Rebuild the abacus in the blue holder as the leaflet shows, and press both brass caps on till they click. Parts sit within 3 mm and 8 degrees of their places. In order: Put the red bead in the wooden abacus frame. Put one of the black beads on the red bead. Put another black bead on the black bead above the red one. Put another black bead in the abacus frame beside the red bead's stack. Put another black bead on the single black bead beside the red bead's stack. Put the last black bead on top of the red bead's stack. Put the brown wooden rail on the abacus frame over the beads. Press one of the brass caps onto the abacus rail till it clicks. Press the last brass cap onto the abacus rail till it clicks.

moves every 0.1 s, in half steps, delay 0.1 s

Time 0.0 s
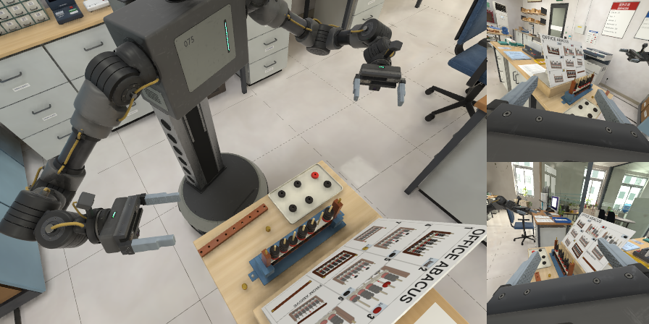C555 R459625304599507513514464408110e357656335 L590641395474507404404500527110e570658506

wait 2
R504502500502500500500
R508504503508500501500
R514508503512500499500
R522512506516498499500e522520498
R528514506522498498500e530526496
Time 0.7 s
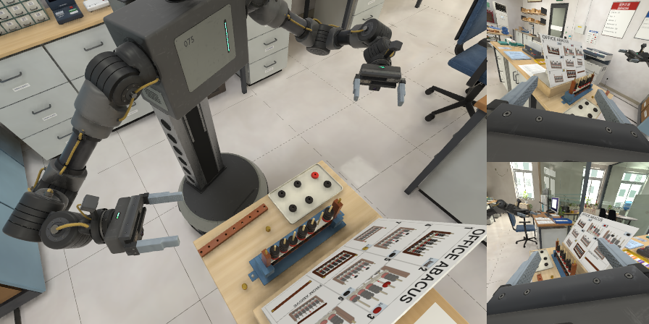C555 R462627305599505513514471405110e359658335 L590641395474507404404500527110e570658506

R535516509528496498500e535528495
R543518513530496500500e539528493
R553518518534494501500e547530492
R560520523538492501500e555534490
R570518530542488501500e563534489
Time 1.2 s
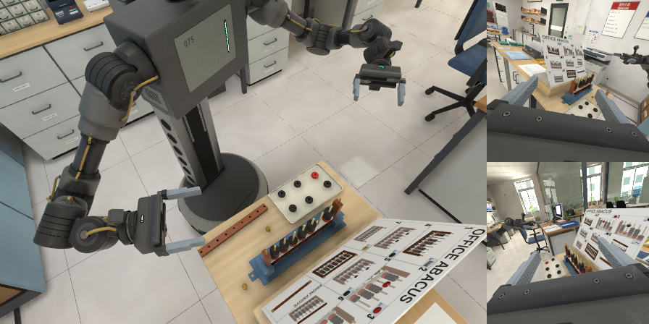C555 R474631308598500519519499402110e371666333 L590641395474507404404500526110e570658506

R577516538544486503500e571534488
R587512547546484506500e579532484
R594508558546480508500e590528483
R601502568545476510500
R606496583545474514500
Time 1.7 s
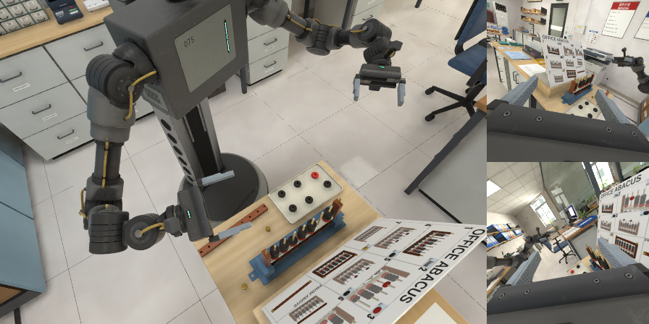C555 R497634321594494534534539414110e392674329 L590640395474507404404500526110e570658506

R605490595543472517500
R606484611540468521500
R603480620536466525500e624490478
R596476634532464529500e626478476
R587476647525464534500e632466478
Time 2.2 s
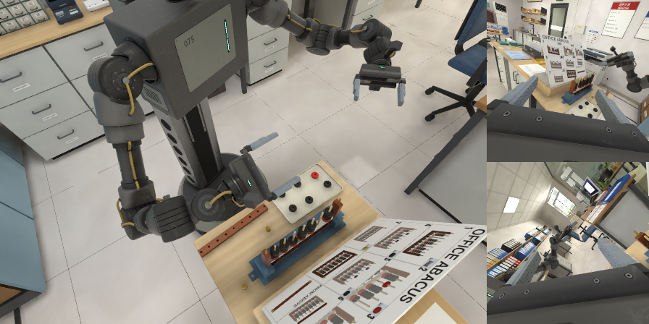C555 R524630350581496558543572445110e423673324 L590641395474507404404500526110e570658506

R576480656517466537500e634456482
R564486660511466541500e634442484
R548494660503470544500e629430488
R534506657494474546500e625420494
R518520648486480545500e618412499
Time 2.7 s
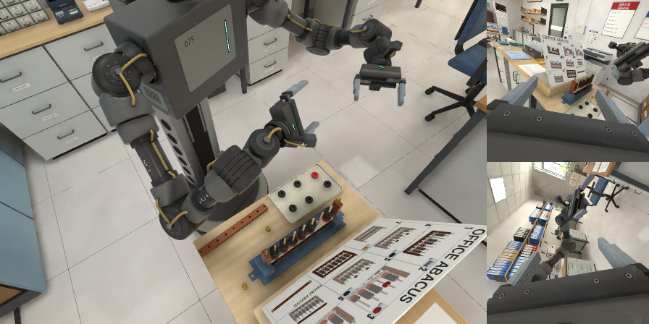C555 R540628391560517578526589461110e457658321 L590641395474507404404500527110e570658506

R507534635480484545500e612402505
R501548616472492544500e604394510
R496562598467498541500e597386516
R492574574461504537500e587382521
R490580545457512533500e576384528
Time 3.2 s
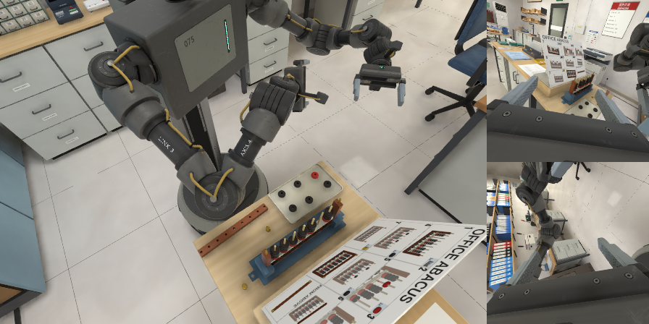C555 R540641419542555573496581442110e483632324 L590641395474507404404500527110e570658506

R490584519454516526500e567384535
R490584495452520520500e557390539
R492582475453520512500e547396542
R493574457455520507500e535404543
R495568441456520503500e531412545 Le500498500
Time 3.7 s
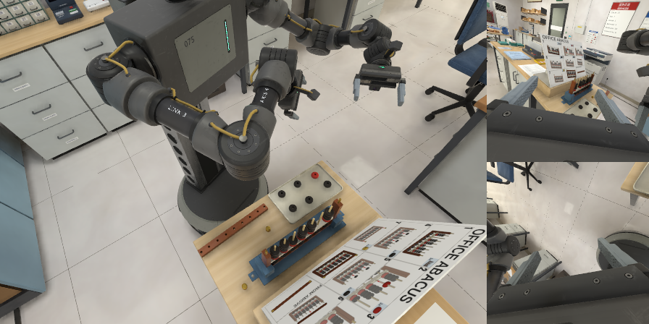C555 R538663418540584536472549417110e497605333 L590641395473507404404500527110e570657506

R498558430458520499500e526418546
R498550424458520497500e522430548
R503532416460518493500e517434543
R503524416465514491500e513442543
R503514416469514490500e509446539
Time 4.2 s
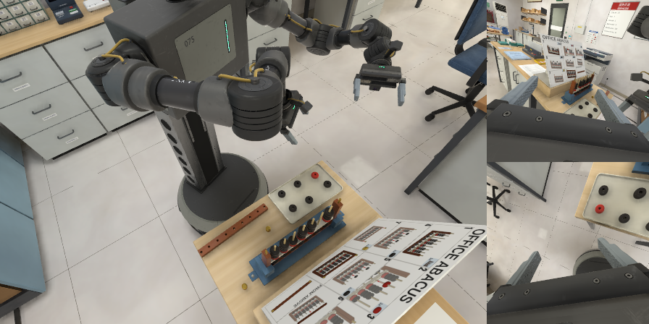C555 R539674398546589498459520411110e502587344 L590641395474507404404500527110e570658506

R504506418471512490500e507452539
R506500422473512490500e505458535
R507494432477510490500e504464530
R507490440481508490500e502470526
R506490448483506491500e502476524
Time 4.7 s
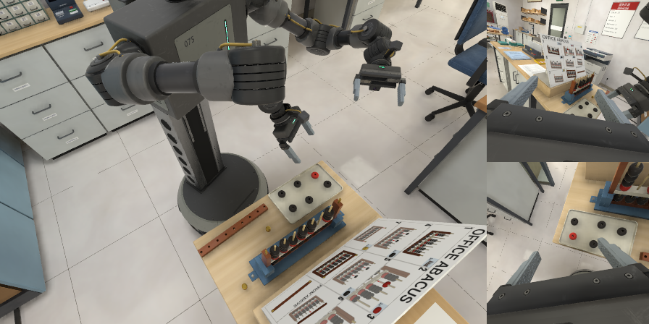C555 R540674379553581475451505413110e503577352 L590641395474507404404500527110e570658506

R503490458487506493500e502482520
R502492470490504495500e501484514
R501494482494502498500
hold
R500498498
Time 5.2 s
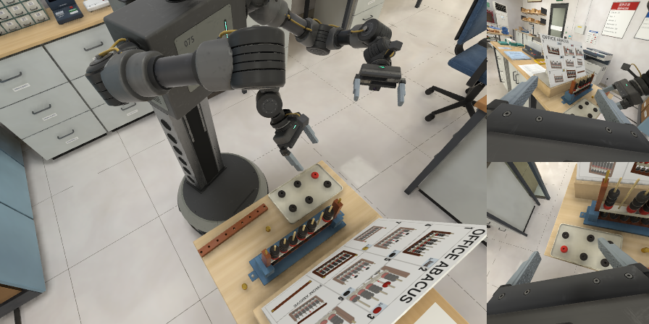C555 R541673372555577467449500414110e503573355 L590641395474507404404500527110e570658506

hold
hold
R502508500500500500460
R508520501500500500460
R514538503500500500460
R522552506500500498460
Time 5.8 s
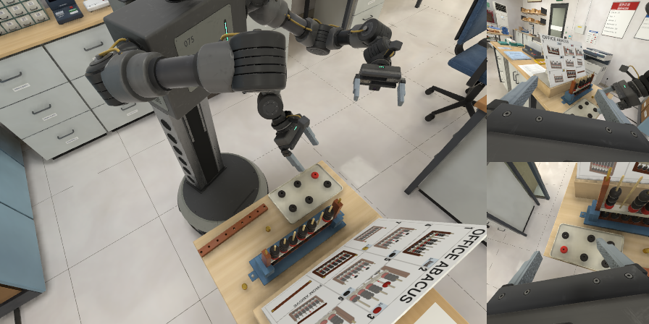C555 R543676372555577467449500414091e504577355 L590641395474507404404500527110e570658506

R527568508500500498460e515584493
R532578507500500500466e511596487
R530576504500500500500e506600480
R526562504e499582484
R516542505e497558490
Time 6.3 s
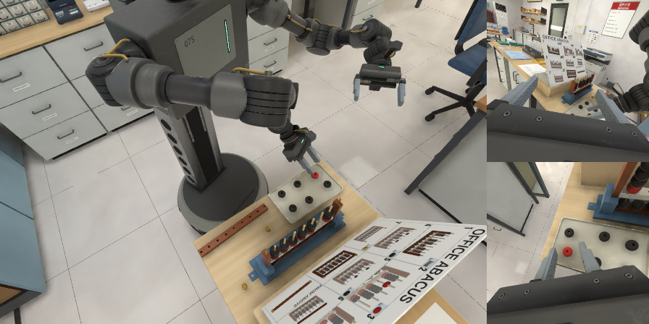C555 R550694373555576467449500414042e506599352 L590641395474507404404500526110e570658506

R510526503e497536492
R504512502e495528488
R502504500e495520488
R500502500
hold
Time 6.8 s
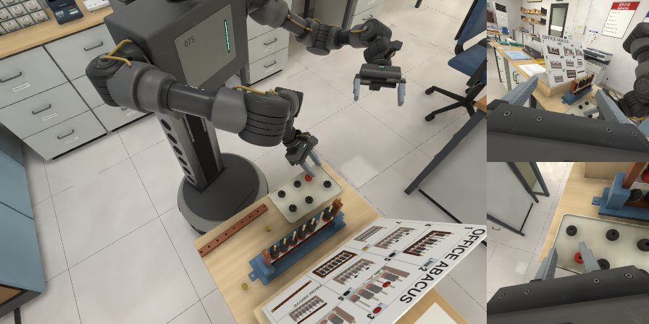C555 R551698374556576467449500414042e505606350 L590641395474507404404500527110e570658506

hold
R492500497
R484500495
R482500495
R484498495
R488498497
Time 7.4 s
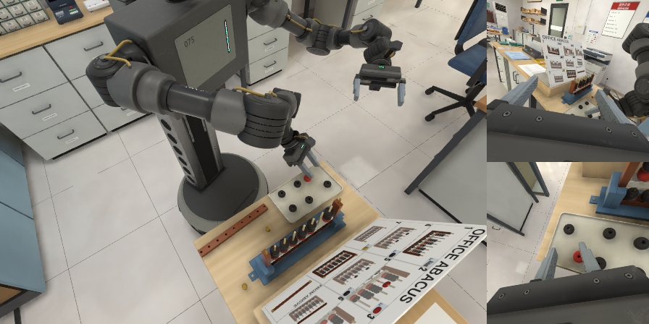C555 R549698373556576467449500414042e504606349 L590641395474507404404500527110e570658506

hold
hold
hold
hold
R496510496
R492520493
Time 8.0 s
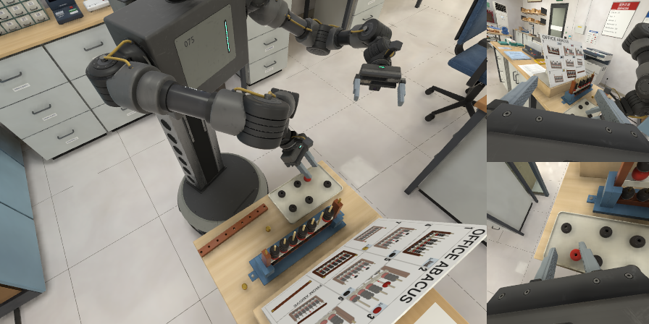C555 R547699373556576467449500414042e504606348 L590641395474507404404500527110e570658506

R491528491
R492530493
R496528496
R498522498e493526491
R498512500e493522491
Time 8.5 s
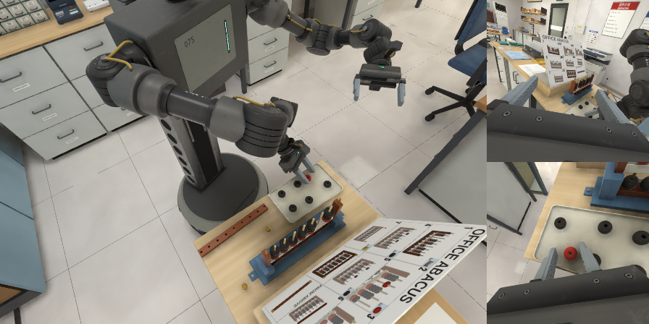C555 R546706371556576467449500414042e503612347 L590641395474507404404500527110e570658506

R498504500
hold
R500500500500500500490
hold
hold
hold
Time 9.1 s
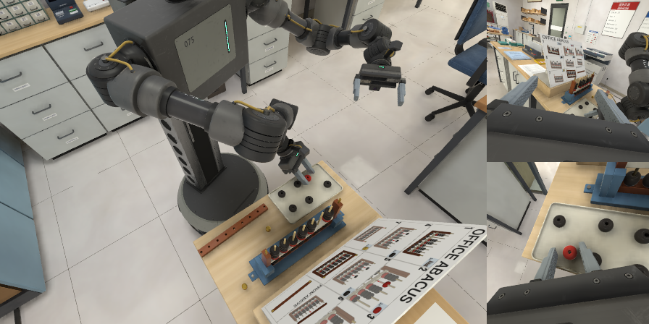C555 R546706371556576467449500414035e502614346 L590641395474507404404500527110e570658506

R500500500500500500489
hold
hold
hold
R500498500
R500488500
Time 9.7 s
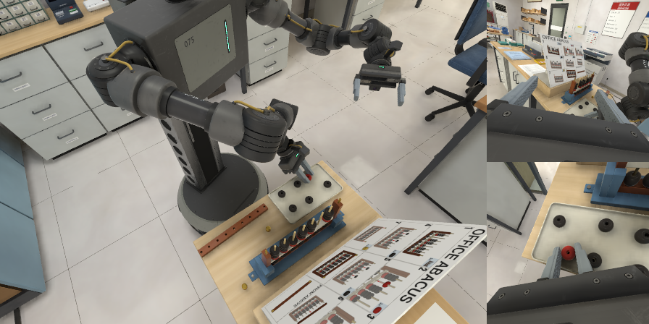C555 R546706371556576467449500414026e502614346 L590641395474507404404500527110e570658506

R498474498
R499452490500502500500
R498434478500506500500e499444490
R494426451500514500500e499412490
R492428427500522500500e497400490
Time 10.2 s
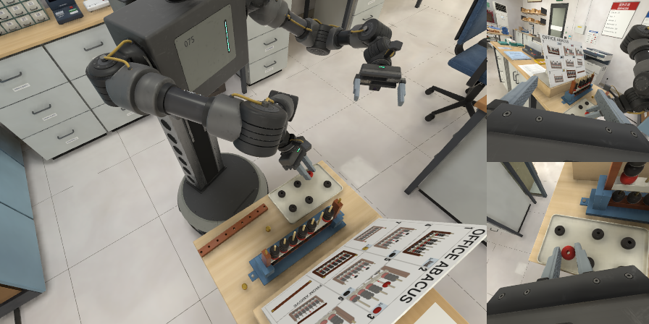C555 R545693366554576465445500416026e503602344 L590641395474507404404500527110e570658506

R491430413500526500500e487404483
R489434411500528500500e478416474
R487434409500528502500e474418476
R487434409500528502500e470424476
R489434409500528500500
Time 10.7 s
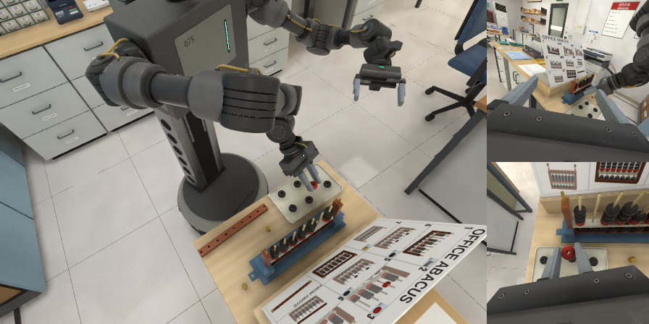C555 R543676343544576453427500432026e497579338 L590641395474507404404500527110e570658506

R491438411500526500500
R499454414498522500500
R508476422500516500500
R512494447500510500500
R512502469
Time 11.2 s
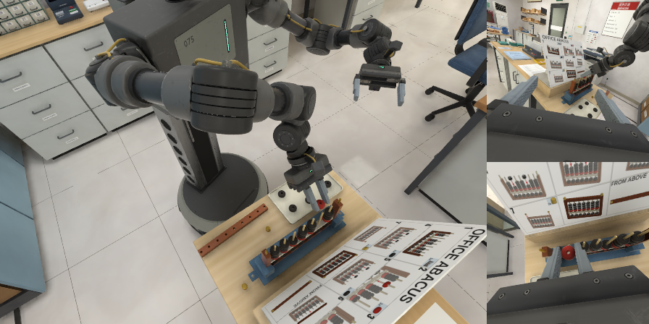C555 R543666323535576446416500446026e488573328 L590641395474507404404500527110e570658506

R507504487
R504502494
hold
hold
hold
R500502500
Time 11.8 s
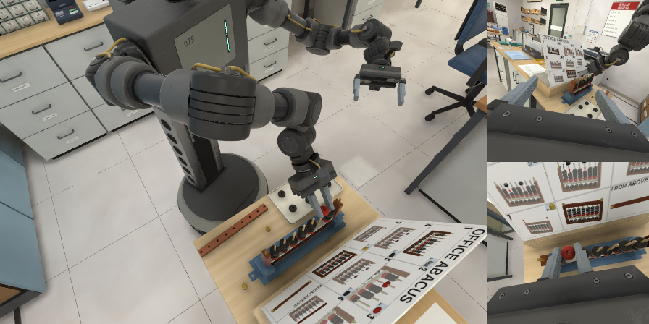C555 R544667321535576446416500446026e488574327 L590641395474507404404500527110e570658506

R502504502
R502508502
R500510500
R500512500
R500512500
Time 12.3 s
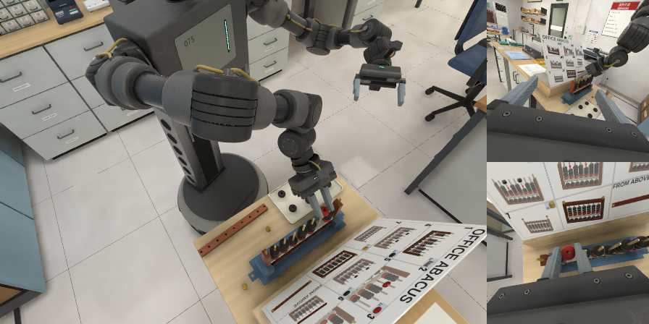C555 R544669322535576445416500446026e489575328 L590641395474507404404500527110e570658506

R500512500
R500512500
R500512500
R500512500
R500512500
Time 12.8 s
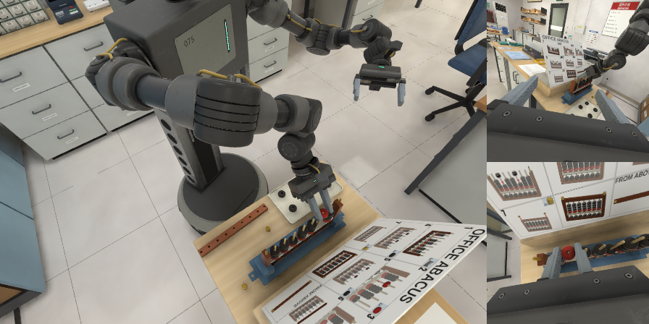C555 R545672322535576445416500446026e490578328 L590641395474507404404500527110e570658506

R500512500
R500512500
R500510500
R500512500
R500512500500500500514
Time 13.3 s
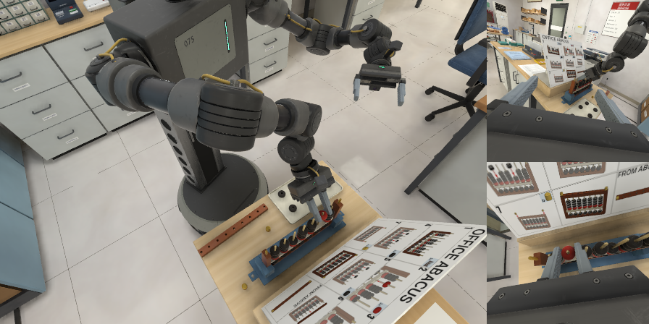C555 R545675322535576445416500446026e490580328 L590641395474507404404500527110e570658506

R500508500500500500505
hold
hold
R498500500
Re502494504
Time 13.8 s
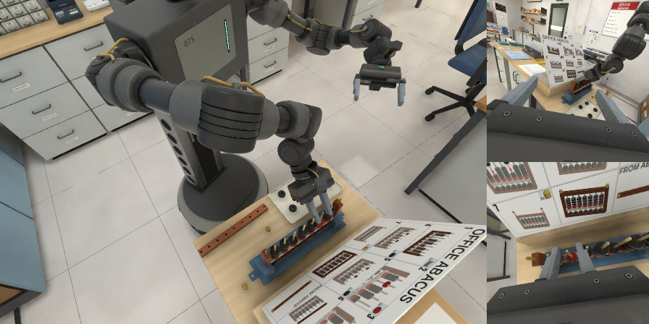C555 R545676322535576445416500446031e491581328 L590641395474507404404500527110e570658506

hold
hold
R496492506
R491480513
R482462529500498500500
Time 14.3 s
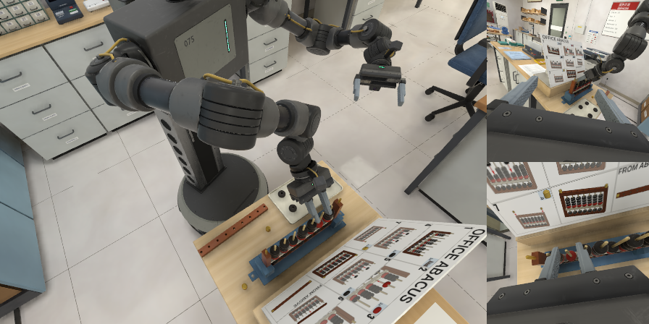C555 R544675323535576446416500446031e491579328 L590641395474507404404500527110e570658506

R470452544500492500500
R458466555500480502500
R449490560502470502511
R449528558502468502500
R456562555502470502500e514540499
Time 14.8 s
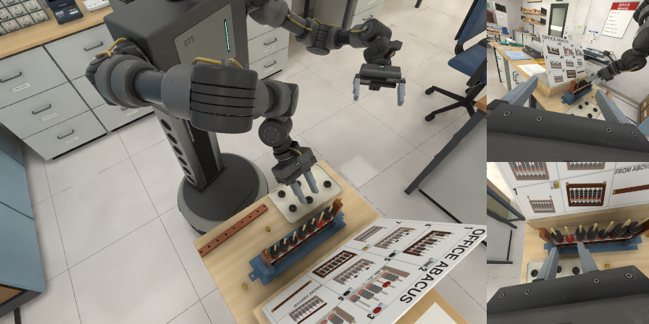C555 R533670336544577453427500431042e489573329 L590641395473507404404500527110e570658506

R469588542502476502500e522568502
R480598528502484500500e520582500
R489596513500490500500e511586493
R496586506e499590482
R500558500500498500500e490572477 Le500498498
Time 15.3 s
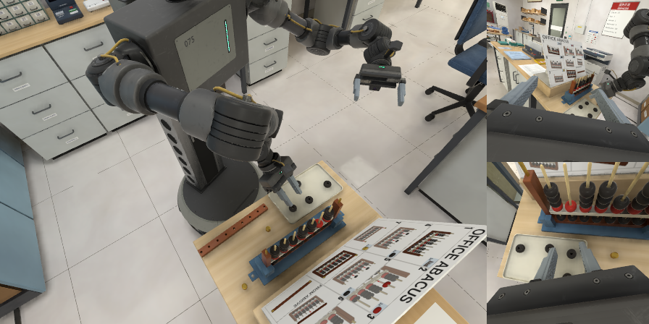C555 R528693343549577460437500422042e493593328 L590641395474507404404500527110e570657506

R500536498e488552479
R500518498
R502504500
hold
hold
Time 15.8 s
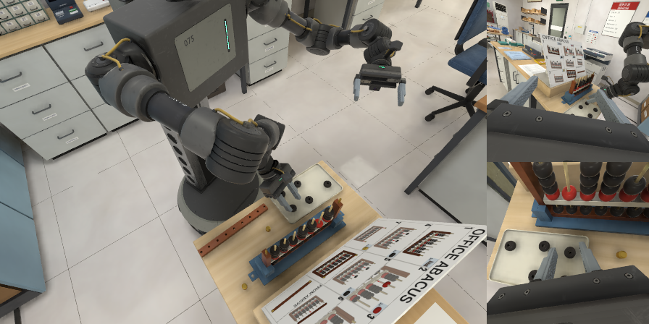C555 R529698343549577460438500422042e491601326 L590641395474507404404500527110e570658506

hold
R502510498
R504520498
R504528498e491536485
R504530498e483546481
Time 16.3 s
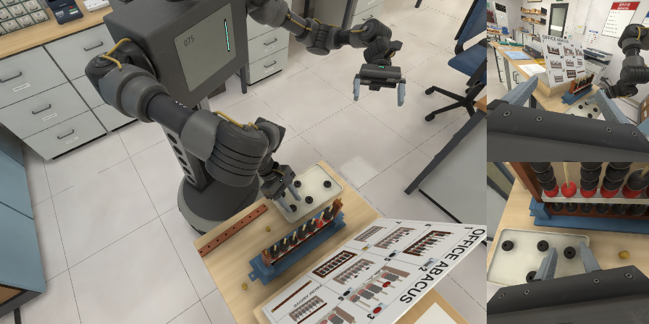C555 R529702343549578460438500422042e490605325 L590641395474507404404500527110e570658506

R502528498e485542487
R500520500
R498510500
hold
hold
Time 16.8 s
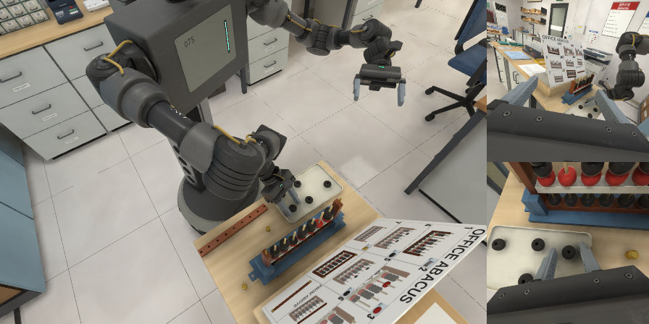C555 R529706342549577460438500422042e488611323 L590641395474507404404500527110e570658506

R500502500500500500490
hold
R500500500
hold
R500498500500500500489
hold
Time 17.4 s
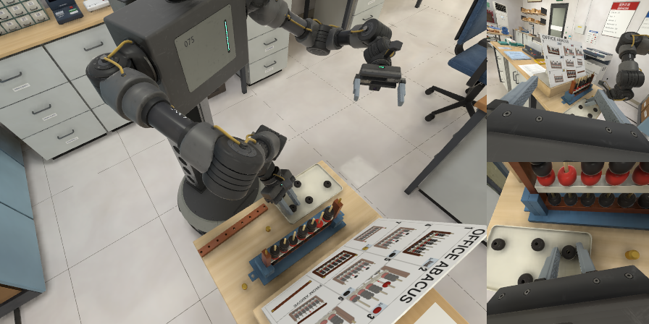C555 R529706342549577460438500422027e488611323 L590641395474507404404500527110e570658506

R500500500
hold
R498498500
R498490500
R500478500
R502456496500502500500
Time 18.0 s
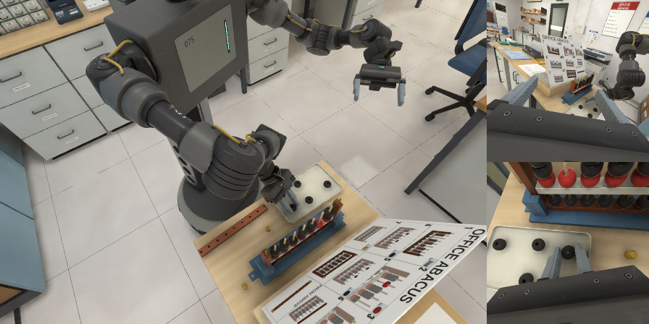C555 R529704342549577461438500422026e489609323 L590641395474507404404500527110e570658506

R507436492500504500500
R516420481500512500500
R522414470500518500500e511408515
R529410462500524502500e508396521
R531410460500526502500e501402518
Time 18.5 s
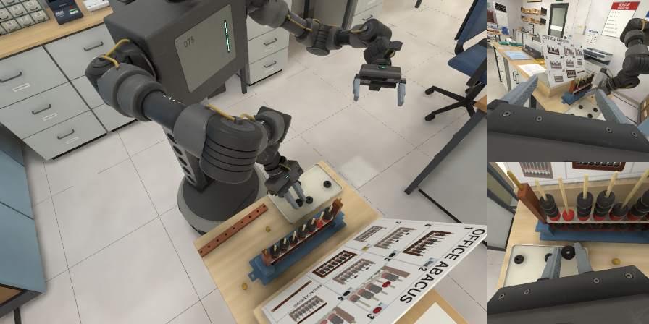C555 R534685336545578455429500430026e490590324 L590641395474507404404500527110e570658506

R531412458500526500500e498402526
R532418456500524500500e494414524
R532438452500520500500
R532462452500516500500
R525488460
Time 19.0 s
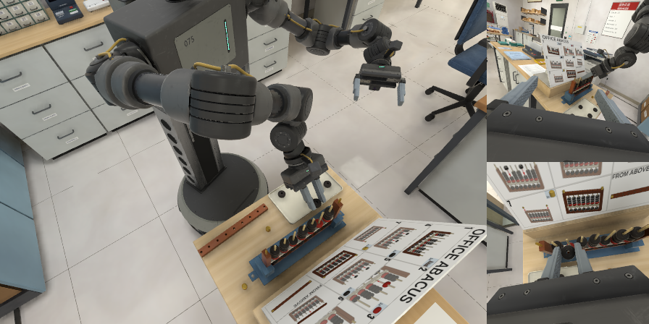C555 R542667325535578448417500445026e488573327 L590641395474507404404500527110e570658506

R516500473
R507504487
R502502496
hold
hold
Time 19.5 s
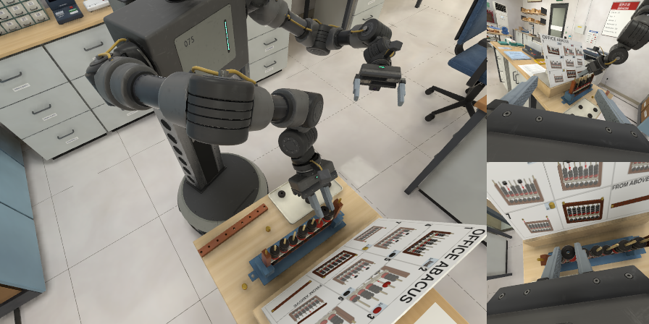C555 R544667321534578447416500446026e487574326 L590641395474507404404500527110e570658506

hold
R500502502
R500504504
R500506504
R500510502
R500512500
R500512500
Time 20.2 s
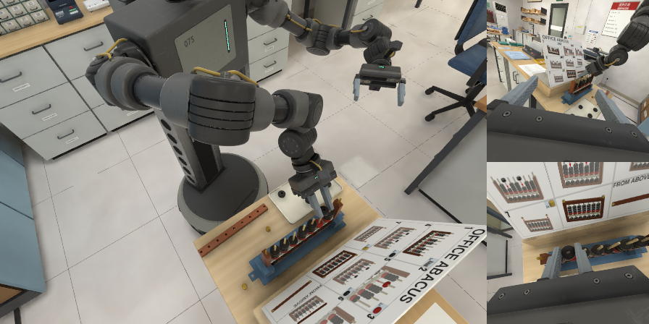C555 R544669322534578447416500446026e488576326 L590641395474507404404500527110e570658506

R500510500
R500510500
R500512500
R500512500
R500512500
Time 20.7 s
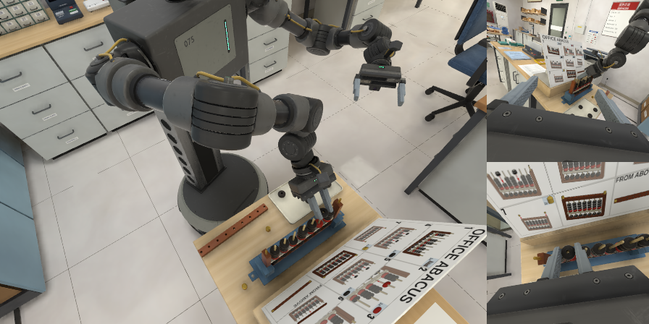C555 R544672322534578447416500445026e489578326 L590641395474507404404500527110e570658506

R498512500
R498512500
R500510500
R500512500
R500512500500500500514
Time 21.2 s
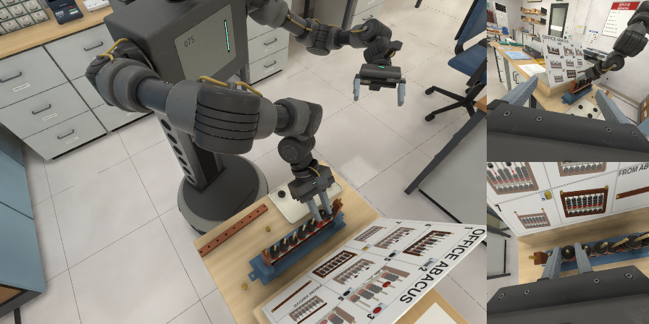C555 R544675322534578447416500445026e489581326 L590641395474507404404500527110e570658506

R500508500500500500505
hold
hold
hold
hold
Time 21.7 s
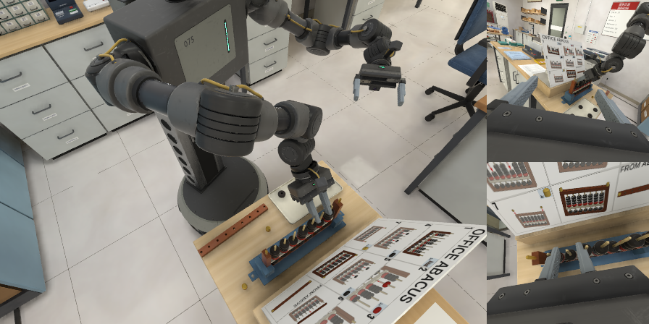C555 R544676322534578447416500446031e490582326 L590641395474507404404500527110e570658506

R498500500
hold
hold
R500500500
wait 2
R496490506
R491478515
R485468535500496500500
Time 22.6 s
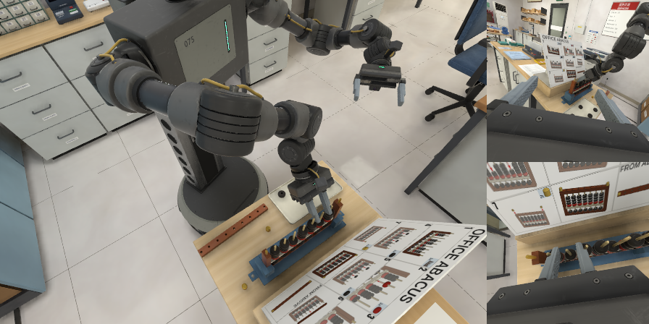C555 R544675323534578447416500445031e490580327 L590641395474507404404500527110e570658506

R482470555500490500511e506466523
R488504571500478500500
R498548580498468500500
R504576581498462498500
R504586579498462498500
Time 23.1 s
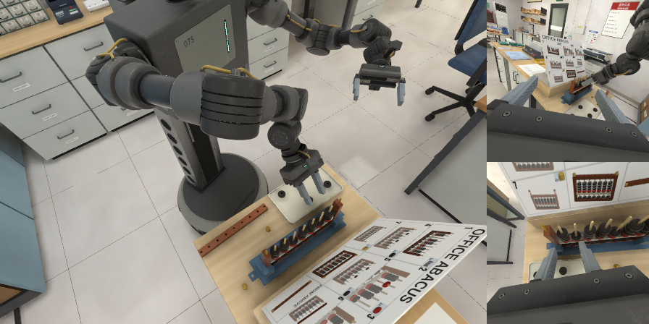C555 R541677339543577453427500431042e494583333 L590641395474507404404500527110e570658506

R505586559500472500500
R505582539500482500500e504586496
R505562516e497574486
R502540502500496498500e493546487 Le500498502
R502518498
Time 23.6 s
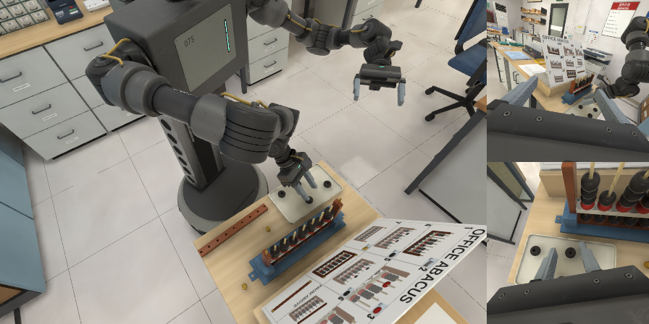C555 R543696350552577462441499420042e497600333 L590640395474507404404500527110e570657506

R500510500
hold
hold
hold
hold
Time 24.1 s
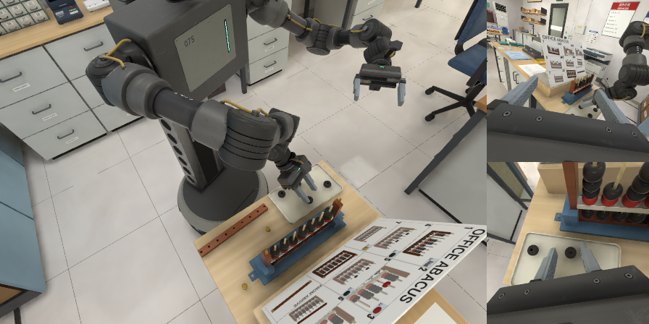C555 R543698350552576462441500419042e496601333 L590641395474507404404500527110e570658506

hold
R502510498
R504520496e493528485
R502528496e487542483
R502530496e491536487
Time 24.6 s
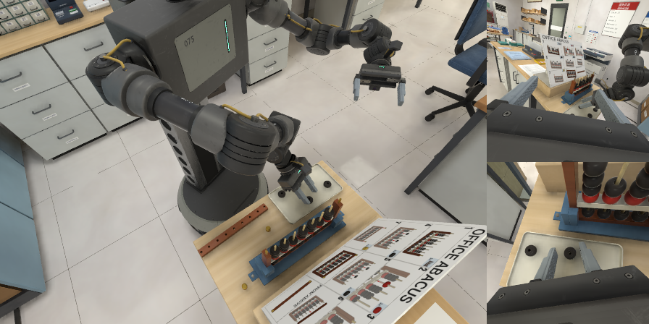C555 R544702349552576462441500419042e495606331 L590641395474507404404500527110e570658506

R502526498500500500500e494528496
R500520500
R500510502
hold
hold
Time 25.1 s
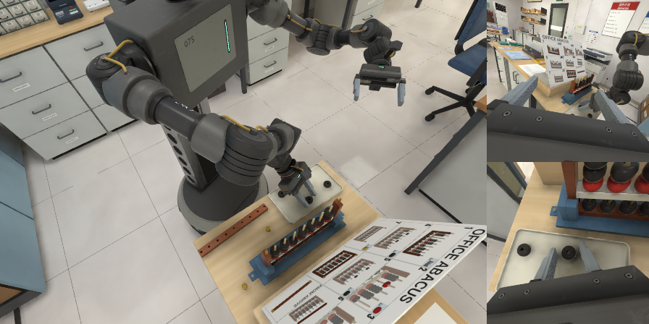C555 R544706349552576462441500419042e494611330 L590641395474507404404500527110e570658506

R500500500500500500490
hold
hold
hold
R498500500500500500489
hold
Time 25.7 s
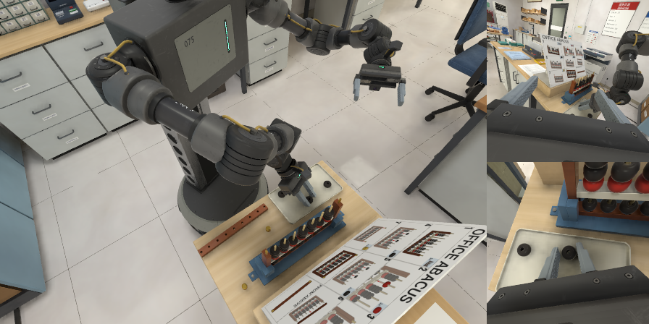C555 R544706349552576462441500419027e494611330 L590641395474507404404500527110e570658506

hold
hold
R500498500
R500490500
R500478498
R498456494500502500500
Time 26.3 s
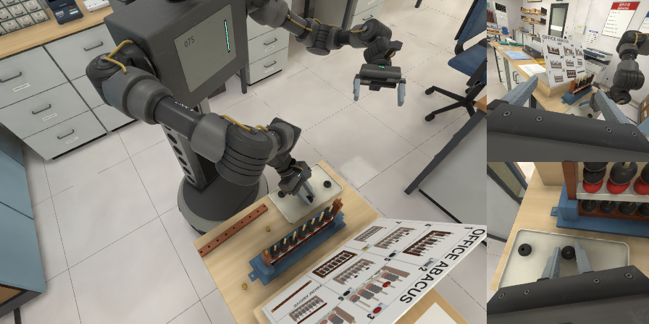C555 R544704349552576462441500419026e494609330 L590641395474507404404500527110e570658506

R499434488500506500500
R496420472500514500500e498436494
R495414458500522500500e496426496
R494410445500526500500e496402504
R493412441500528500500e495394512
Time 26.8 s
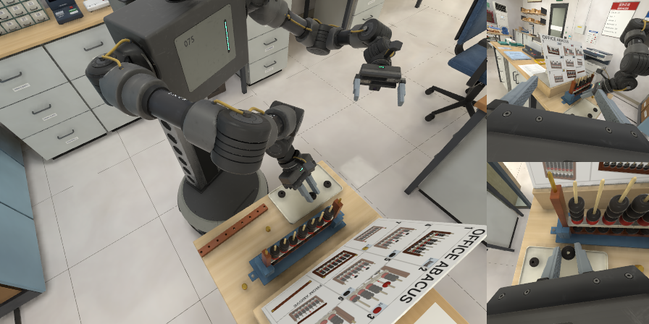C555 R543685341547576456431501428026e493592329 L590641395474507404404500527110e570658506

R491410437500530502500e487394511
R493418439500528502500e480420500
R501438438500524500500e477450490
R511464441500518500500
R514488453
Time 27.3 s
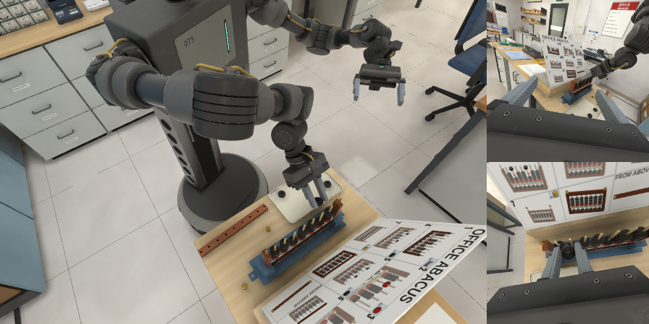C555 R543667325536577447417500445026e488574328 L590641395474507404404500527110e570658506

R512502473
R507504489
R502502496
hold
hold
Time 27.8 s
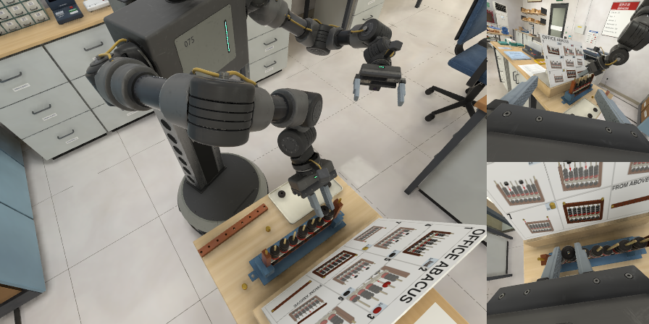C555 R544667322535577446416500445026e487575326 L590641395474507404404500527110e570658506

R500500500
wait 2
R500502500
R500504500
R500508500
R500510502
R500510502
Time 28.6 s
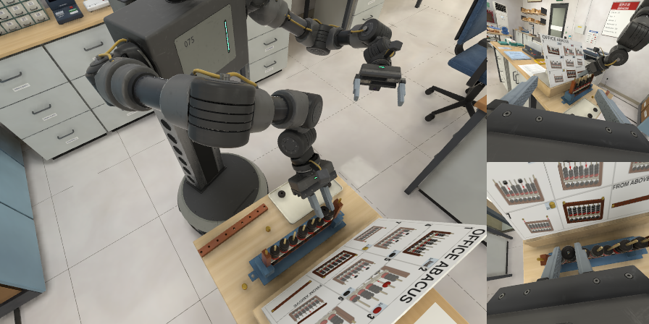C555 R544668322535577446416500445026e488576326 L590641395474507404404500527110e570658506

R500510500
R500512500
R500512500
R500512500
R500512500
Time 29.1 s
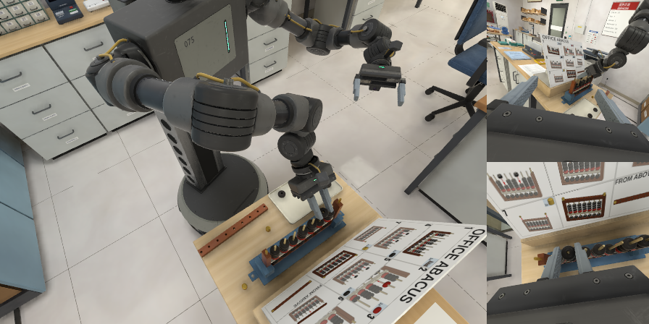C555 R544671322535577446416500446026e489579326 L590641395474507404404500527110e570658506

R500512500
R500512500
R500512500
R500512500
R500512500
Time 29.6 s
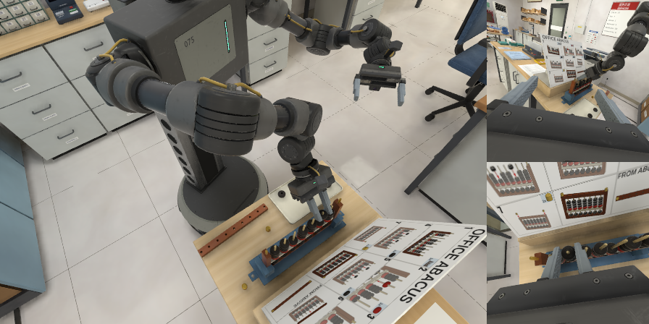C555 R545675322535577446416500445026e489581326 L590641395474507404404500527110e570658506

R500512500500500500514
R500508500500500500505
hold
hold
hold
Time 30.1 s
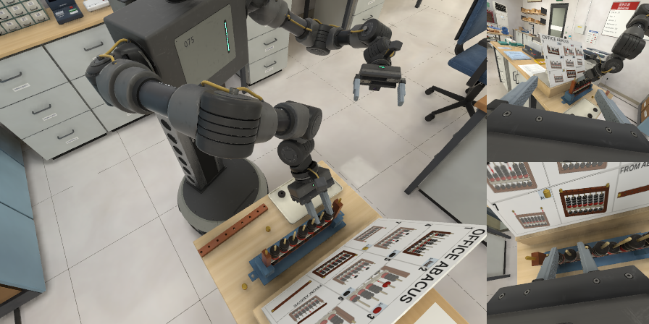C555 R545677322535577446416500446031e490583326 L590641395474507404404500527110e570658506

hold
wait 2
R496490506
R491480513
R482464527
R473456540500498500500e504452524
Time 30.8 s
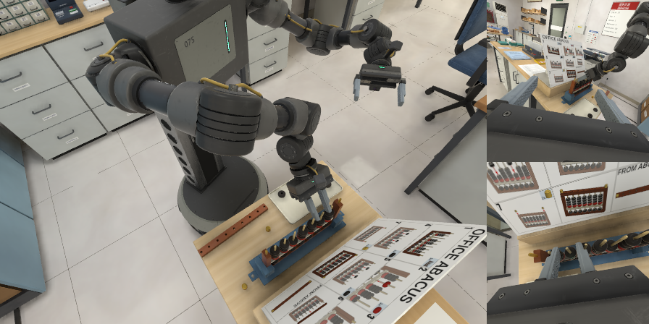C555 R543673325535577446416500445031e490579327 L590641395474507404404500527110e570658506

R459476561500490500500e513448541
R448504576500484502500e522468546
R441522584502480502500e528492548
R441528584502478502500e535492563
R439536583502478502500e542504576
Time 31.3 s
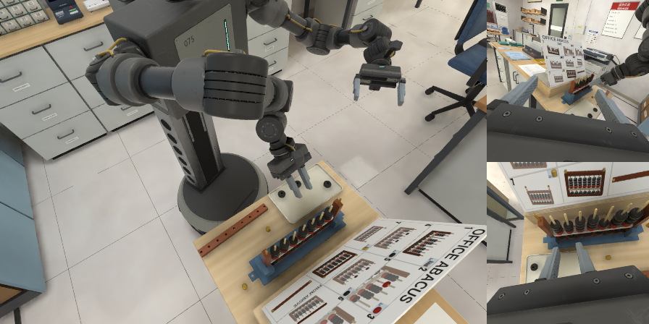C555 R530673343542577452425500434031e495572339 L590641395474507404404500527110e570658506

R444542578502476502511e542526572
R455562561502474504500
R469580540502474504500
R485586517502482502500
R498578502502490500500
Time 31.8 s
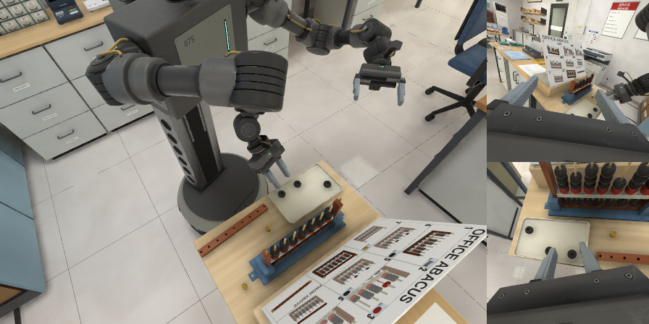C555 R520690357549579463440500420042e504587349 L590641395474507404404500527110e570658506

R504556498
R502532498
R502514500
R500508500
hold
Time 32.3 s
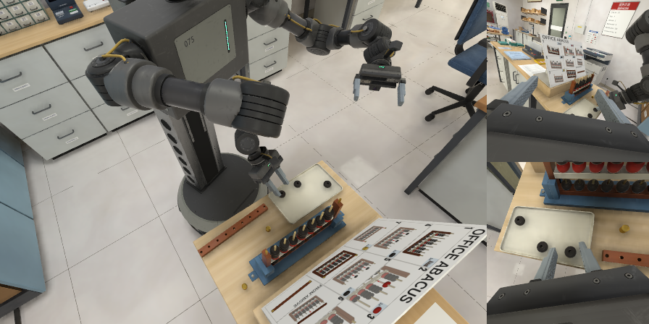C555 R521698356550579464441500419042e503596346 L590641395474507404404500527110e570658506

hold
hold
R502508498
R504518496e495524482
R504528496e486542475
R502530496e490540477
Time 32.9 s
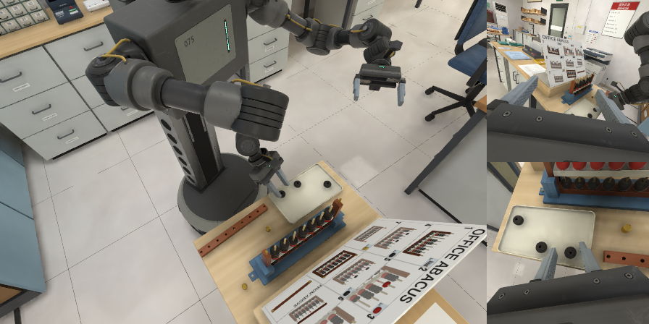C555 R521701356550579464441500419042e502600343 L590641395474507404404500527110e570658506

R500528498e493530491
R500520500e496522494
R500512502e498512498
R500504500e498504502
hold
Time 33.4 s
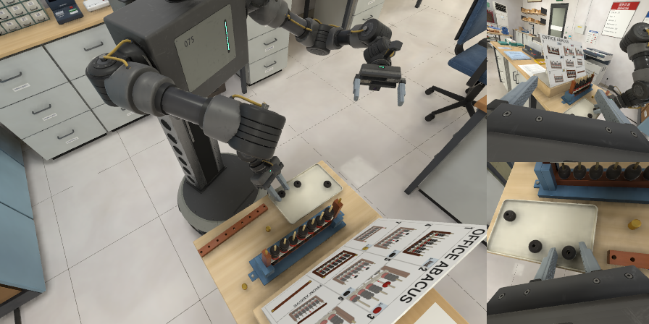C555 R522706356550579464441500419042e501605341 L590641395474507404404500527110e570658506

R498500500500500500490
hold
hold
hold
R500500500500500500489
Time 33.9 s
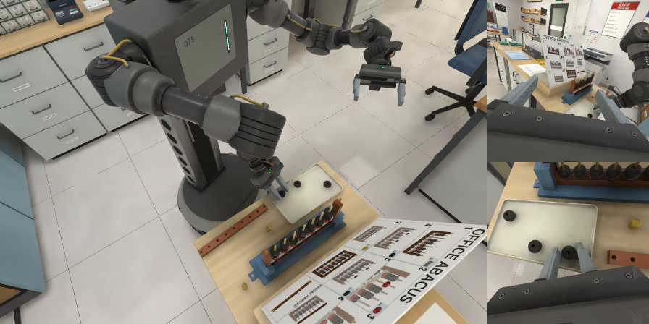C555 R521706356550579464441500419032e501605341 L590641395474507404404500527110e570658506

hold
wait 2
R500498500
R500488500
R500476498
R501454492500502500500
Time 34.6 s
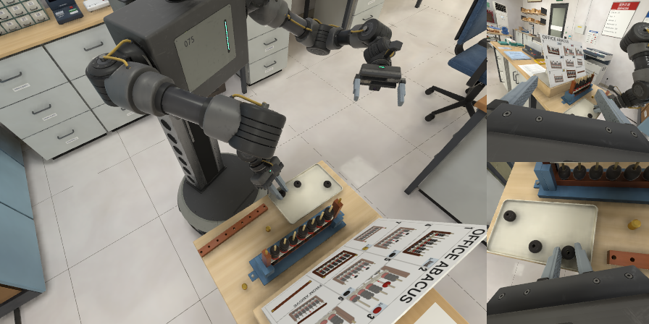C555 R522705356550579464441500419026e501603341 L590641395474507404404500527110e570658506

R500434480500504500500
R497426456500512500500
R499428432500518500500
R498432418500520500500
R499432414500522500500
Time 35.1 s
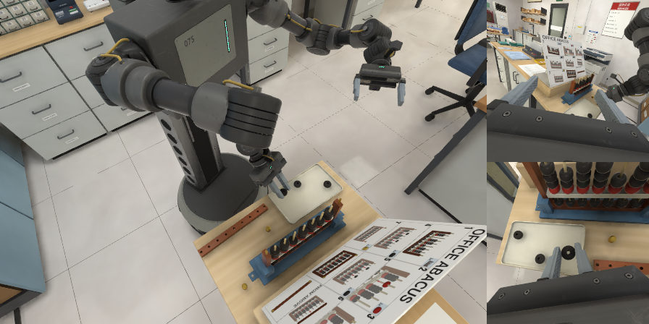C555 R521688345546579459434500425026e494586331 L590641395474507404404500527110e570658506

R499434414500522500500e442428447
R499432414500522500500e438432451
R497434413500522500500
R499436414500522500500
R506456418500518500500
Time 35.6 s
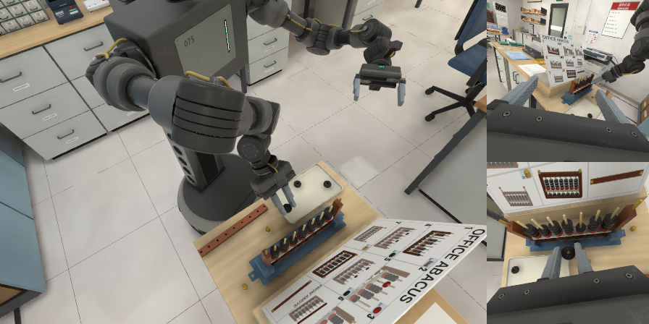C555 R521671323537579451421500439026e478570318 L590641395474507404404500527110e570658506

R514476427498514500500
R516494449
R512502471
R507504487500500500500
Re495510492
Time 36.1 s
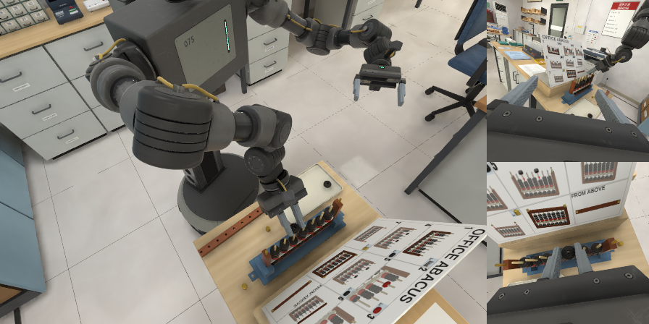C555 R524667309533579448416500446026e472570313 L590641395474507404404500527110e570658506

hold
R500502500
hold
hold
hold
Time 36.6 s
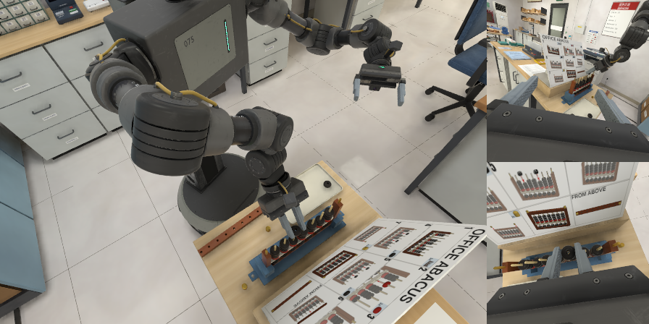C555 R524667309533579448416500446026e471571312 L590641395474507404404500527110e570658506

hold
R500502502
R502504502
R502508502
R500510500
R500512500
R500512500
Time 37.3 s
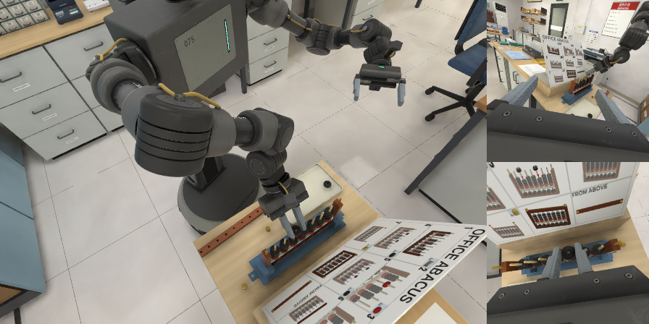C555 R524669309533579448416500446026e472572312 L590641395474507404404500527110e570658506

R500512500
R500512500
R500512500
R500512500
R500512500
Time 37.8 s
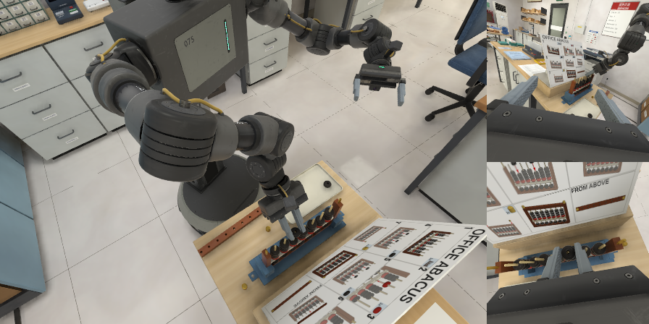C555 R524672309533579448416500446026e473575312 L590641395474507404404500527110e570658506

R500512500
R500512502
R500512502
R500512500e497518492
R500510500500500500515e497520492
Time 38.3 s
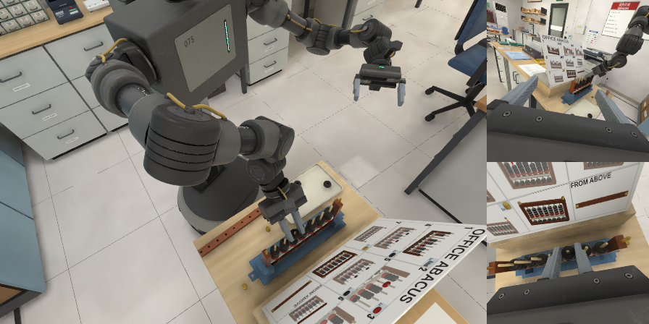C555 R524675309533579448416500446026e473578311 L590641395474507404404500527110e570658506

R500506500500500500505e498512496
hold
hold
R502500500
hold
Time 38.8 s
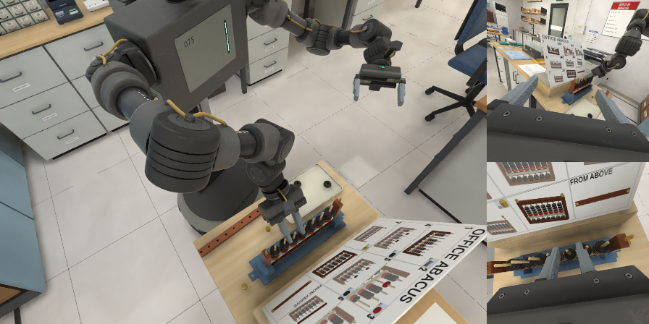C555 R524676309533579448416500446031e473580311 L590641395474507404404500527110e570658506

hold
hold
R496490506
R491478513
R488462527500498500500
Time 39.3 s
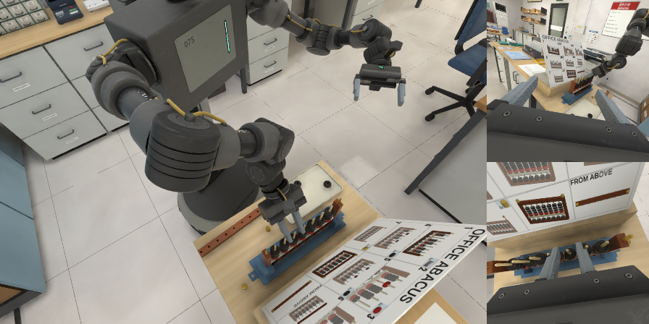C555 R524675310533579448416500446031e473578311 L590641395474507404404500527110e570658506

R487452543500496500500
R498462570500490500500
R513482593500482500500e552472558
R524500604498476500500e570472582
R526510604498476500511e569484586
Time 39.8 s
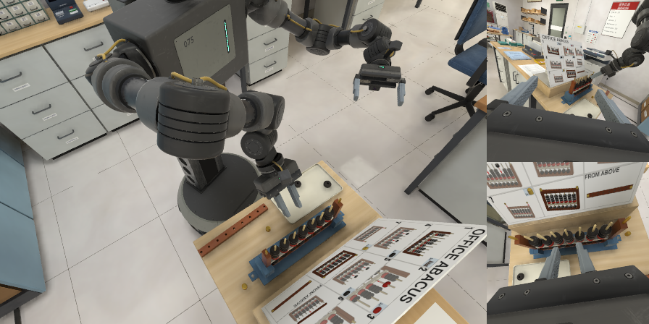C555 R525668329540578452423500436031e482569323 L590641395474507404404500527110e570658506

R526526604500476500500e568512582
R522538600500476500500
R523550592500478500500
R523560588500480498500
R521568584500480498500
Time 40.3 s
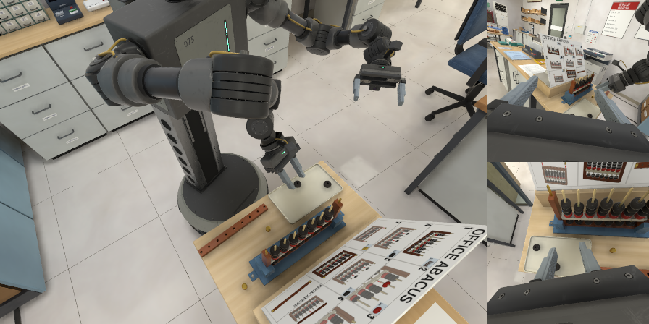C555 R531678354549578461437500422042e499578342 L590641395474507404404500527110e570658506

R518572574500482500500
R516576551500486500500
R512574529e515568519
R507554511500496498500e508552507
R504532502e499538492
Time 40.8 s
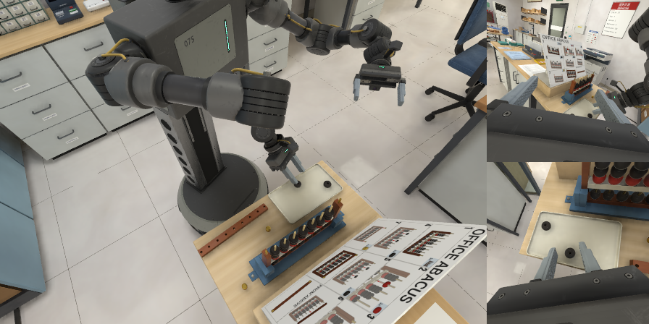C555 R535696366553578465445500416042e505596350 L590641395474507404404500527110e570658506

R502516500e495530484
R500508500e493522485
Re495510492
hold
hold
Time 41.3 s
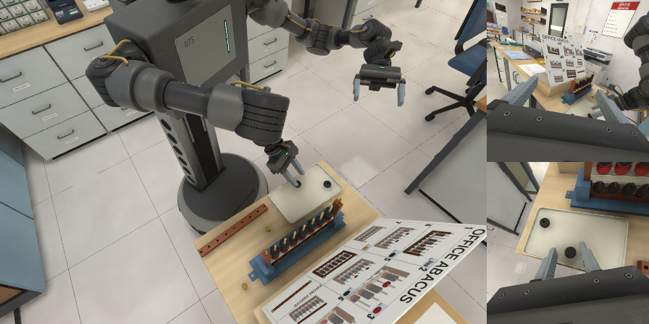C555 R535698366553577466446500416042e504600347 L590641395474507404404500527110e570658506

R498500500
hold
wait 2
R502510498
R504518498
R504528496
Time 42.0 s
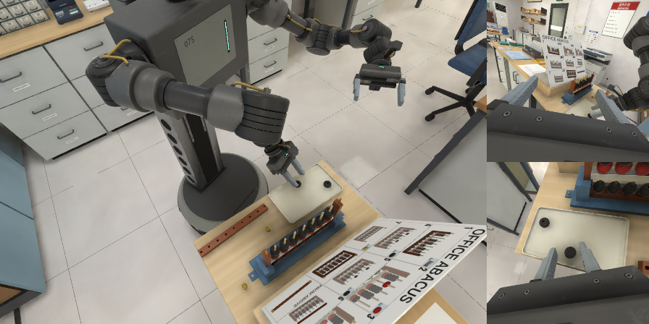C555 R536700365553577466446500416042e504602347 L590641395474507404404500527110e570658506

R502532498e493538485
R500528498e489542481
R500522500e491534483
R500512500500500500500e497516492
Re496510498
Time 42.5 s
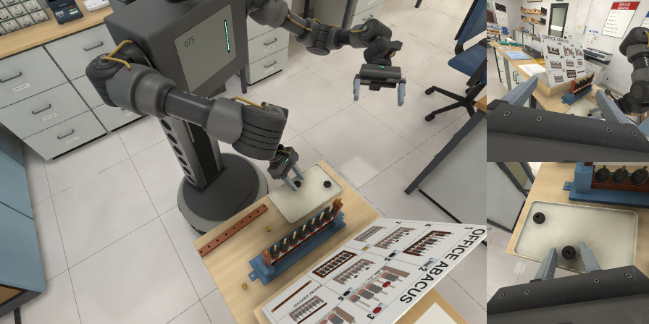C555 R536706365553577466446500416042e502610344 L590641395474507404404500527110e570658506

hold
R500498500500500500490
hold
hold
hold
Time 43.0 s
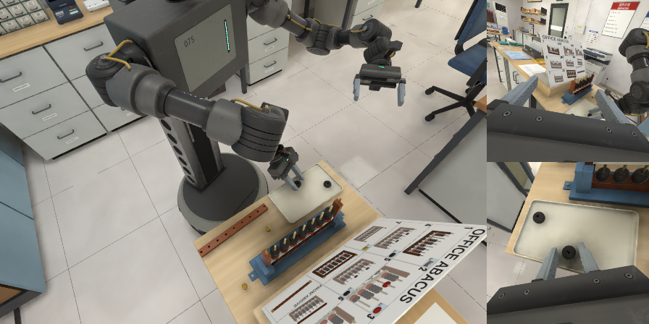C555 R536706365553577466446500416032e502610343 L590641395474507404404500527110e570658506

R498500500500500500489
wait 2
R500500500
hold
R500490500
R500476498
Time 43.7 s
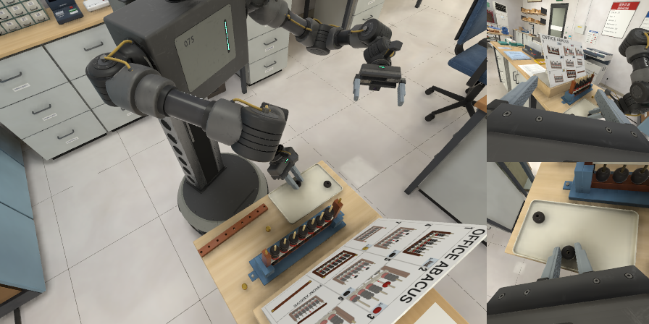C555 R536706365553577466446500416026e502610343 L590641395474507404404500527110e570658506

R499456492500502500500
R496440480500506500500e499444492
R485432457500510500500e497416490
R479436432500516500500e486412477
R476440418500520500500
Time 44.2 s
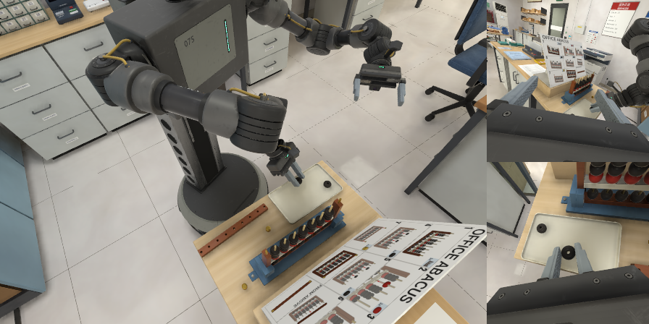C555 R534693359552577463442500419026e501594340 L590641395474507404404500527110e570658506

R475444412500522502500
R473446410500520502500
R473444410500522500500
R473444412500522500500
R473444414500520500500
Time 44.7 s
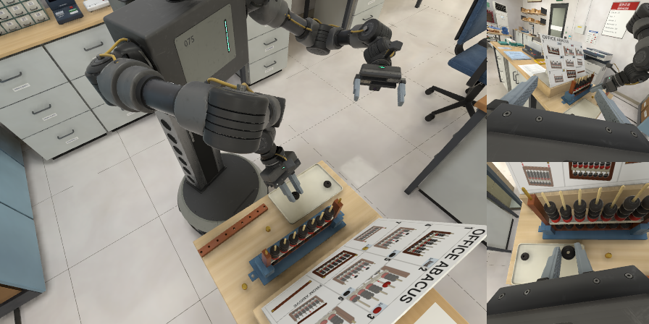C555 R527678336543578455427500431026e488580325 L590641395473507404404500527110e570658506

R473446412498520500500e438448451
R477450412498520500500
R488464419500518500500
R502482428500512500500
R508498450500506500500
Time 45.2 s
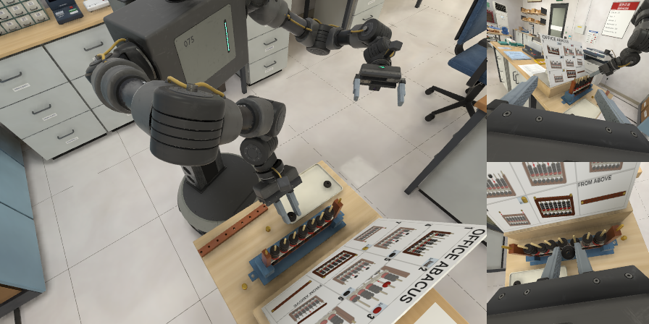C555 R522666314535578448417500444026e473571313 L590641395474507404404500527110e570658506

R508506471
R507504489
R504502496
hold
hold
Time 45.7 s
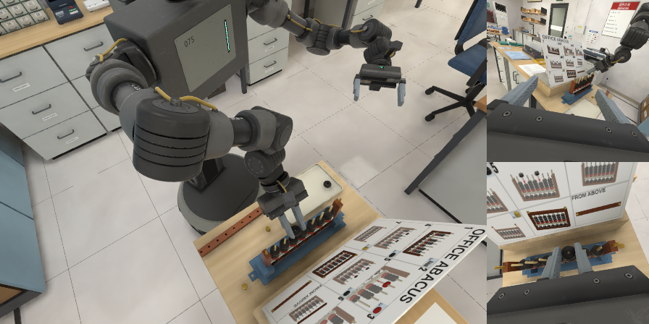C555 R524667309534578447416500446026e471573311 L590641395474507404404500527110e570658506

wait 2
R502502502
R502506502
R502510502
R500512500
R500512500
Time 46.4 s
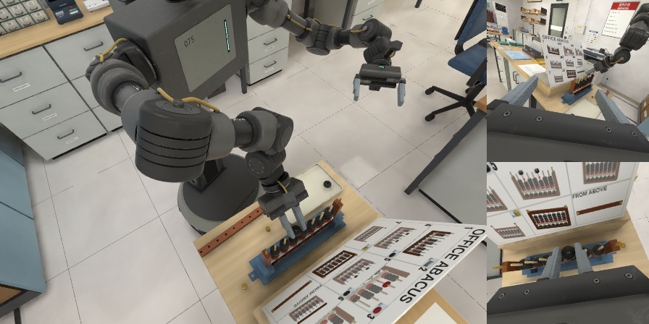C555 R525669309534578447416500446026e472574311 L590641395474507404404500527110e570658506

R500510500
R500512500
R500512500
R500514500
R500512500
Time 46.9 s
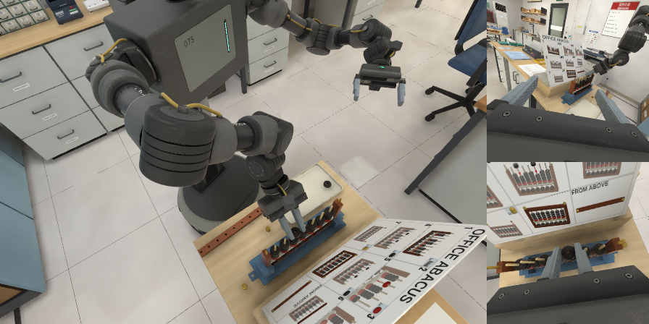C555 R524672309534578447416500446026e472577311 L590641395474507404404500527110e570658506

R500512500
R500512500
R500512500
R500512500
R500512502500500500515
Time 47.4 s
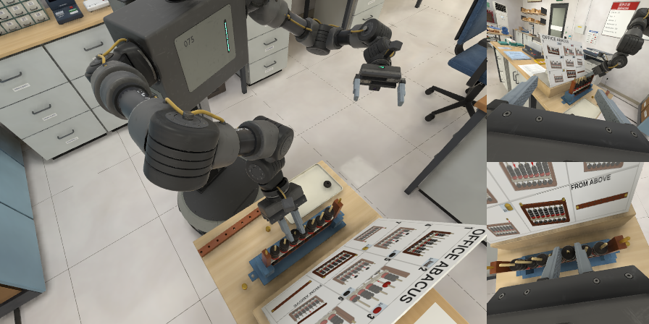C555 R524675309534578447416500446026e473579311 L590641395474507404404500527110e570658506

R500508502500500500505
hold
hold
R500500500
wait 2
R496490504e504488506
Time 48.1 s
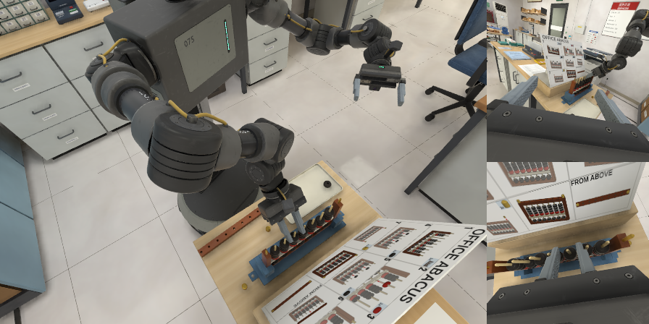C555 R524676309534578447416500446031e474580311 L590641395474507404404500527110e570658506

R493478513e503472510
R491460533500496500500
R496456552500492500500
R524476572498480500500
R554504584498468500500
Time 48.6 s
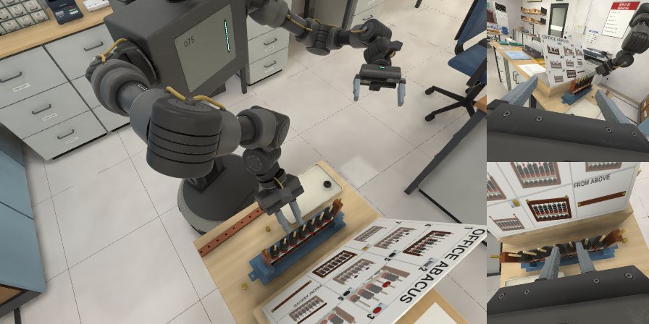C555 R524669317537577448418500442031e477573316 L590641395473507404404500527110e570658506

R569524592500462498500
R573528592500462498500e543530534
R571528592498462498500e541534533
R569528594498460498511e538532533
R567534592500462498500
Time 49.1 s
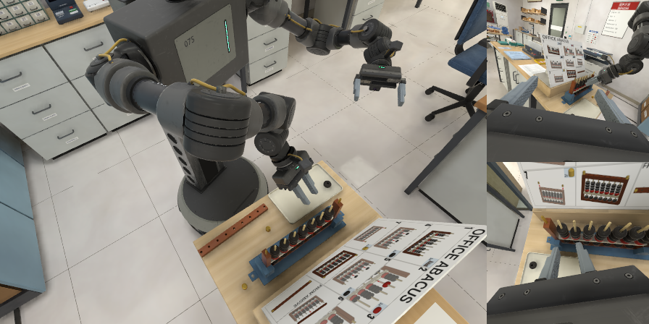C555 R541675340552576462441500419031e488581325 L590641395474507404404500527110e570658506

R567540590500462498500
R564550583500464498500
R558558575500468498500e524560522
R546568556500476496500e523562520
R533572537500484498500
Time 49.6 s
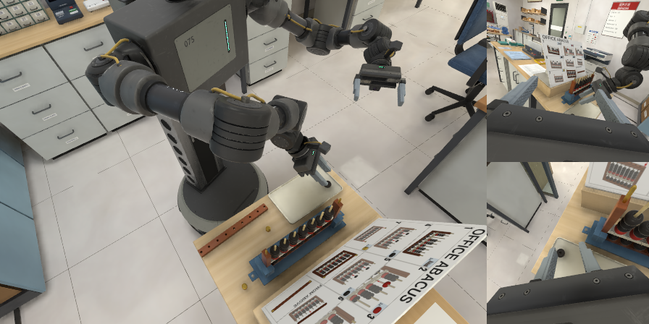C555 R557687361562576479468500405042e496595332 L590641395474507404404500527110e570658506

R519558516500490498500
R508538503e493544491
R500520496e489532487
Re489524487
R500502500
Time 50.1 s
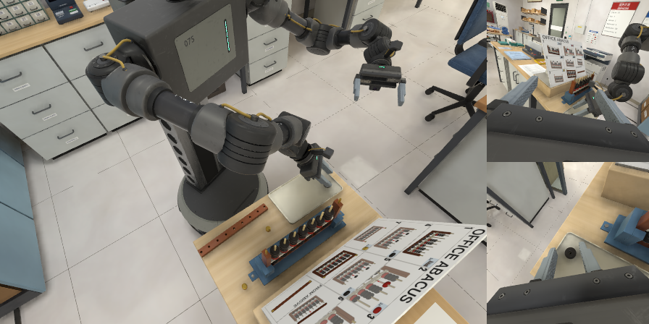C555 R561698364564575483474500403042e495605331 L590641395474507404404500527110e570658506

hold
hold
hold
R502508500
R504518500
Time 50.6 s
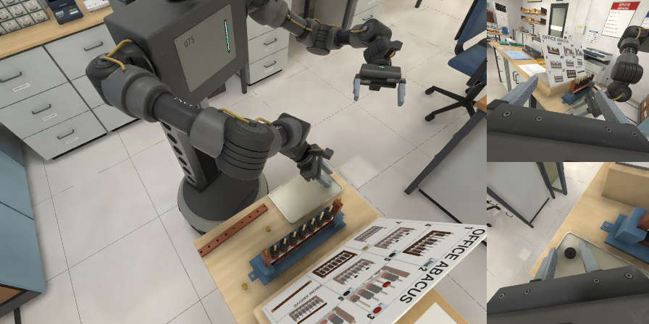C555 R561699364564575483474500403042e495606331 L590641395474507404404500527110e570658506

R506528500
R506532498
R502528500
R500520500
R498512502
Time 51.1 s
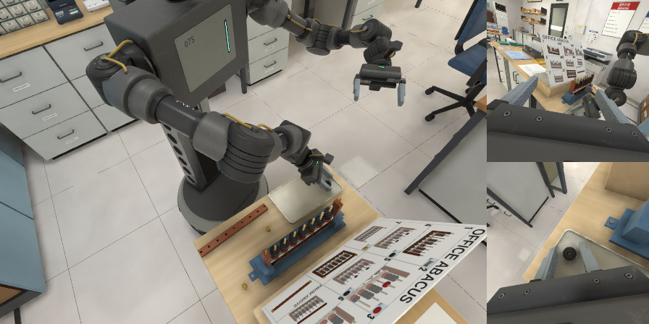C555 R562705364564575483474500403042e495611332 L590641395474507404404500527110e570658506

hold
R500500500
R500500498500500500490
hold
hold
hold
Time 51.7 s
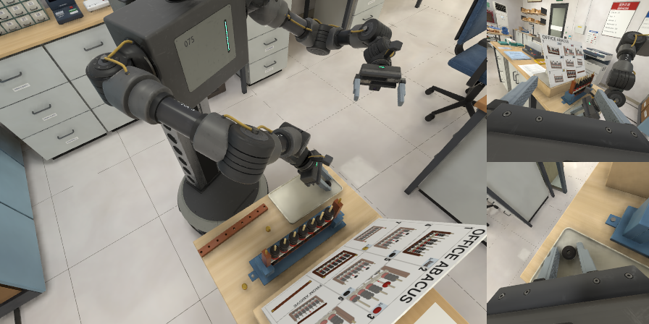C555 R562706364564575483474500403032e495612332 L590641395474507404404500527110e570658506

R500498500500500500489
hold
hold
hold
R500498500
R500488500
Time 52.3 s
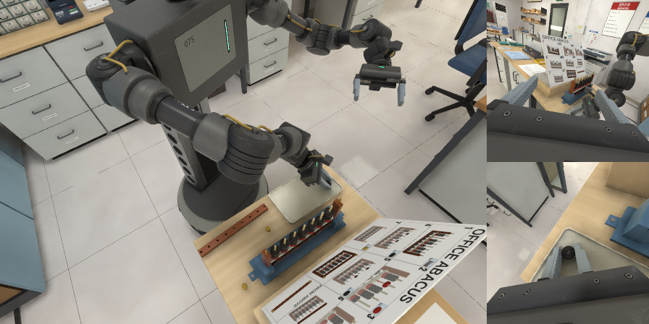C555 R562706364564575483474500403026e495611332 L590641395474507404404500527110e570658506

R500472500500502500500
R493448489500508500500
R486428477500514500500e499446488
R476424454500524500500
R467430437500534502500
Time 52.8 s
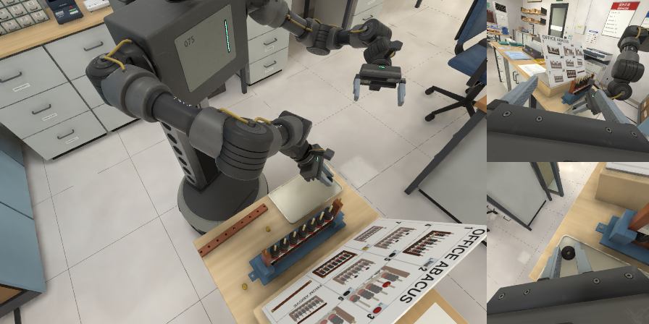C555 R560692360562575477465500406026e494602329 L590641395474507404404500527110e570658506

R461436429500540500500
R460438425498542500500
R460440427498542502500e499434508
R460440429500542502500e501418516
R458438428500542500500e498408522
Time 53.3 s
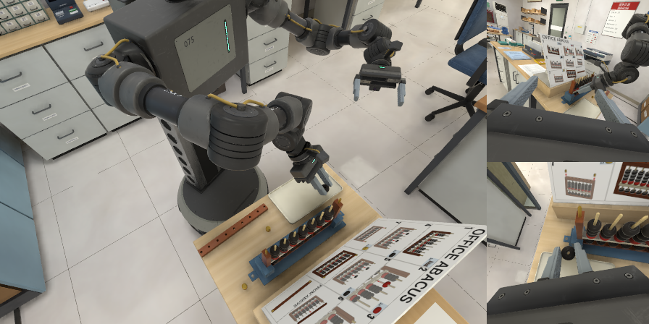C555 R550677342550575457435501424026e492587328 L590641395473507404404500527110e570658506

R458440426498542500500e492412519
R468452423498536502500e489428513
R482468426500530502500e484460497
R496488444500520500500e487490487
R507500464e493504489
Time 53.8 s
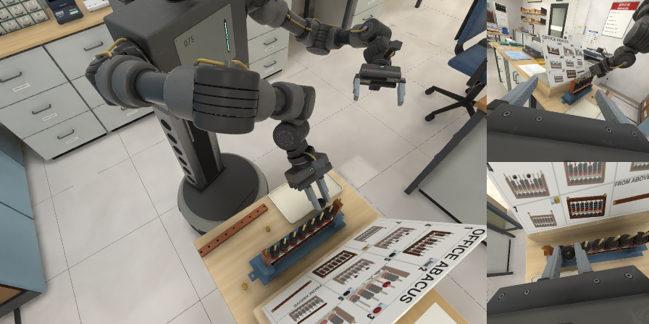C555 R543666324536575445416500445026e489573329 L590641395474507404404500527110e570658506

R507506483
R505502492
hold
hold
hold
hold
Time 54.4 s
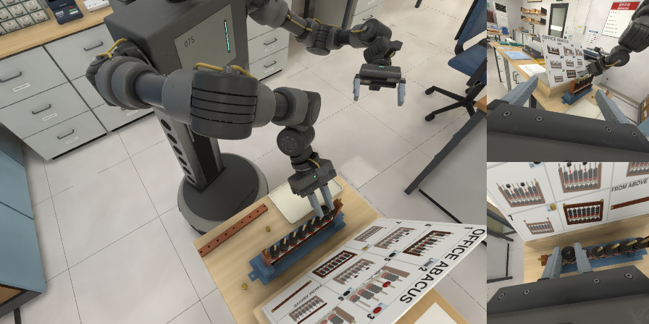C555 R544667322536575444416500446026e489574328 L590641395474507404404500527110e570658506

R500502500
R502504500
R500508500
R500510500
R500512500
R500512502
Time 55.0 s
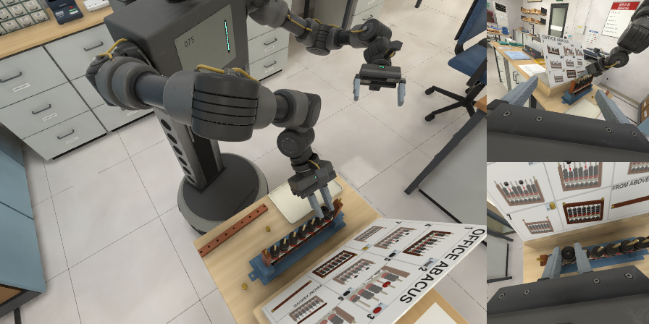C555 R545669322536575444416500446026e489576328 L590641395474507404404500527110e570658506

R500512502
R500512500
R500512500
R500512500
R500512500
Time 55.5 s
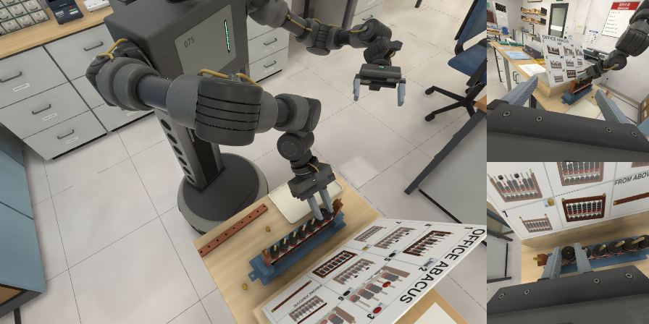C555 R545672322536575444416500446026e490578328 L590641395474507404404500527110e570658506

R500512500
R500512500
R500512500
R498510500
R498510500500500500515
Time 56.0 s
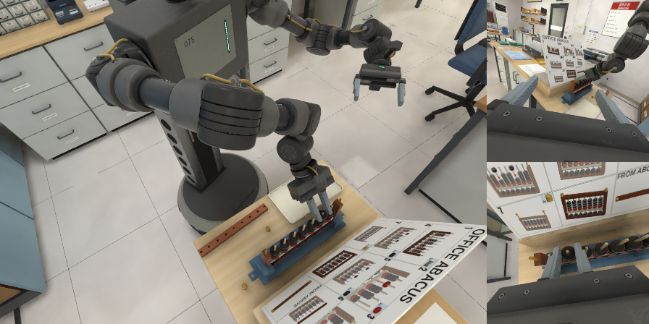C555 R545675322536575444416500446026e491581328 L590641395474507404404500527110e570658506

R500506500500500500505
R500502500
hold
hold
hold
R496490506
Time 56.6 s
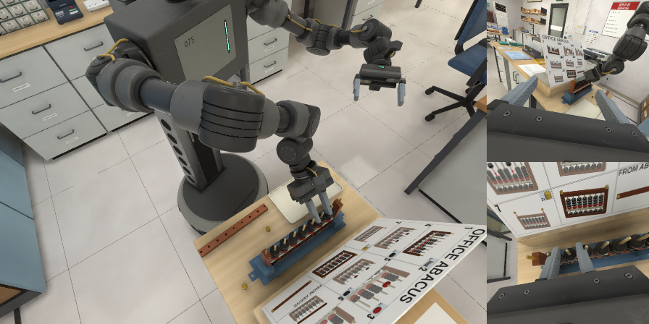C555 R544676322536575444416500446031e491581328 L590641395474507404404500527110e570658506

R491480513
R480464525500496502500
R468454530500490502500
R458462521500478500500e468454477
R451482508502468500500e453466458
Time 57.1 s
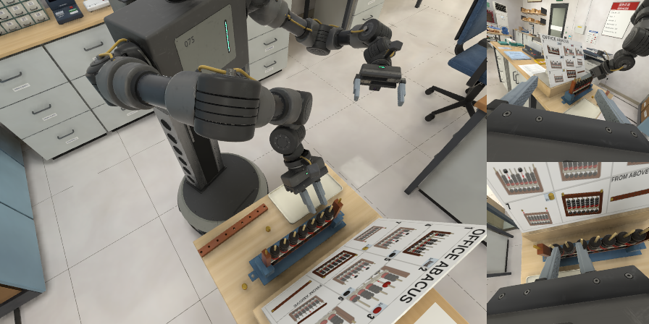C555 R539668327540575447420500439031e488573327 L590641395473507404404500527110e570658506

R450496498502462502500e440484441
R450502496502462502500e429502428
R452506498500462502500e417526413
R452510498500462502500e405546408
R450514498502462502500
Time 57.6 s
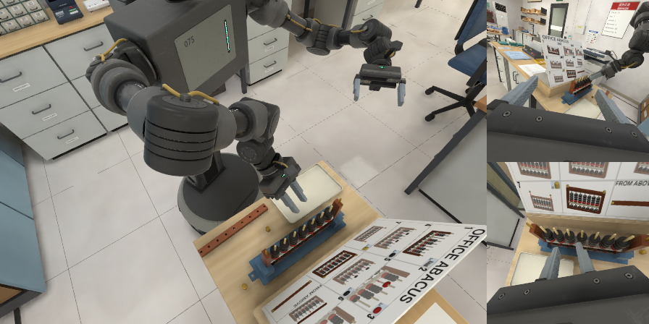C555 R526668327554576463445499417031e469576309 L590641395473507404404500527110e570658506

R450514498502462500513
R450516498502462500500
R450518498500462500500
R450520500500460502500
R448522500502460502500
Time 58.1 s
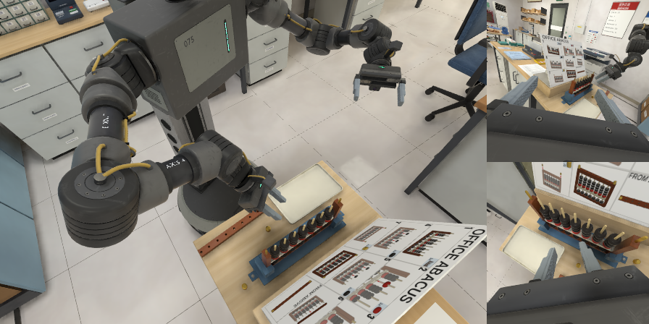C555 R513673327562577483476498403044e436590291 L590641395473507404404500527110e570658506

R448522500502460500500
R448524500502460500500
R450524500502462500500
R450524500502462500500
R450524500500462500500e425512510
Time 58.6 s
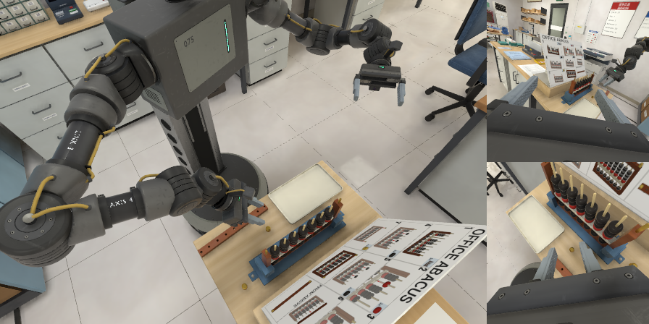C555 R500679326563577506510499400044e407601289 L590641395473507404404500527110e570658506

R448522500500462500500
R446522500502462500500
R444526500502460502500
R446532500500460502500
R450540500500462502500
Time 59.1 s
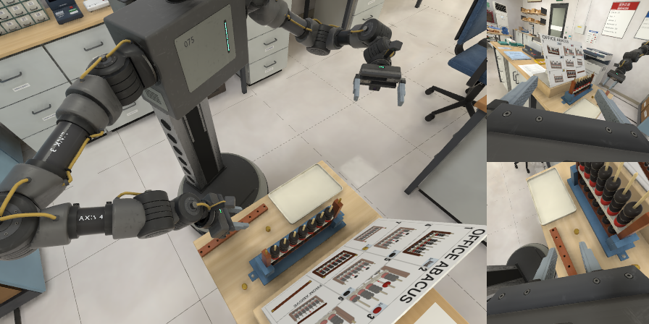C555 R486685326557577527543499410044e393603292 L590641395474507404404500527110e571658506

R458556501500468502500
R472566504500476502500
R486556505
R496534504500496500500
R500516502
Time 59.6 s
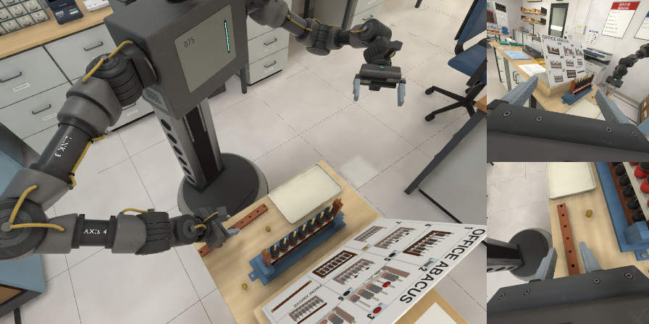C555 R480698327551578537558500419044e393608292 L590641395474507404404500527110e571658506

R500508500
hold
hold
hold
R504508502
R506518504
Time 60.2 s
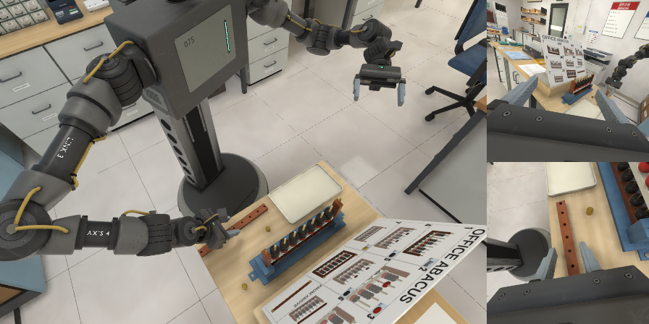C555 R480699327551578536558500419044e394609292 L590641395474507404404500527110e570658506

R506526504e520512498
R504530502e520512498
R502528502e518510497
R500522502e512510499
R500512500e504508500
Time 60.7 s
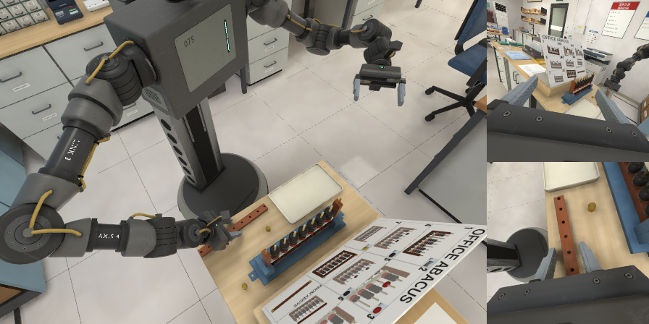C555 R481706328551578537558500419044e399612291 L590641395474507404404500527110e570658506

hold
hold
R500500500502500500486
hold
R500500500500500500500
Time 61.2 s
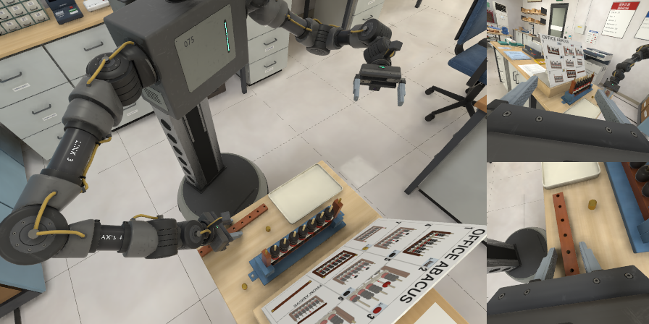C555 R481707328551578537558500419044e399612291 L590641395474507404404500527110e570658506

hold
hold
hold
R500500500500500500485
hold
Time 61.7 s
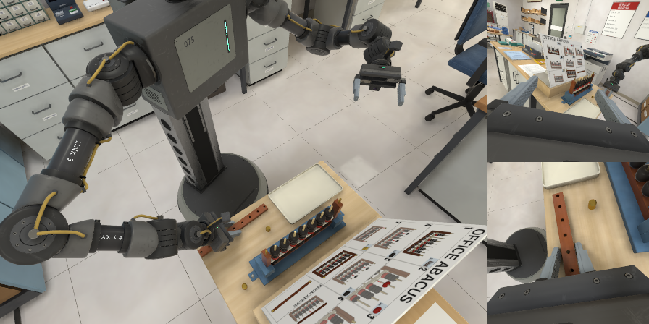C555 R481707328551578537558500419024e399612291 L590641395474507404404500527110e570658506

hold
hold
R500494500
R500482500
R504462500
R510440499
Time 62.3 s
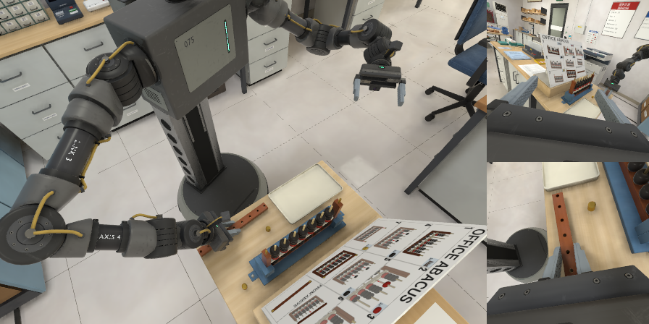C555 R481704328551578537558500419024e397610291 L590641395474507404404500527110e570658506

R530426498
R554422496500502500500
R575426496
R585430495500502500500e567460487
R587432495500504500500
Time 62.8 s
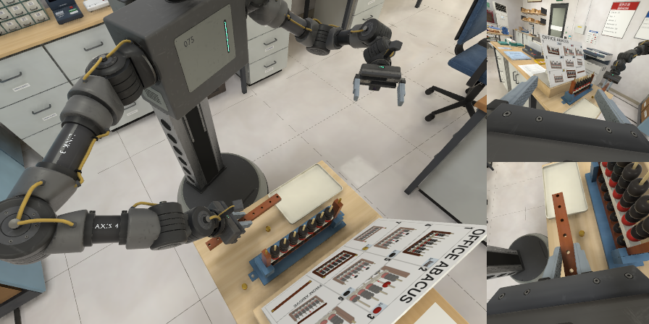C555 R495685327551578536557500418024e405602289 L590641395474507404404500527110e570658506

R589432495
R587432495500502500500
R587432495500502500500
R587434489500504500500
R588440481
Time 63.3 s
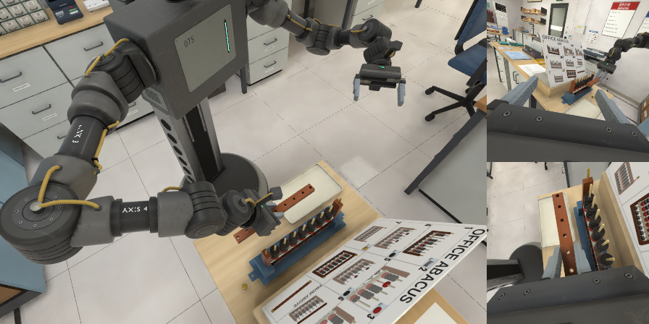C555 R518667325552578535555501416024e423592289 L590641395474507404404500527110e570658506

R575458468
R558480456498502498500e542486507
R536500457e530494506
R516510471
R507510487
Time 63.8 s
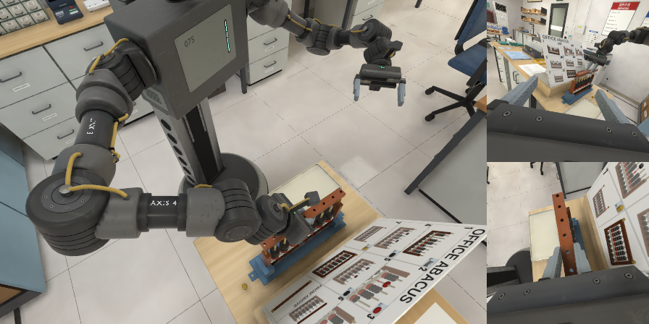C555 R531663316553578534554500416024e434589291 L590641395474507404404500527110e570658506

R502508496500500500500
hold
hold
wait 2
R498500498
R498504498500500502500
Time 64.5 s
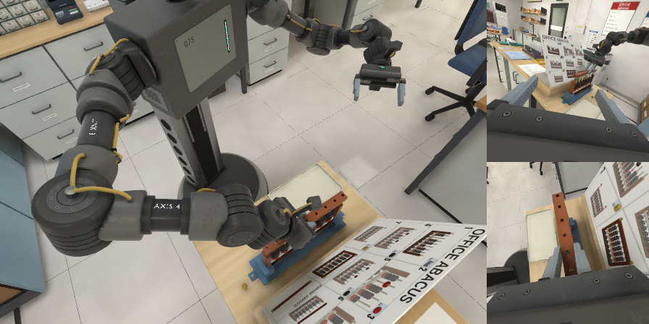C555 R531664315553578534554500416024e434590291 L590641395474507404404500527110e570658506

R498508498
R498510500
R500512500
R500512500
R498512500
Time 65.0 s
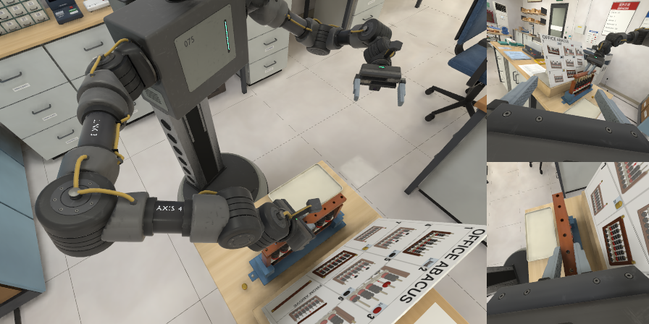C555 R531667315552578534554500416024e435591291 L590641395474507404404500527110e570658506

R498512500
R500512500
R500512500
R500510500
R500510500
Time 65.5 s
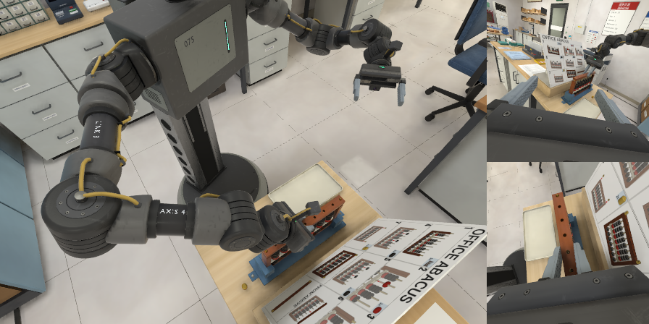C555 R531670315552578534554500416024e435593291 L590641395474507404404500527110e570658506

R500512500
R500512500500500500514
R500506500500500500510
R498502500
hold
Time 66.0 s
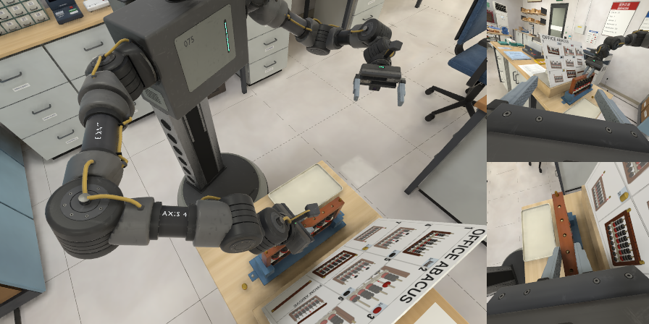C555 R531672315552578534554500416034e436594291 L590641395474507404404500527110e570658506

hold
R500500500
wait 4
R498488500
R496472498
R488452495500506500500
R481440490500512500500
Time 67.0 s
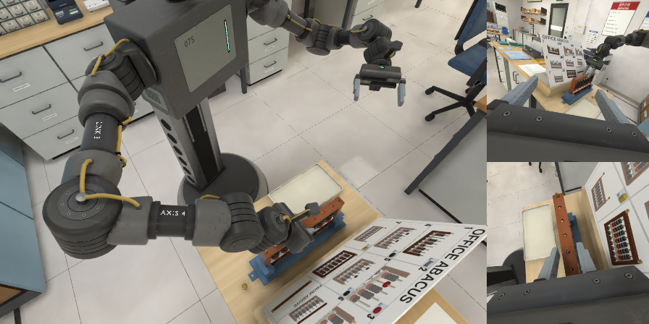C555 R531669315552578534554500416034e434591291 L590641395474507404404500527110e570658506

R469454488498524500500
R461476485500532500500
R455494484500538500500
R455498482500538498500
R457498485500538498500e448500498
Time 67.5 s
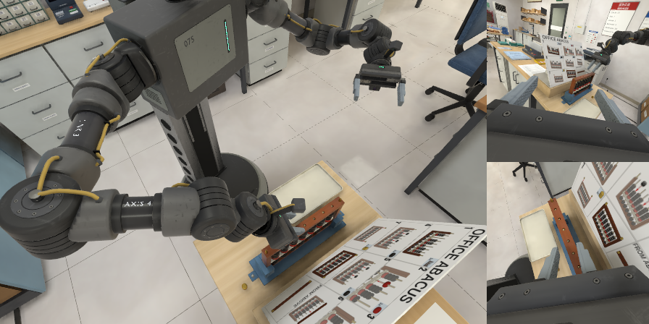C555 R522661311559578519531500405034e419590289 L590641395473507404404500527110e570658506

R457500485500538500500e458494501
R457500485500538500500
R455502484500540500500
R455502482500540500500
R455506480500538500500
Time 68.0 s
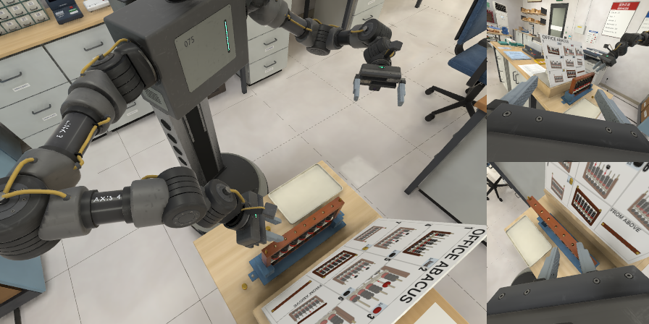C555 R510661307563578497496500400034e409589290 L590641395474507404404500527110e570658506

R458510479500538500500
R458514479498538500500
R458518477498538500500
R458524475500538500503
R462532471500538500500
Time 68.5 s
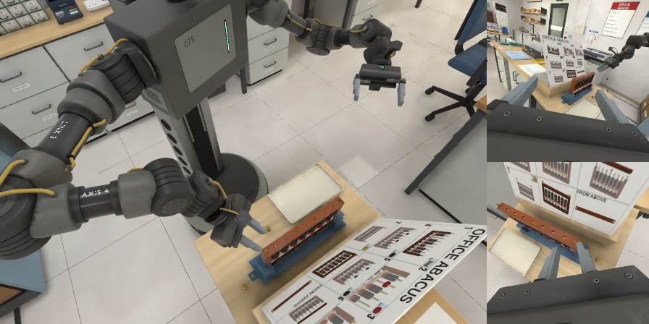C555 R499664301559577476462500407034e406591290 L590641395474507404404500527110e570658506

R464540467500540500495e518506497
R467554461500540500500e524510496
R471566456500538500500e525524494
R472582454500538500500
R476590454500534500500
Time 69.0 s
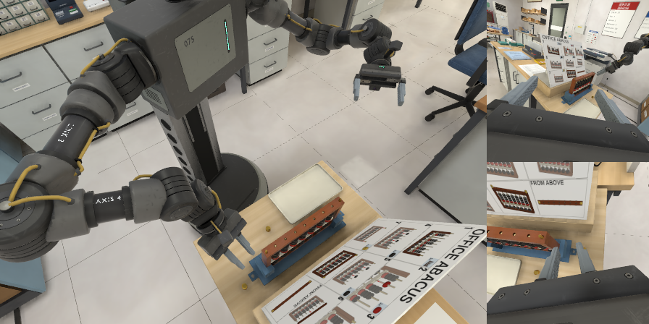C555 R491678291547577458433500426032e410596289 L590641395474507404404500527110e570658506

R483590463500526500500
R492582473498516500500
R499560486498508500500
R500538494
R502516498
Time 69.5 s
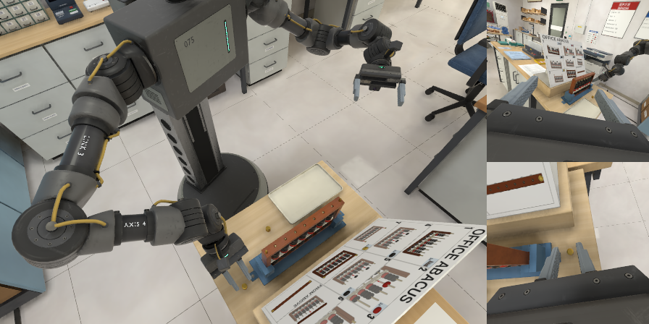C555 R488698284539577450421500439032e414607289 L590641395474507404404500527110e570658506

R500508500
hold
hold
hold
R502508498
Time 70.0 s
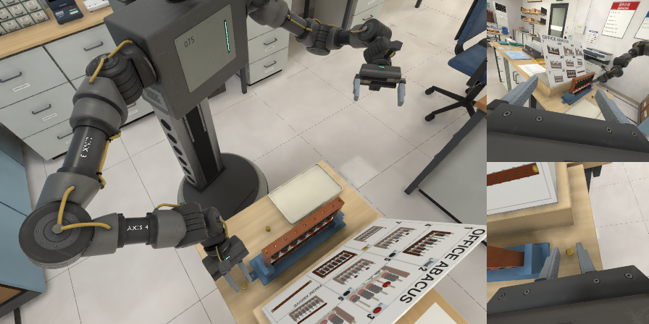C555 R488699284539577450421500439032e414608289 L590641395474507404404500527110e570658506

R504518496
R506528496e512512501
R504532496e516512503
R502528498e512512503
R500520500e504510500
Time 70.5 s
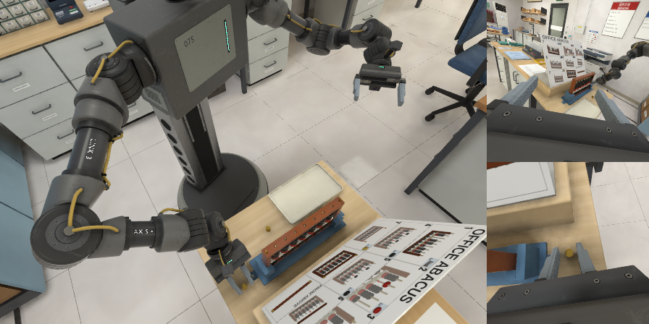C555 R489706283539577450421500439032e416611289 L590641395474507404404500527110e570658506

R500510500e498508500
hold
R500504500502500502491
hold
hold
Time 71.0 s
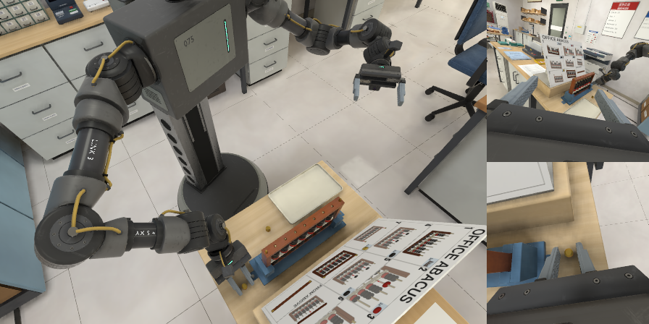C555 R489707283539578450421500439025e416612290 L590641395474507404404500527110e570658506

R498504500
hold
R498498500500500500486
R500498500
hold
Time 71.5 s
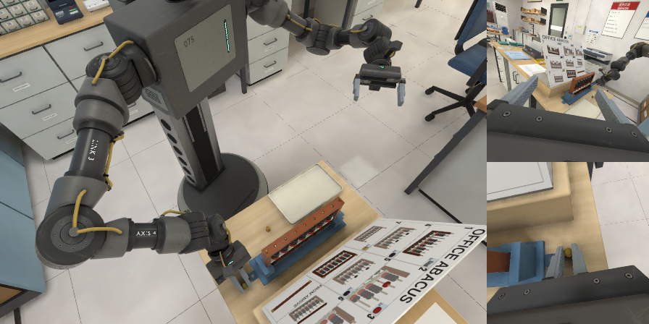C555 R489707283538578450421500439015e416612290 L590641395474507404404500527110e570658506

hold
R500494500
R500484500
R500466502
R500442502
R504420506
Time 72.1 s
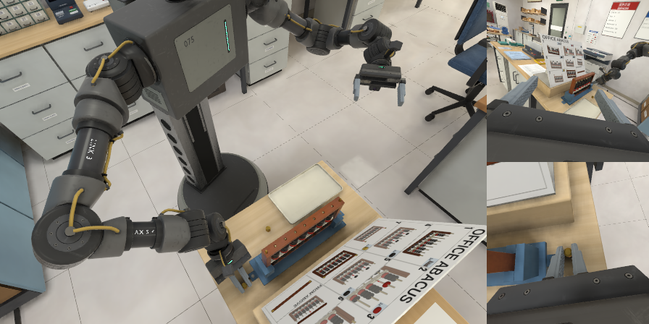C555 R489702283539578450421500439015e415608289 L590641395474507404404500527110e570658506

R509406513500498500500e508440497
R512400521e522432500
R516400527e540428501
R523404538498498502500e556430506
R530414551e573428512
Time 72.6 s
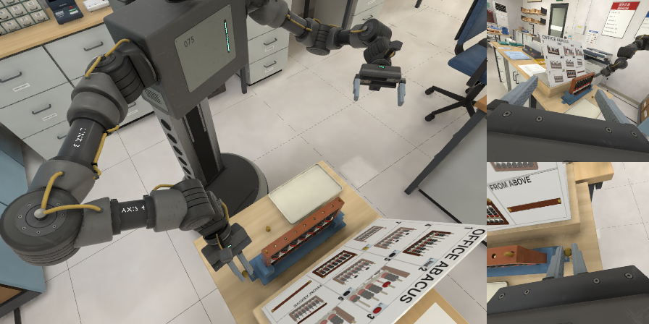C555 R492678288540577451422501437015e421592289 L590641395474507404404500527110e570658506

R536428557500498500500e587428519
R540444557500498500500e590432525
R535468541500498502500e574446526
R527488516500498502500e543468517
R516500499e515486507
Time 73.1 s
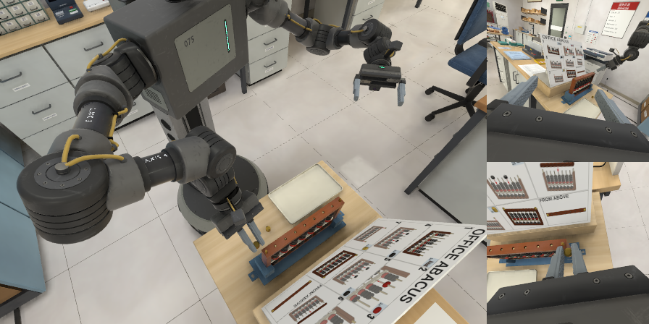C555 R500664300541577452424500436015e439578294 L590641395474507404404500527110e570658506

R508504495e502498500
hold
hold
hold
hold
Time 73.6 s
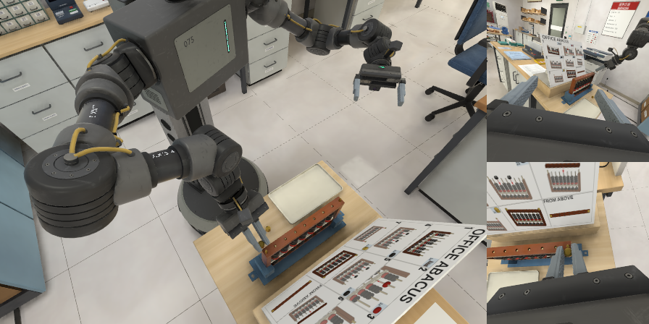C555 R502664300541578452424500435015e439577294 L590641395474507404404500527110e570658506

hold
hold
R502500498
R504500494
R507500492
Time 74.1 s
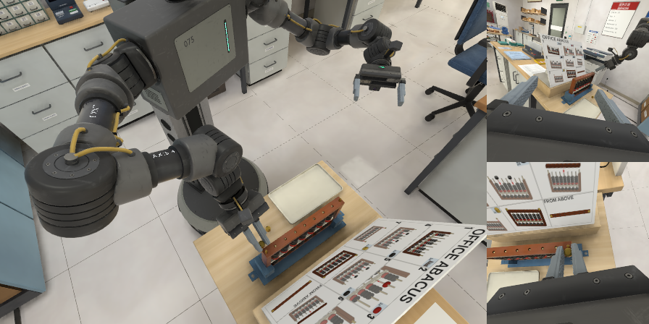C555 R503664299541578452424500435015e439578294 L590641395474507404404500527110e570658506

R509498491
R509498491
R507500492
R506502494
R506502494
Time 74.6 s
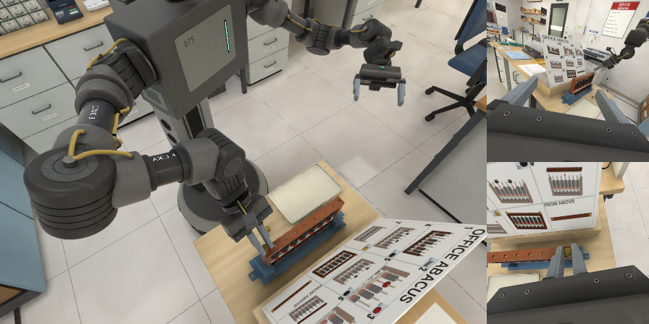C555 R505664297541578452424500435015e439579294 L590641395474507404404500527110e570658506

hold
R500504500
R500508500
R500510500
R500512500
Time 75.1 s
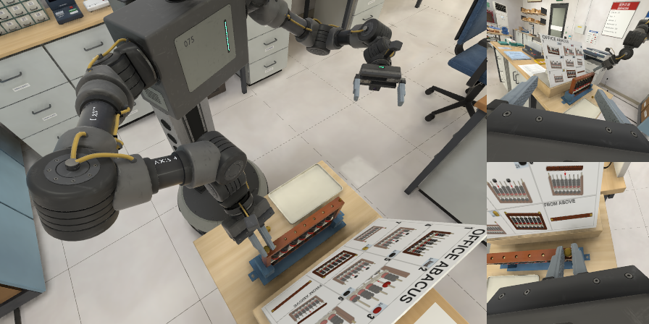C555 R505666297541578452424500435015e439580294 L590641395474507404404500527110e570658506

R498510500
hold
R500502500
hold
hold
R500504500
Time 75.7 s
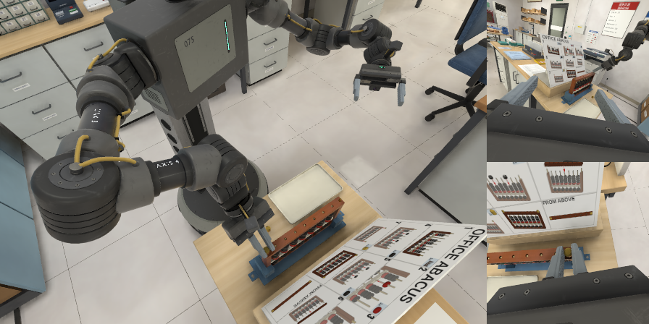C555 R505667297541578452424500435015e439581293 L590641395474507404404500527110e570658506

R500510500
R500514500
R500512502
hold
hold
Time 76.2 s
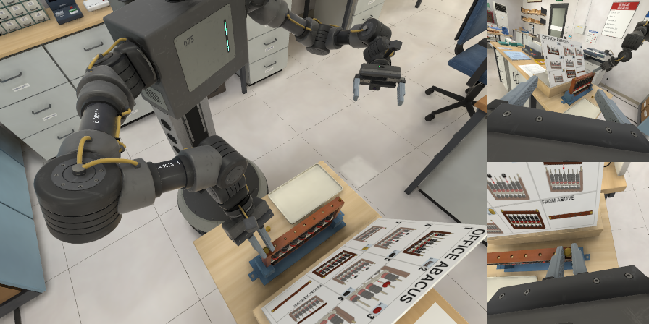C555 R505668297541577451424500435015e439582293 L590640395474507404404500527110e570658506

R502506500
R500500500
R500496500
R500494502
hold
R500494502
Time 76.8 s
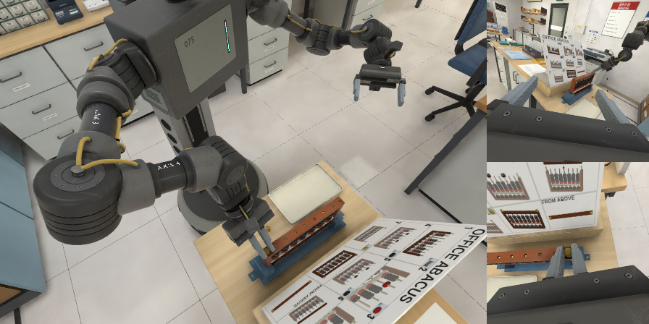C555 R505668297541578452424500435015e439582293 L590641395474507404404500527110e570658506

hold
hold
hold
R500500500
R500502500500500500517
hold
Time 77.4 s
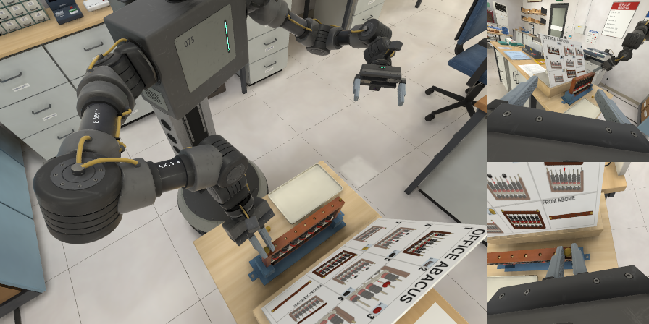C555 R505668297541578452424500435015e439582293 L590641395474507404404500527110e570658506

hold
hold
R498498502
R496490504
R493478509
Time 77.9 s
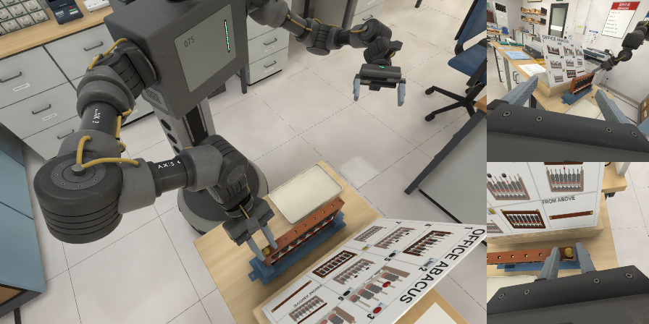C555 R505668297541578452424500435032e439581294 L590641395474507404404500527110e570658506

R488462523500498500500e503462510
R487460541500494500500e509456513
R493500558500488500500e529486510
R503554568502482502500
R510586573502478502500
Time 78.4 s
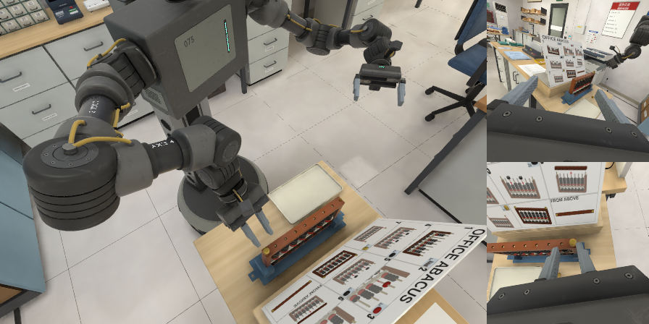C555 R503664307544578455428500431032e445578296 L590640395474507404404500527110e570658506

R512590571502478502500
R511590569502478500500
R509592567502480500500
R508590547500486500500e520592504
R510582525500492500500e496584500
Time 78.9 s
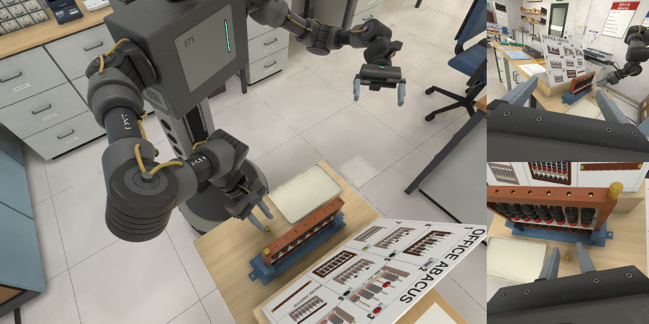C555 R506687324550579464442500419032e457600298 L590641395474507404404500527110e570658506

R507564511e481568492
R502538502e477542492
R500516500500498500500e485518493
R500508500e491508493
hold
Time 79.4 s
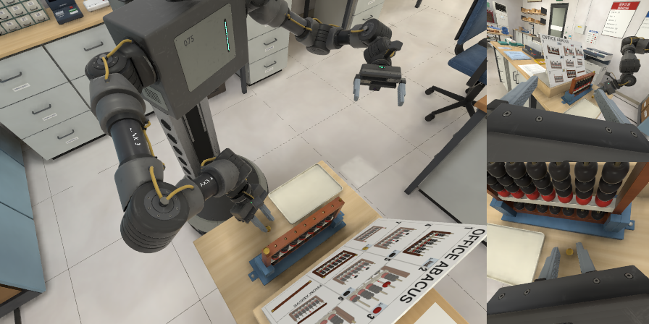C555 R507699326551579465444499417032e454610297 L590641395473507404404500527110e570658506

hold
hold
hold
R502508500
R506518498
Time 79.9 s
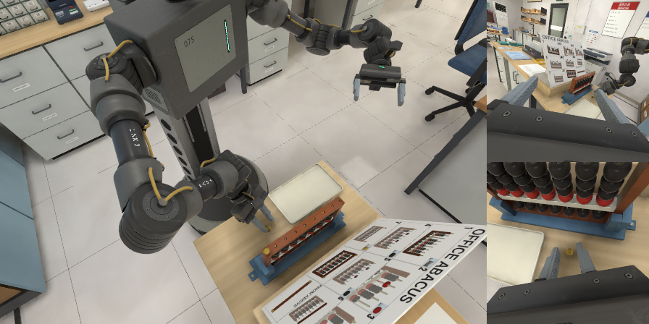C555 R507699326551579466444500417032e453611297 L590641395474507404404500527110e570658506

R506528496
R504532496
R502528498
R500520500
R500510500
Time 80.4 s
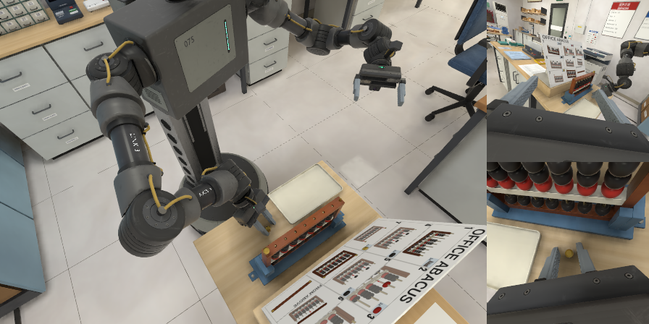C555 R509706325551579465444499417032e450617297 L590641395474507404404500527110e570658506

hold
hold
R498500500500500498490
hold
R498500500500500500500
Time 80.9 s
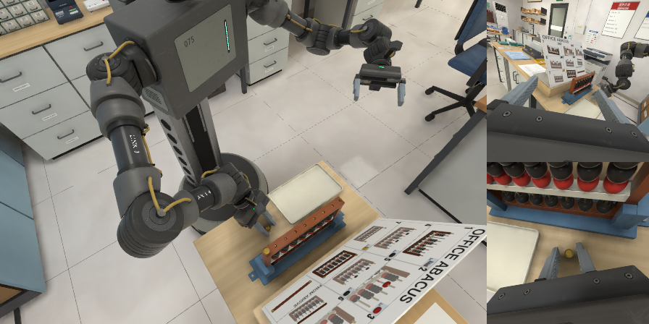C555 R508707325551579465444500417025e449617296 L590641395474507404404500527110e570658506

hold
hold
hold
R500500500500500500487
hold
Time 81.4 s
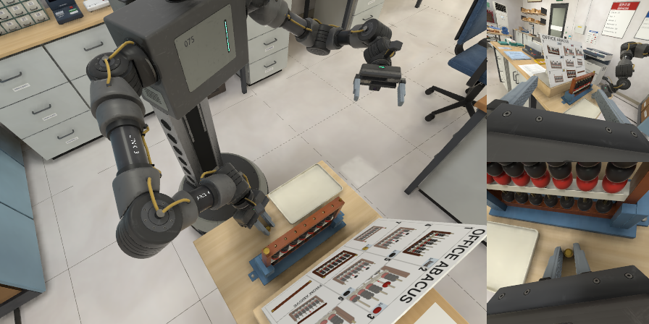C555 R508707325551579465444500417016e449617296 L590641395474507404404500527110e570658506

hold
hold
R500494500500500500494
R500484502
R504464502
R512440503
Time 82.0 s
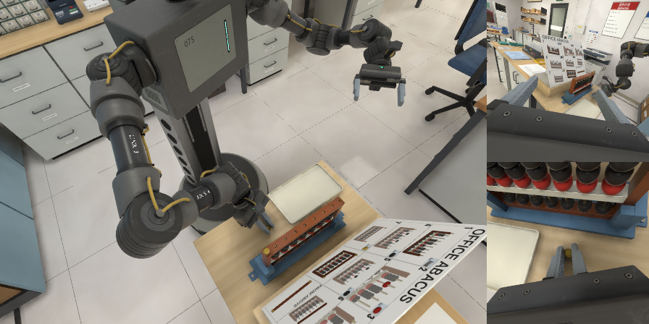C555 R508705326551579466444500417015e451615296 L590641395474507404404500527110e570658506

R530424504e557430517
R553422510500502500500e578416530
R571426514e577420538
R581430516e571430540
R583432519500502502500e559442541
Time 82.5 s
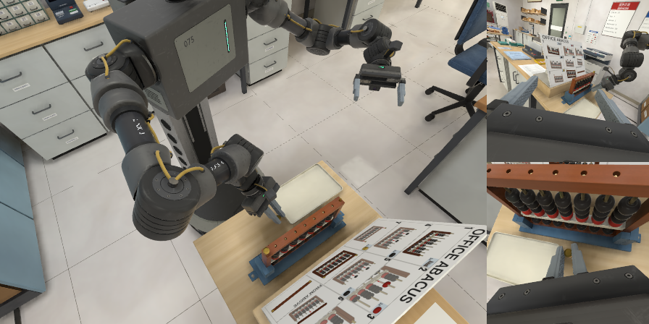C555 R520687328551579466444500417015e467596303 L590641395474507404404500527110e570658506

R585432519
R585432519500502500500
R585432519
R581438518500502498500
R575448512
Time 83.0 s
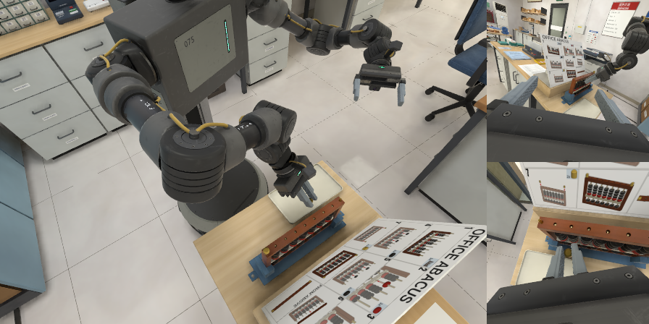C555 R542669333550579465443500418015e478585313 L590641395474507404404500527110e570658506

R560466505
R538486497
R519500493
R508504495
R504502496
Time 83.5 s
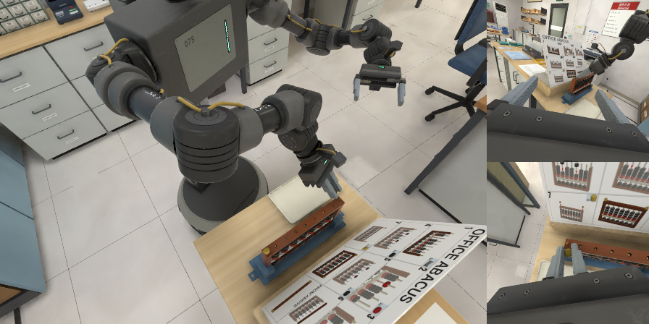C555 R553664333550579465442500418015e481584317 L590641395474507404404500527110e570658506

hold
hold
hold
hold
R502500498
R506500496
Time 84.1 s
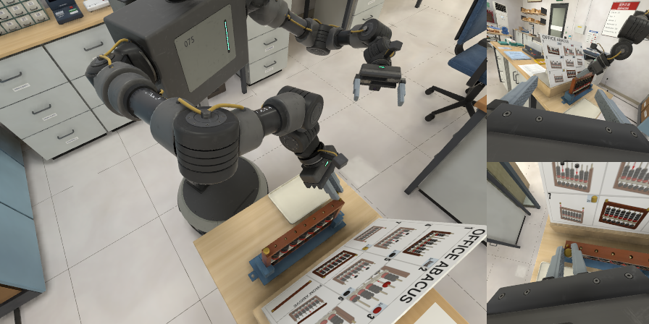C555 R554664333551579465442500418015e481584316 L590641395474507404404500527110e570658506

R508498495
R510498495
R510500495
R508500495
R508500495
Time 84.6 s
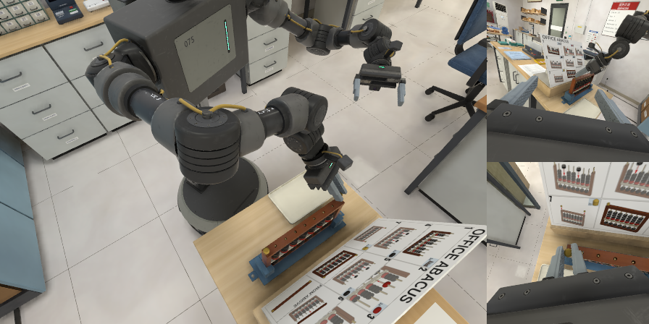C555 R556664331551579465442500418015e482584317 L590641395474507404404500527110e570658506

R508502495
R506504496
hold
R500504500
R500508500
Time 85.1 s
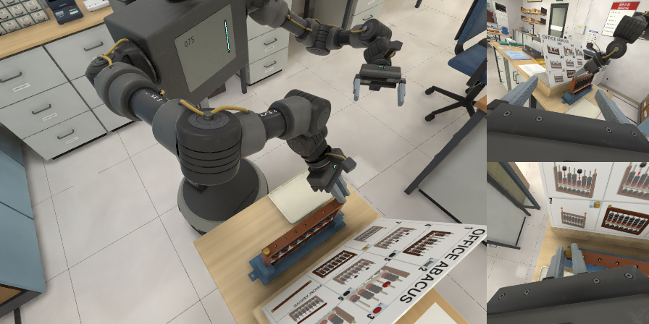C555 R558665330551579465442501418015e482585317 L590641395474507404404500527110e570658506

R500512500
R500512500
R500510500
R500506500
Re502496502
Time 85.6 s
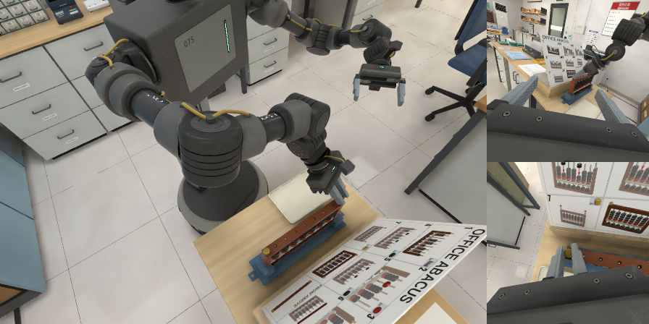C555 R558667330551579465442500418015e482587317 L590641395474507404404500527110e570658506

hold
hold
R500504500
R502510500
R502512500
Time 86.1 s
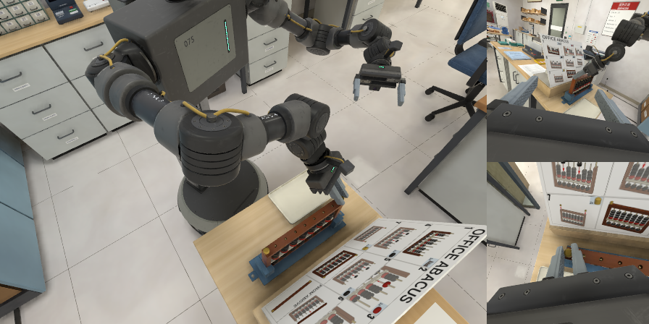C555 R558668330551578465442500418015e482587317 L590641395474507404404500527110e570658506

R500516500
hold
hold
R502508500
R502504500
R502500500
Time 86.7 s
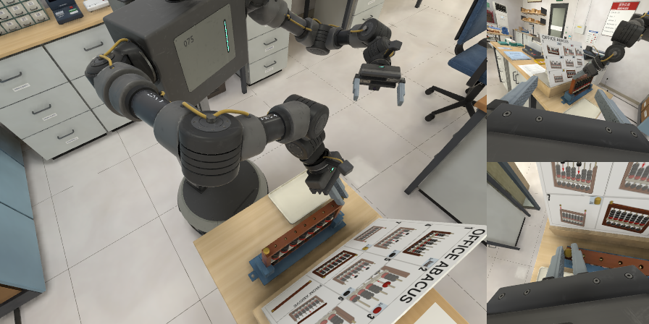C555 R558668330551578464442500418015e482587317 L590641395474507404404500527110e570658506

R502496500
hold
hold
hold
R500498502
R500500502500500500517
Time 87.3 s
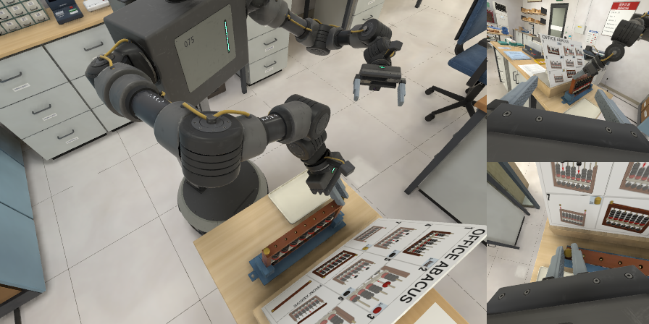C555 R558668330550579465442500418015e482587317 L590641395474507404404500527110e570658506

hold
hold
R500502500
R500500500
R496492502
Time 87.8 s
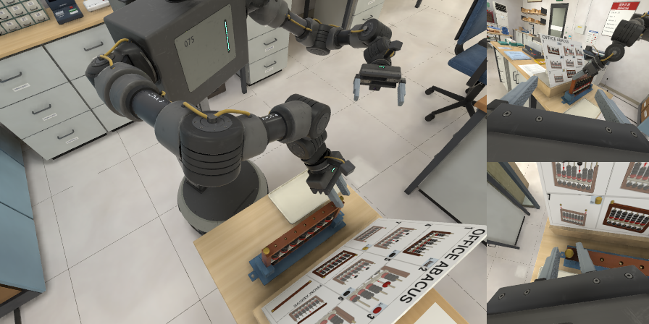C555 R558668330550579465442500418032e483587317 L590641395474507404404500527110e570658506

R492480505
R487462509
R479446514500500500538
R468432528e491440509
R459428539e494408528
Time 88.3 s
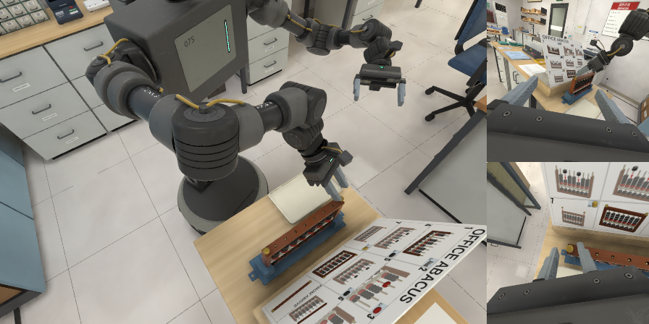C555 R553657334551579465443501418050e481578317 L590641395474507404404500527110e570658506

R452432546e494388546
R450436552e492398548
R452444548e488408549
R459454539e488424545
R470468526
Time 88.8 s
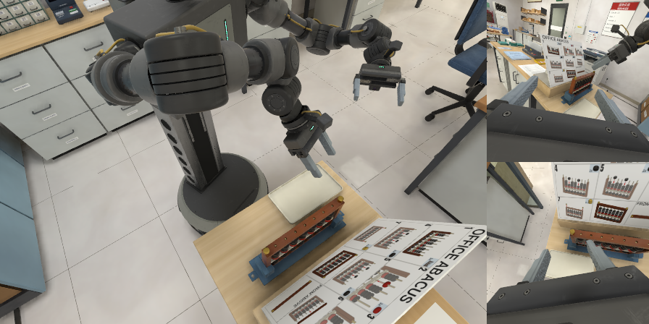C555 R542642346551579465443501418070e478554329 L590641395473507404404500527110e570658506

R483480517500500500500
R491492507
hold
hold
hold
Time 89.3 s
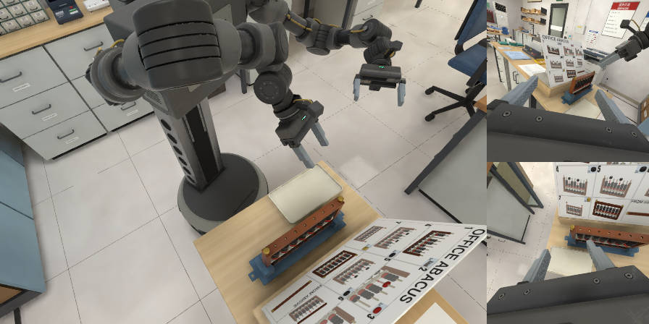C555 R539639348551579465443501418070e477550330 L590641395474507404404500527110e570658506

hold
hold
hold
hold
hold
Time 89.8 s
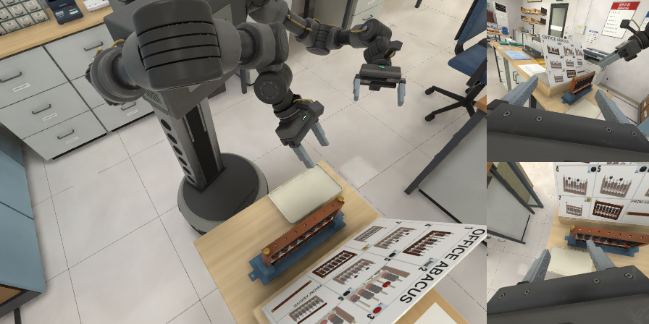C555 R539639348551579465443501418070e477550330 L590641395474507404404500527110e570658506

hold
hold
hold
hold
hold
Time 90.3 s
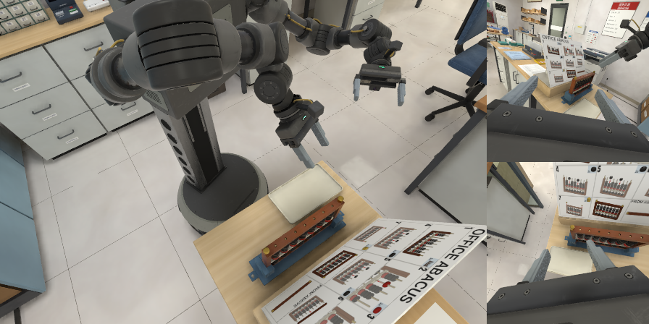C555 R539639348551579465443501418070e477550330 L590641395474507404404500527110e570658506

done
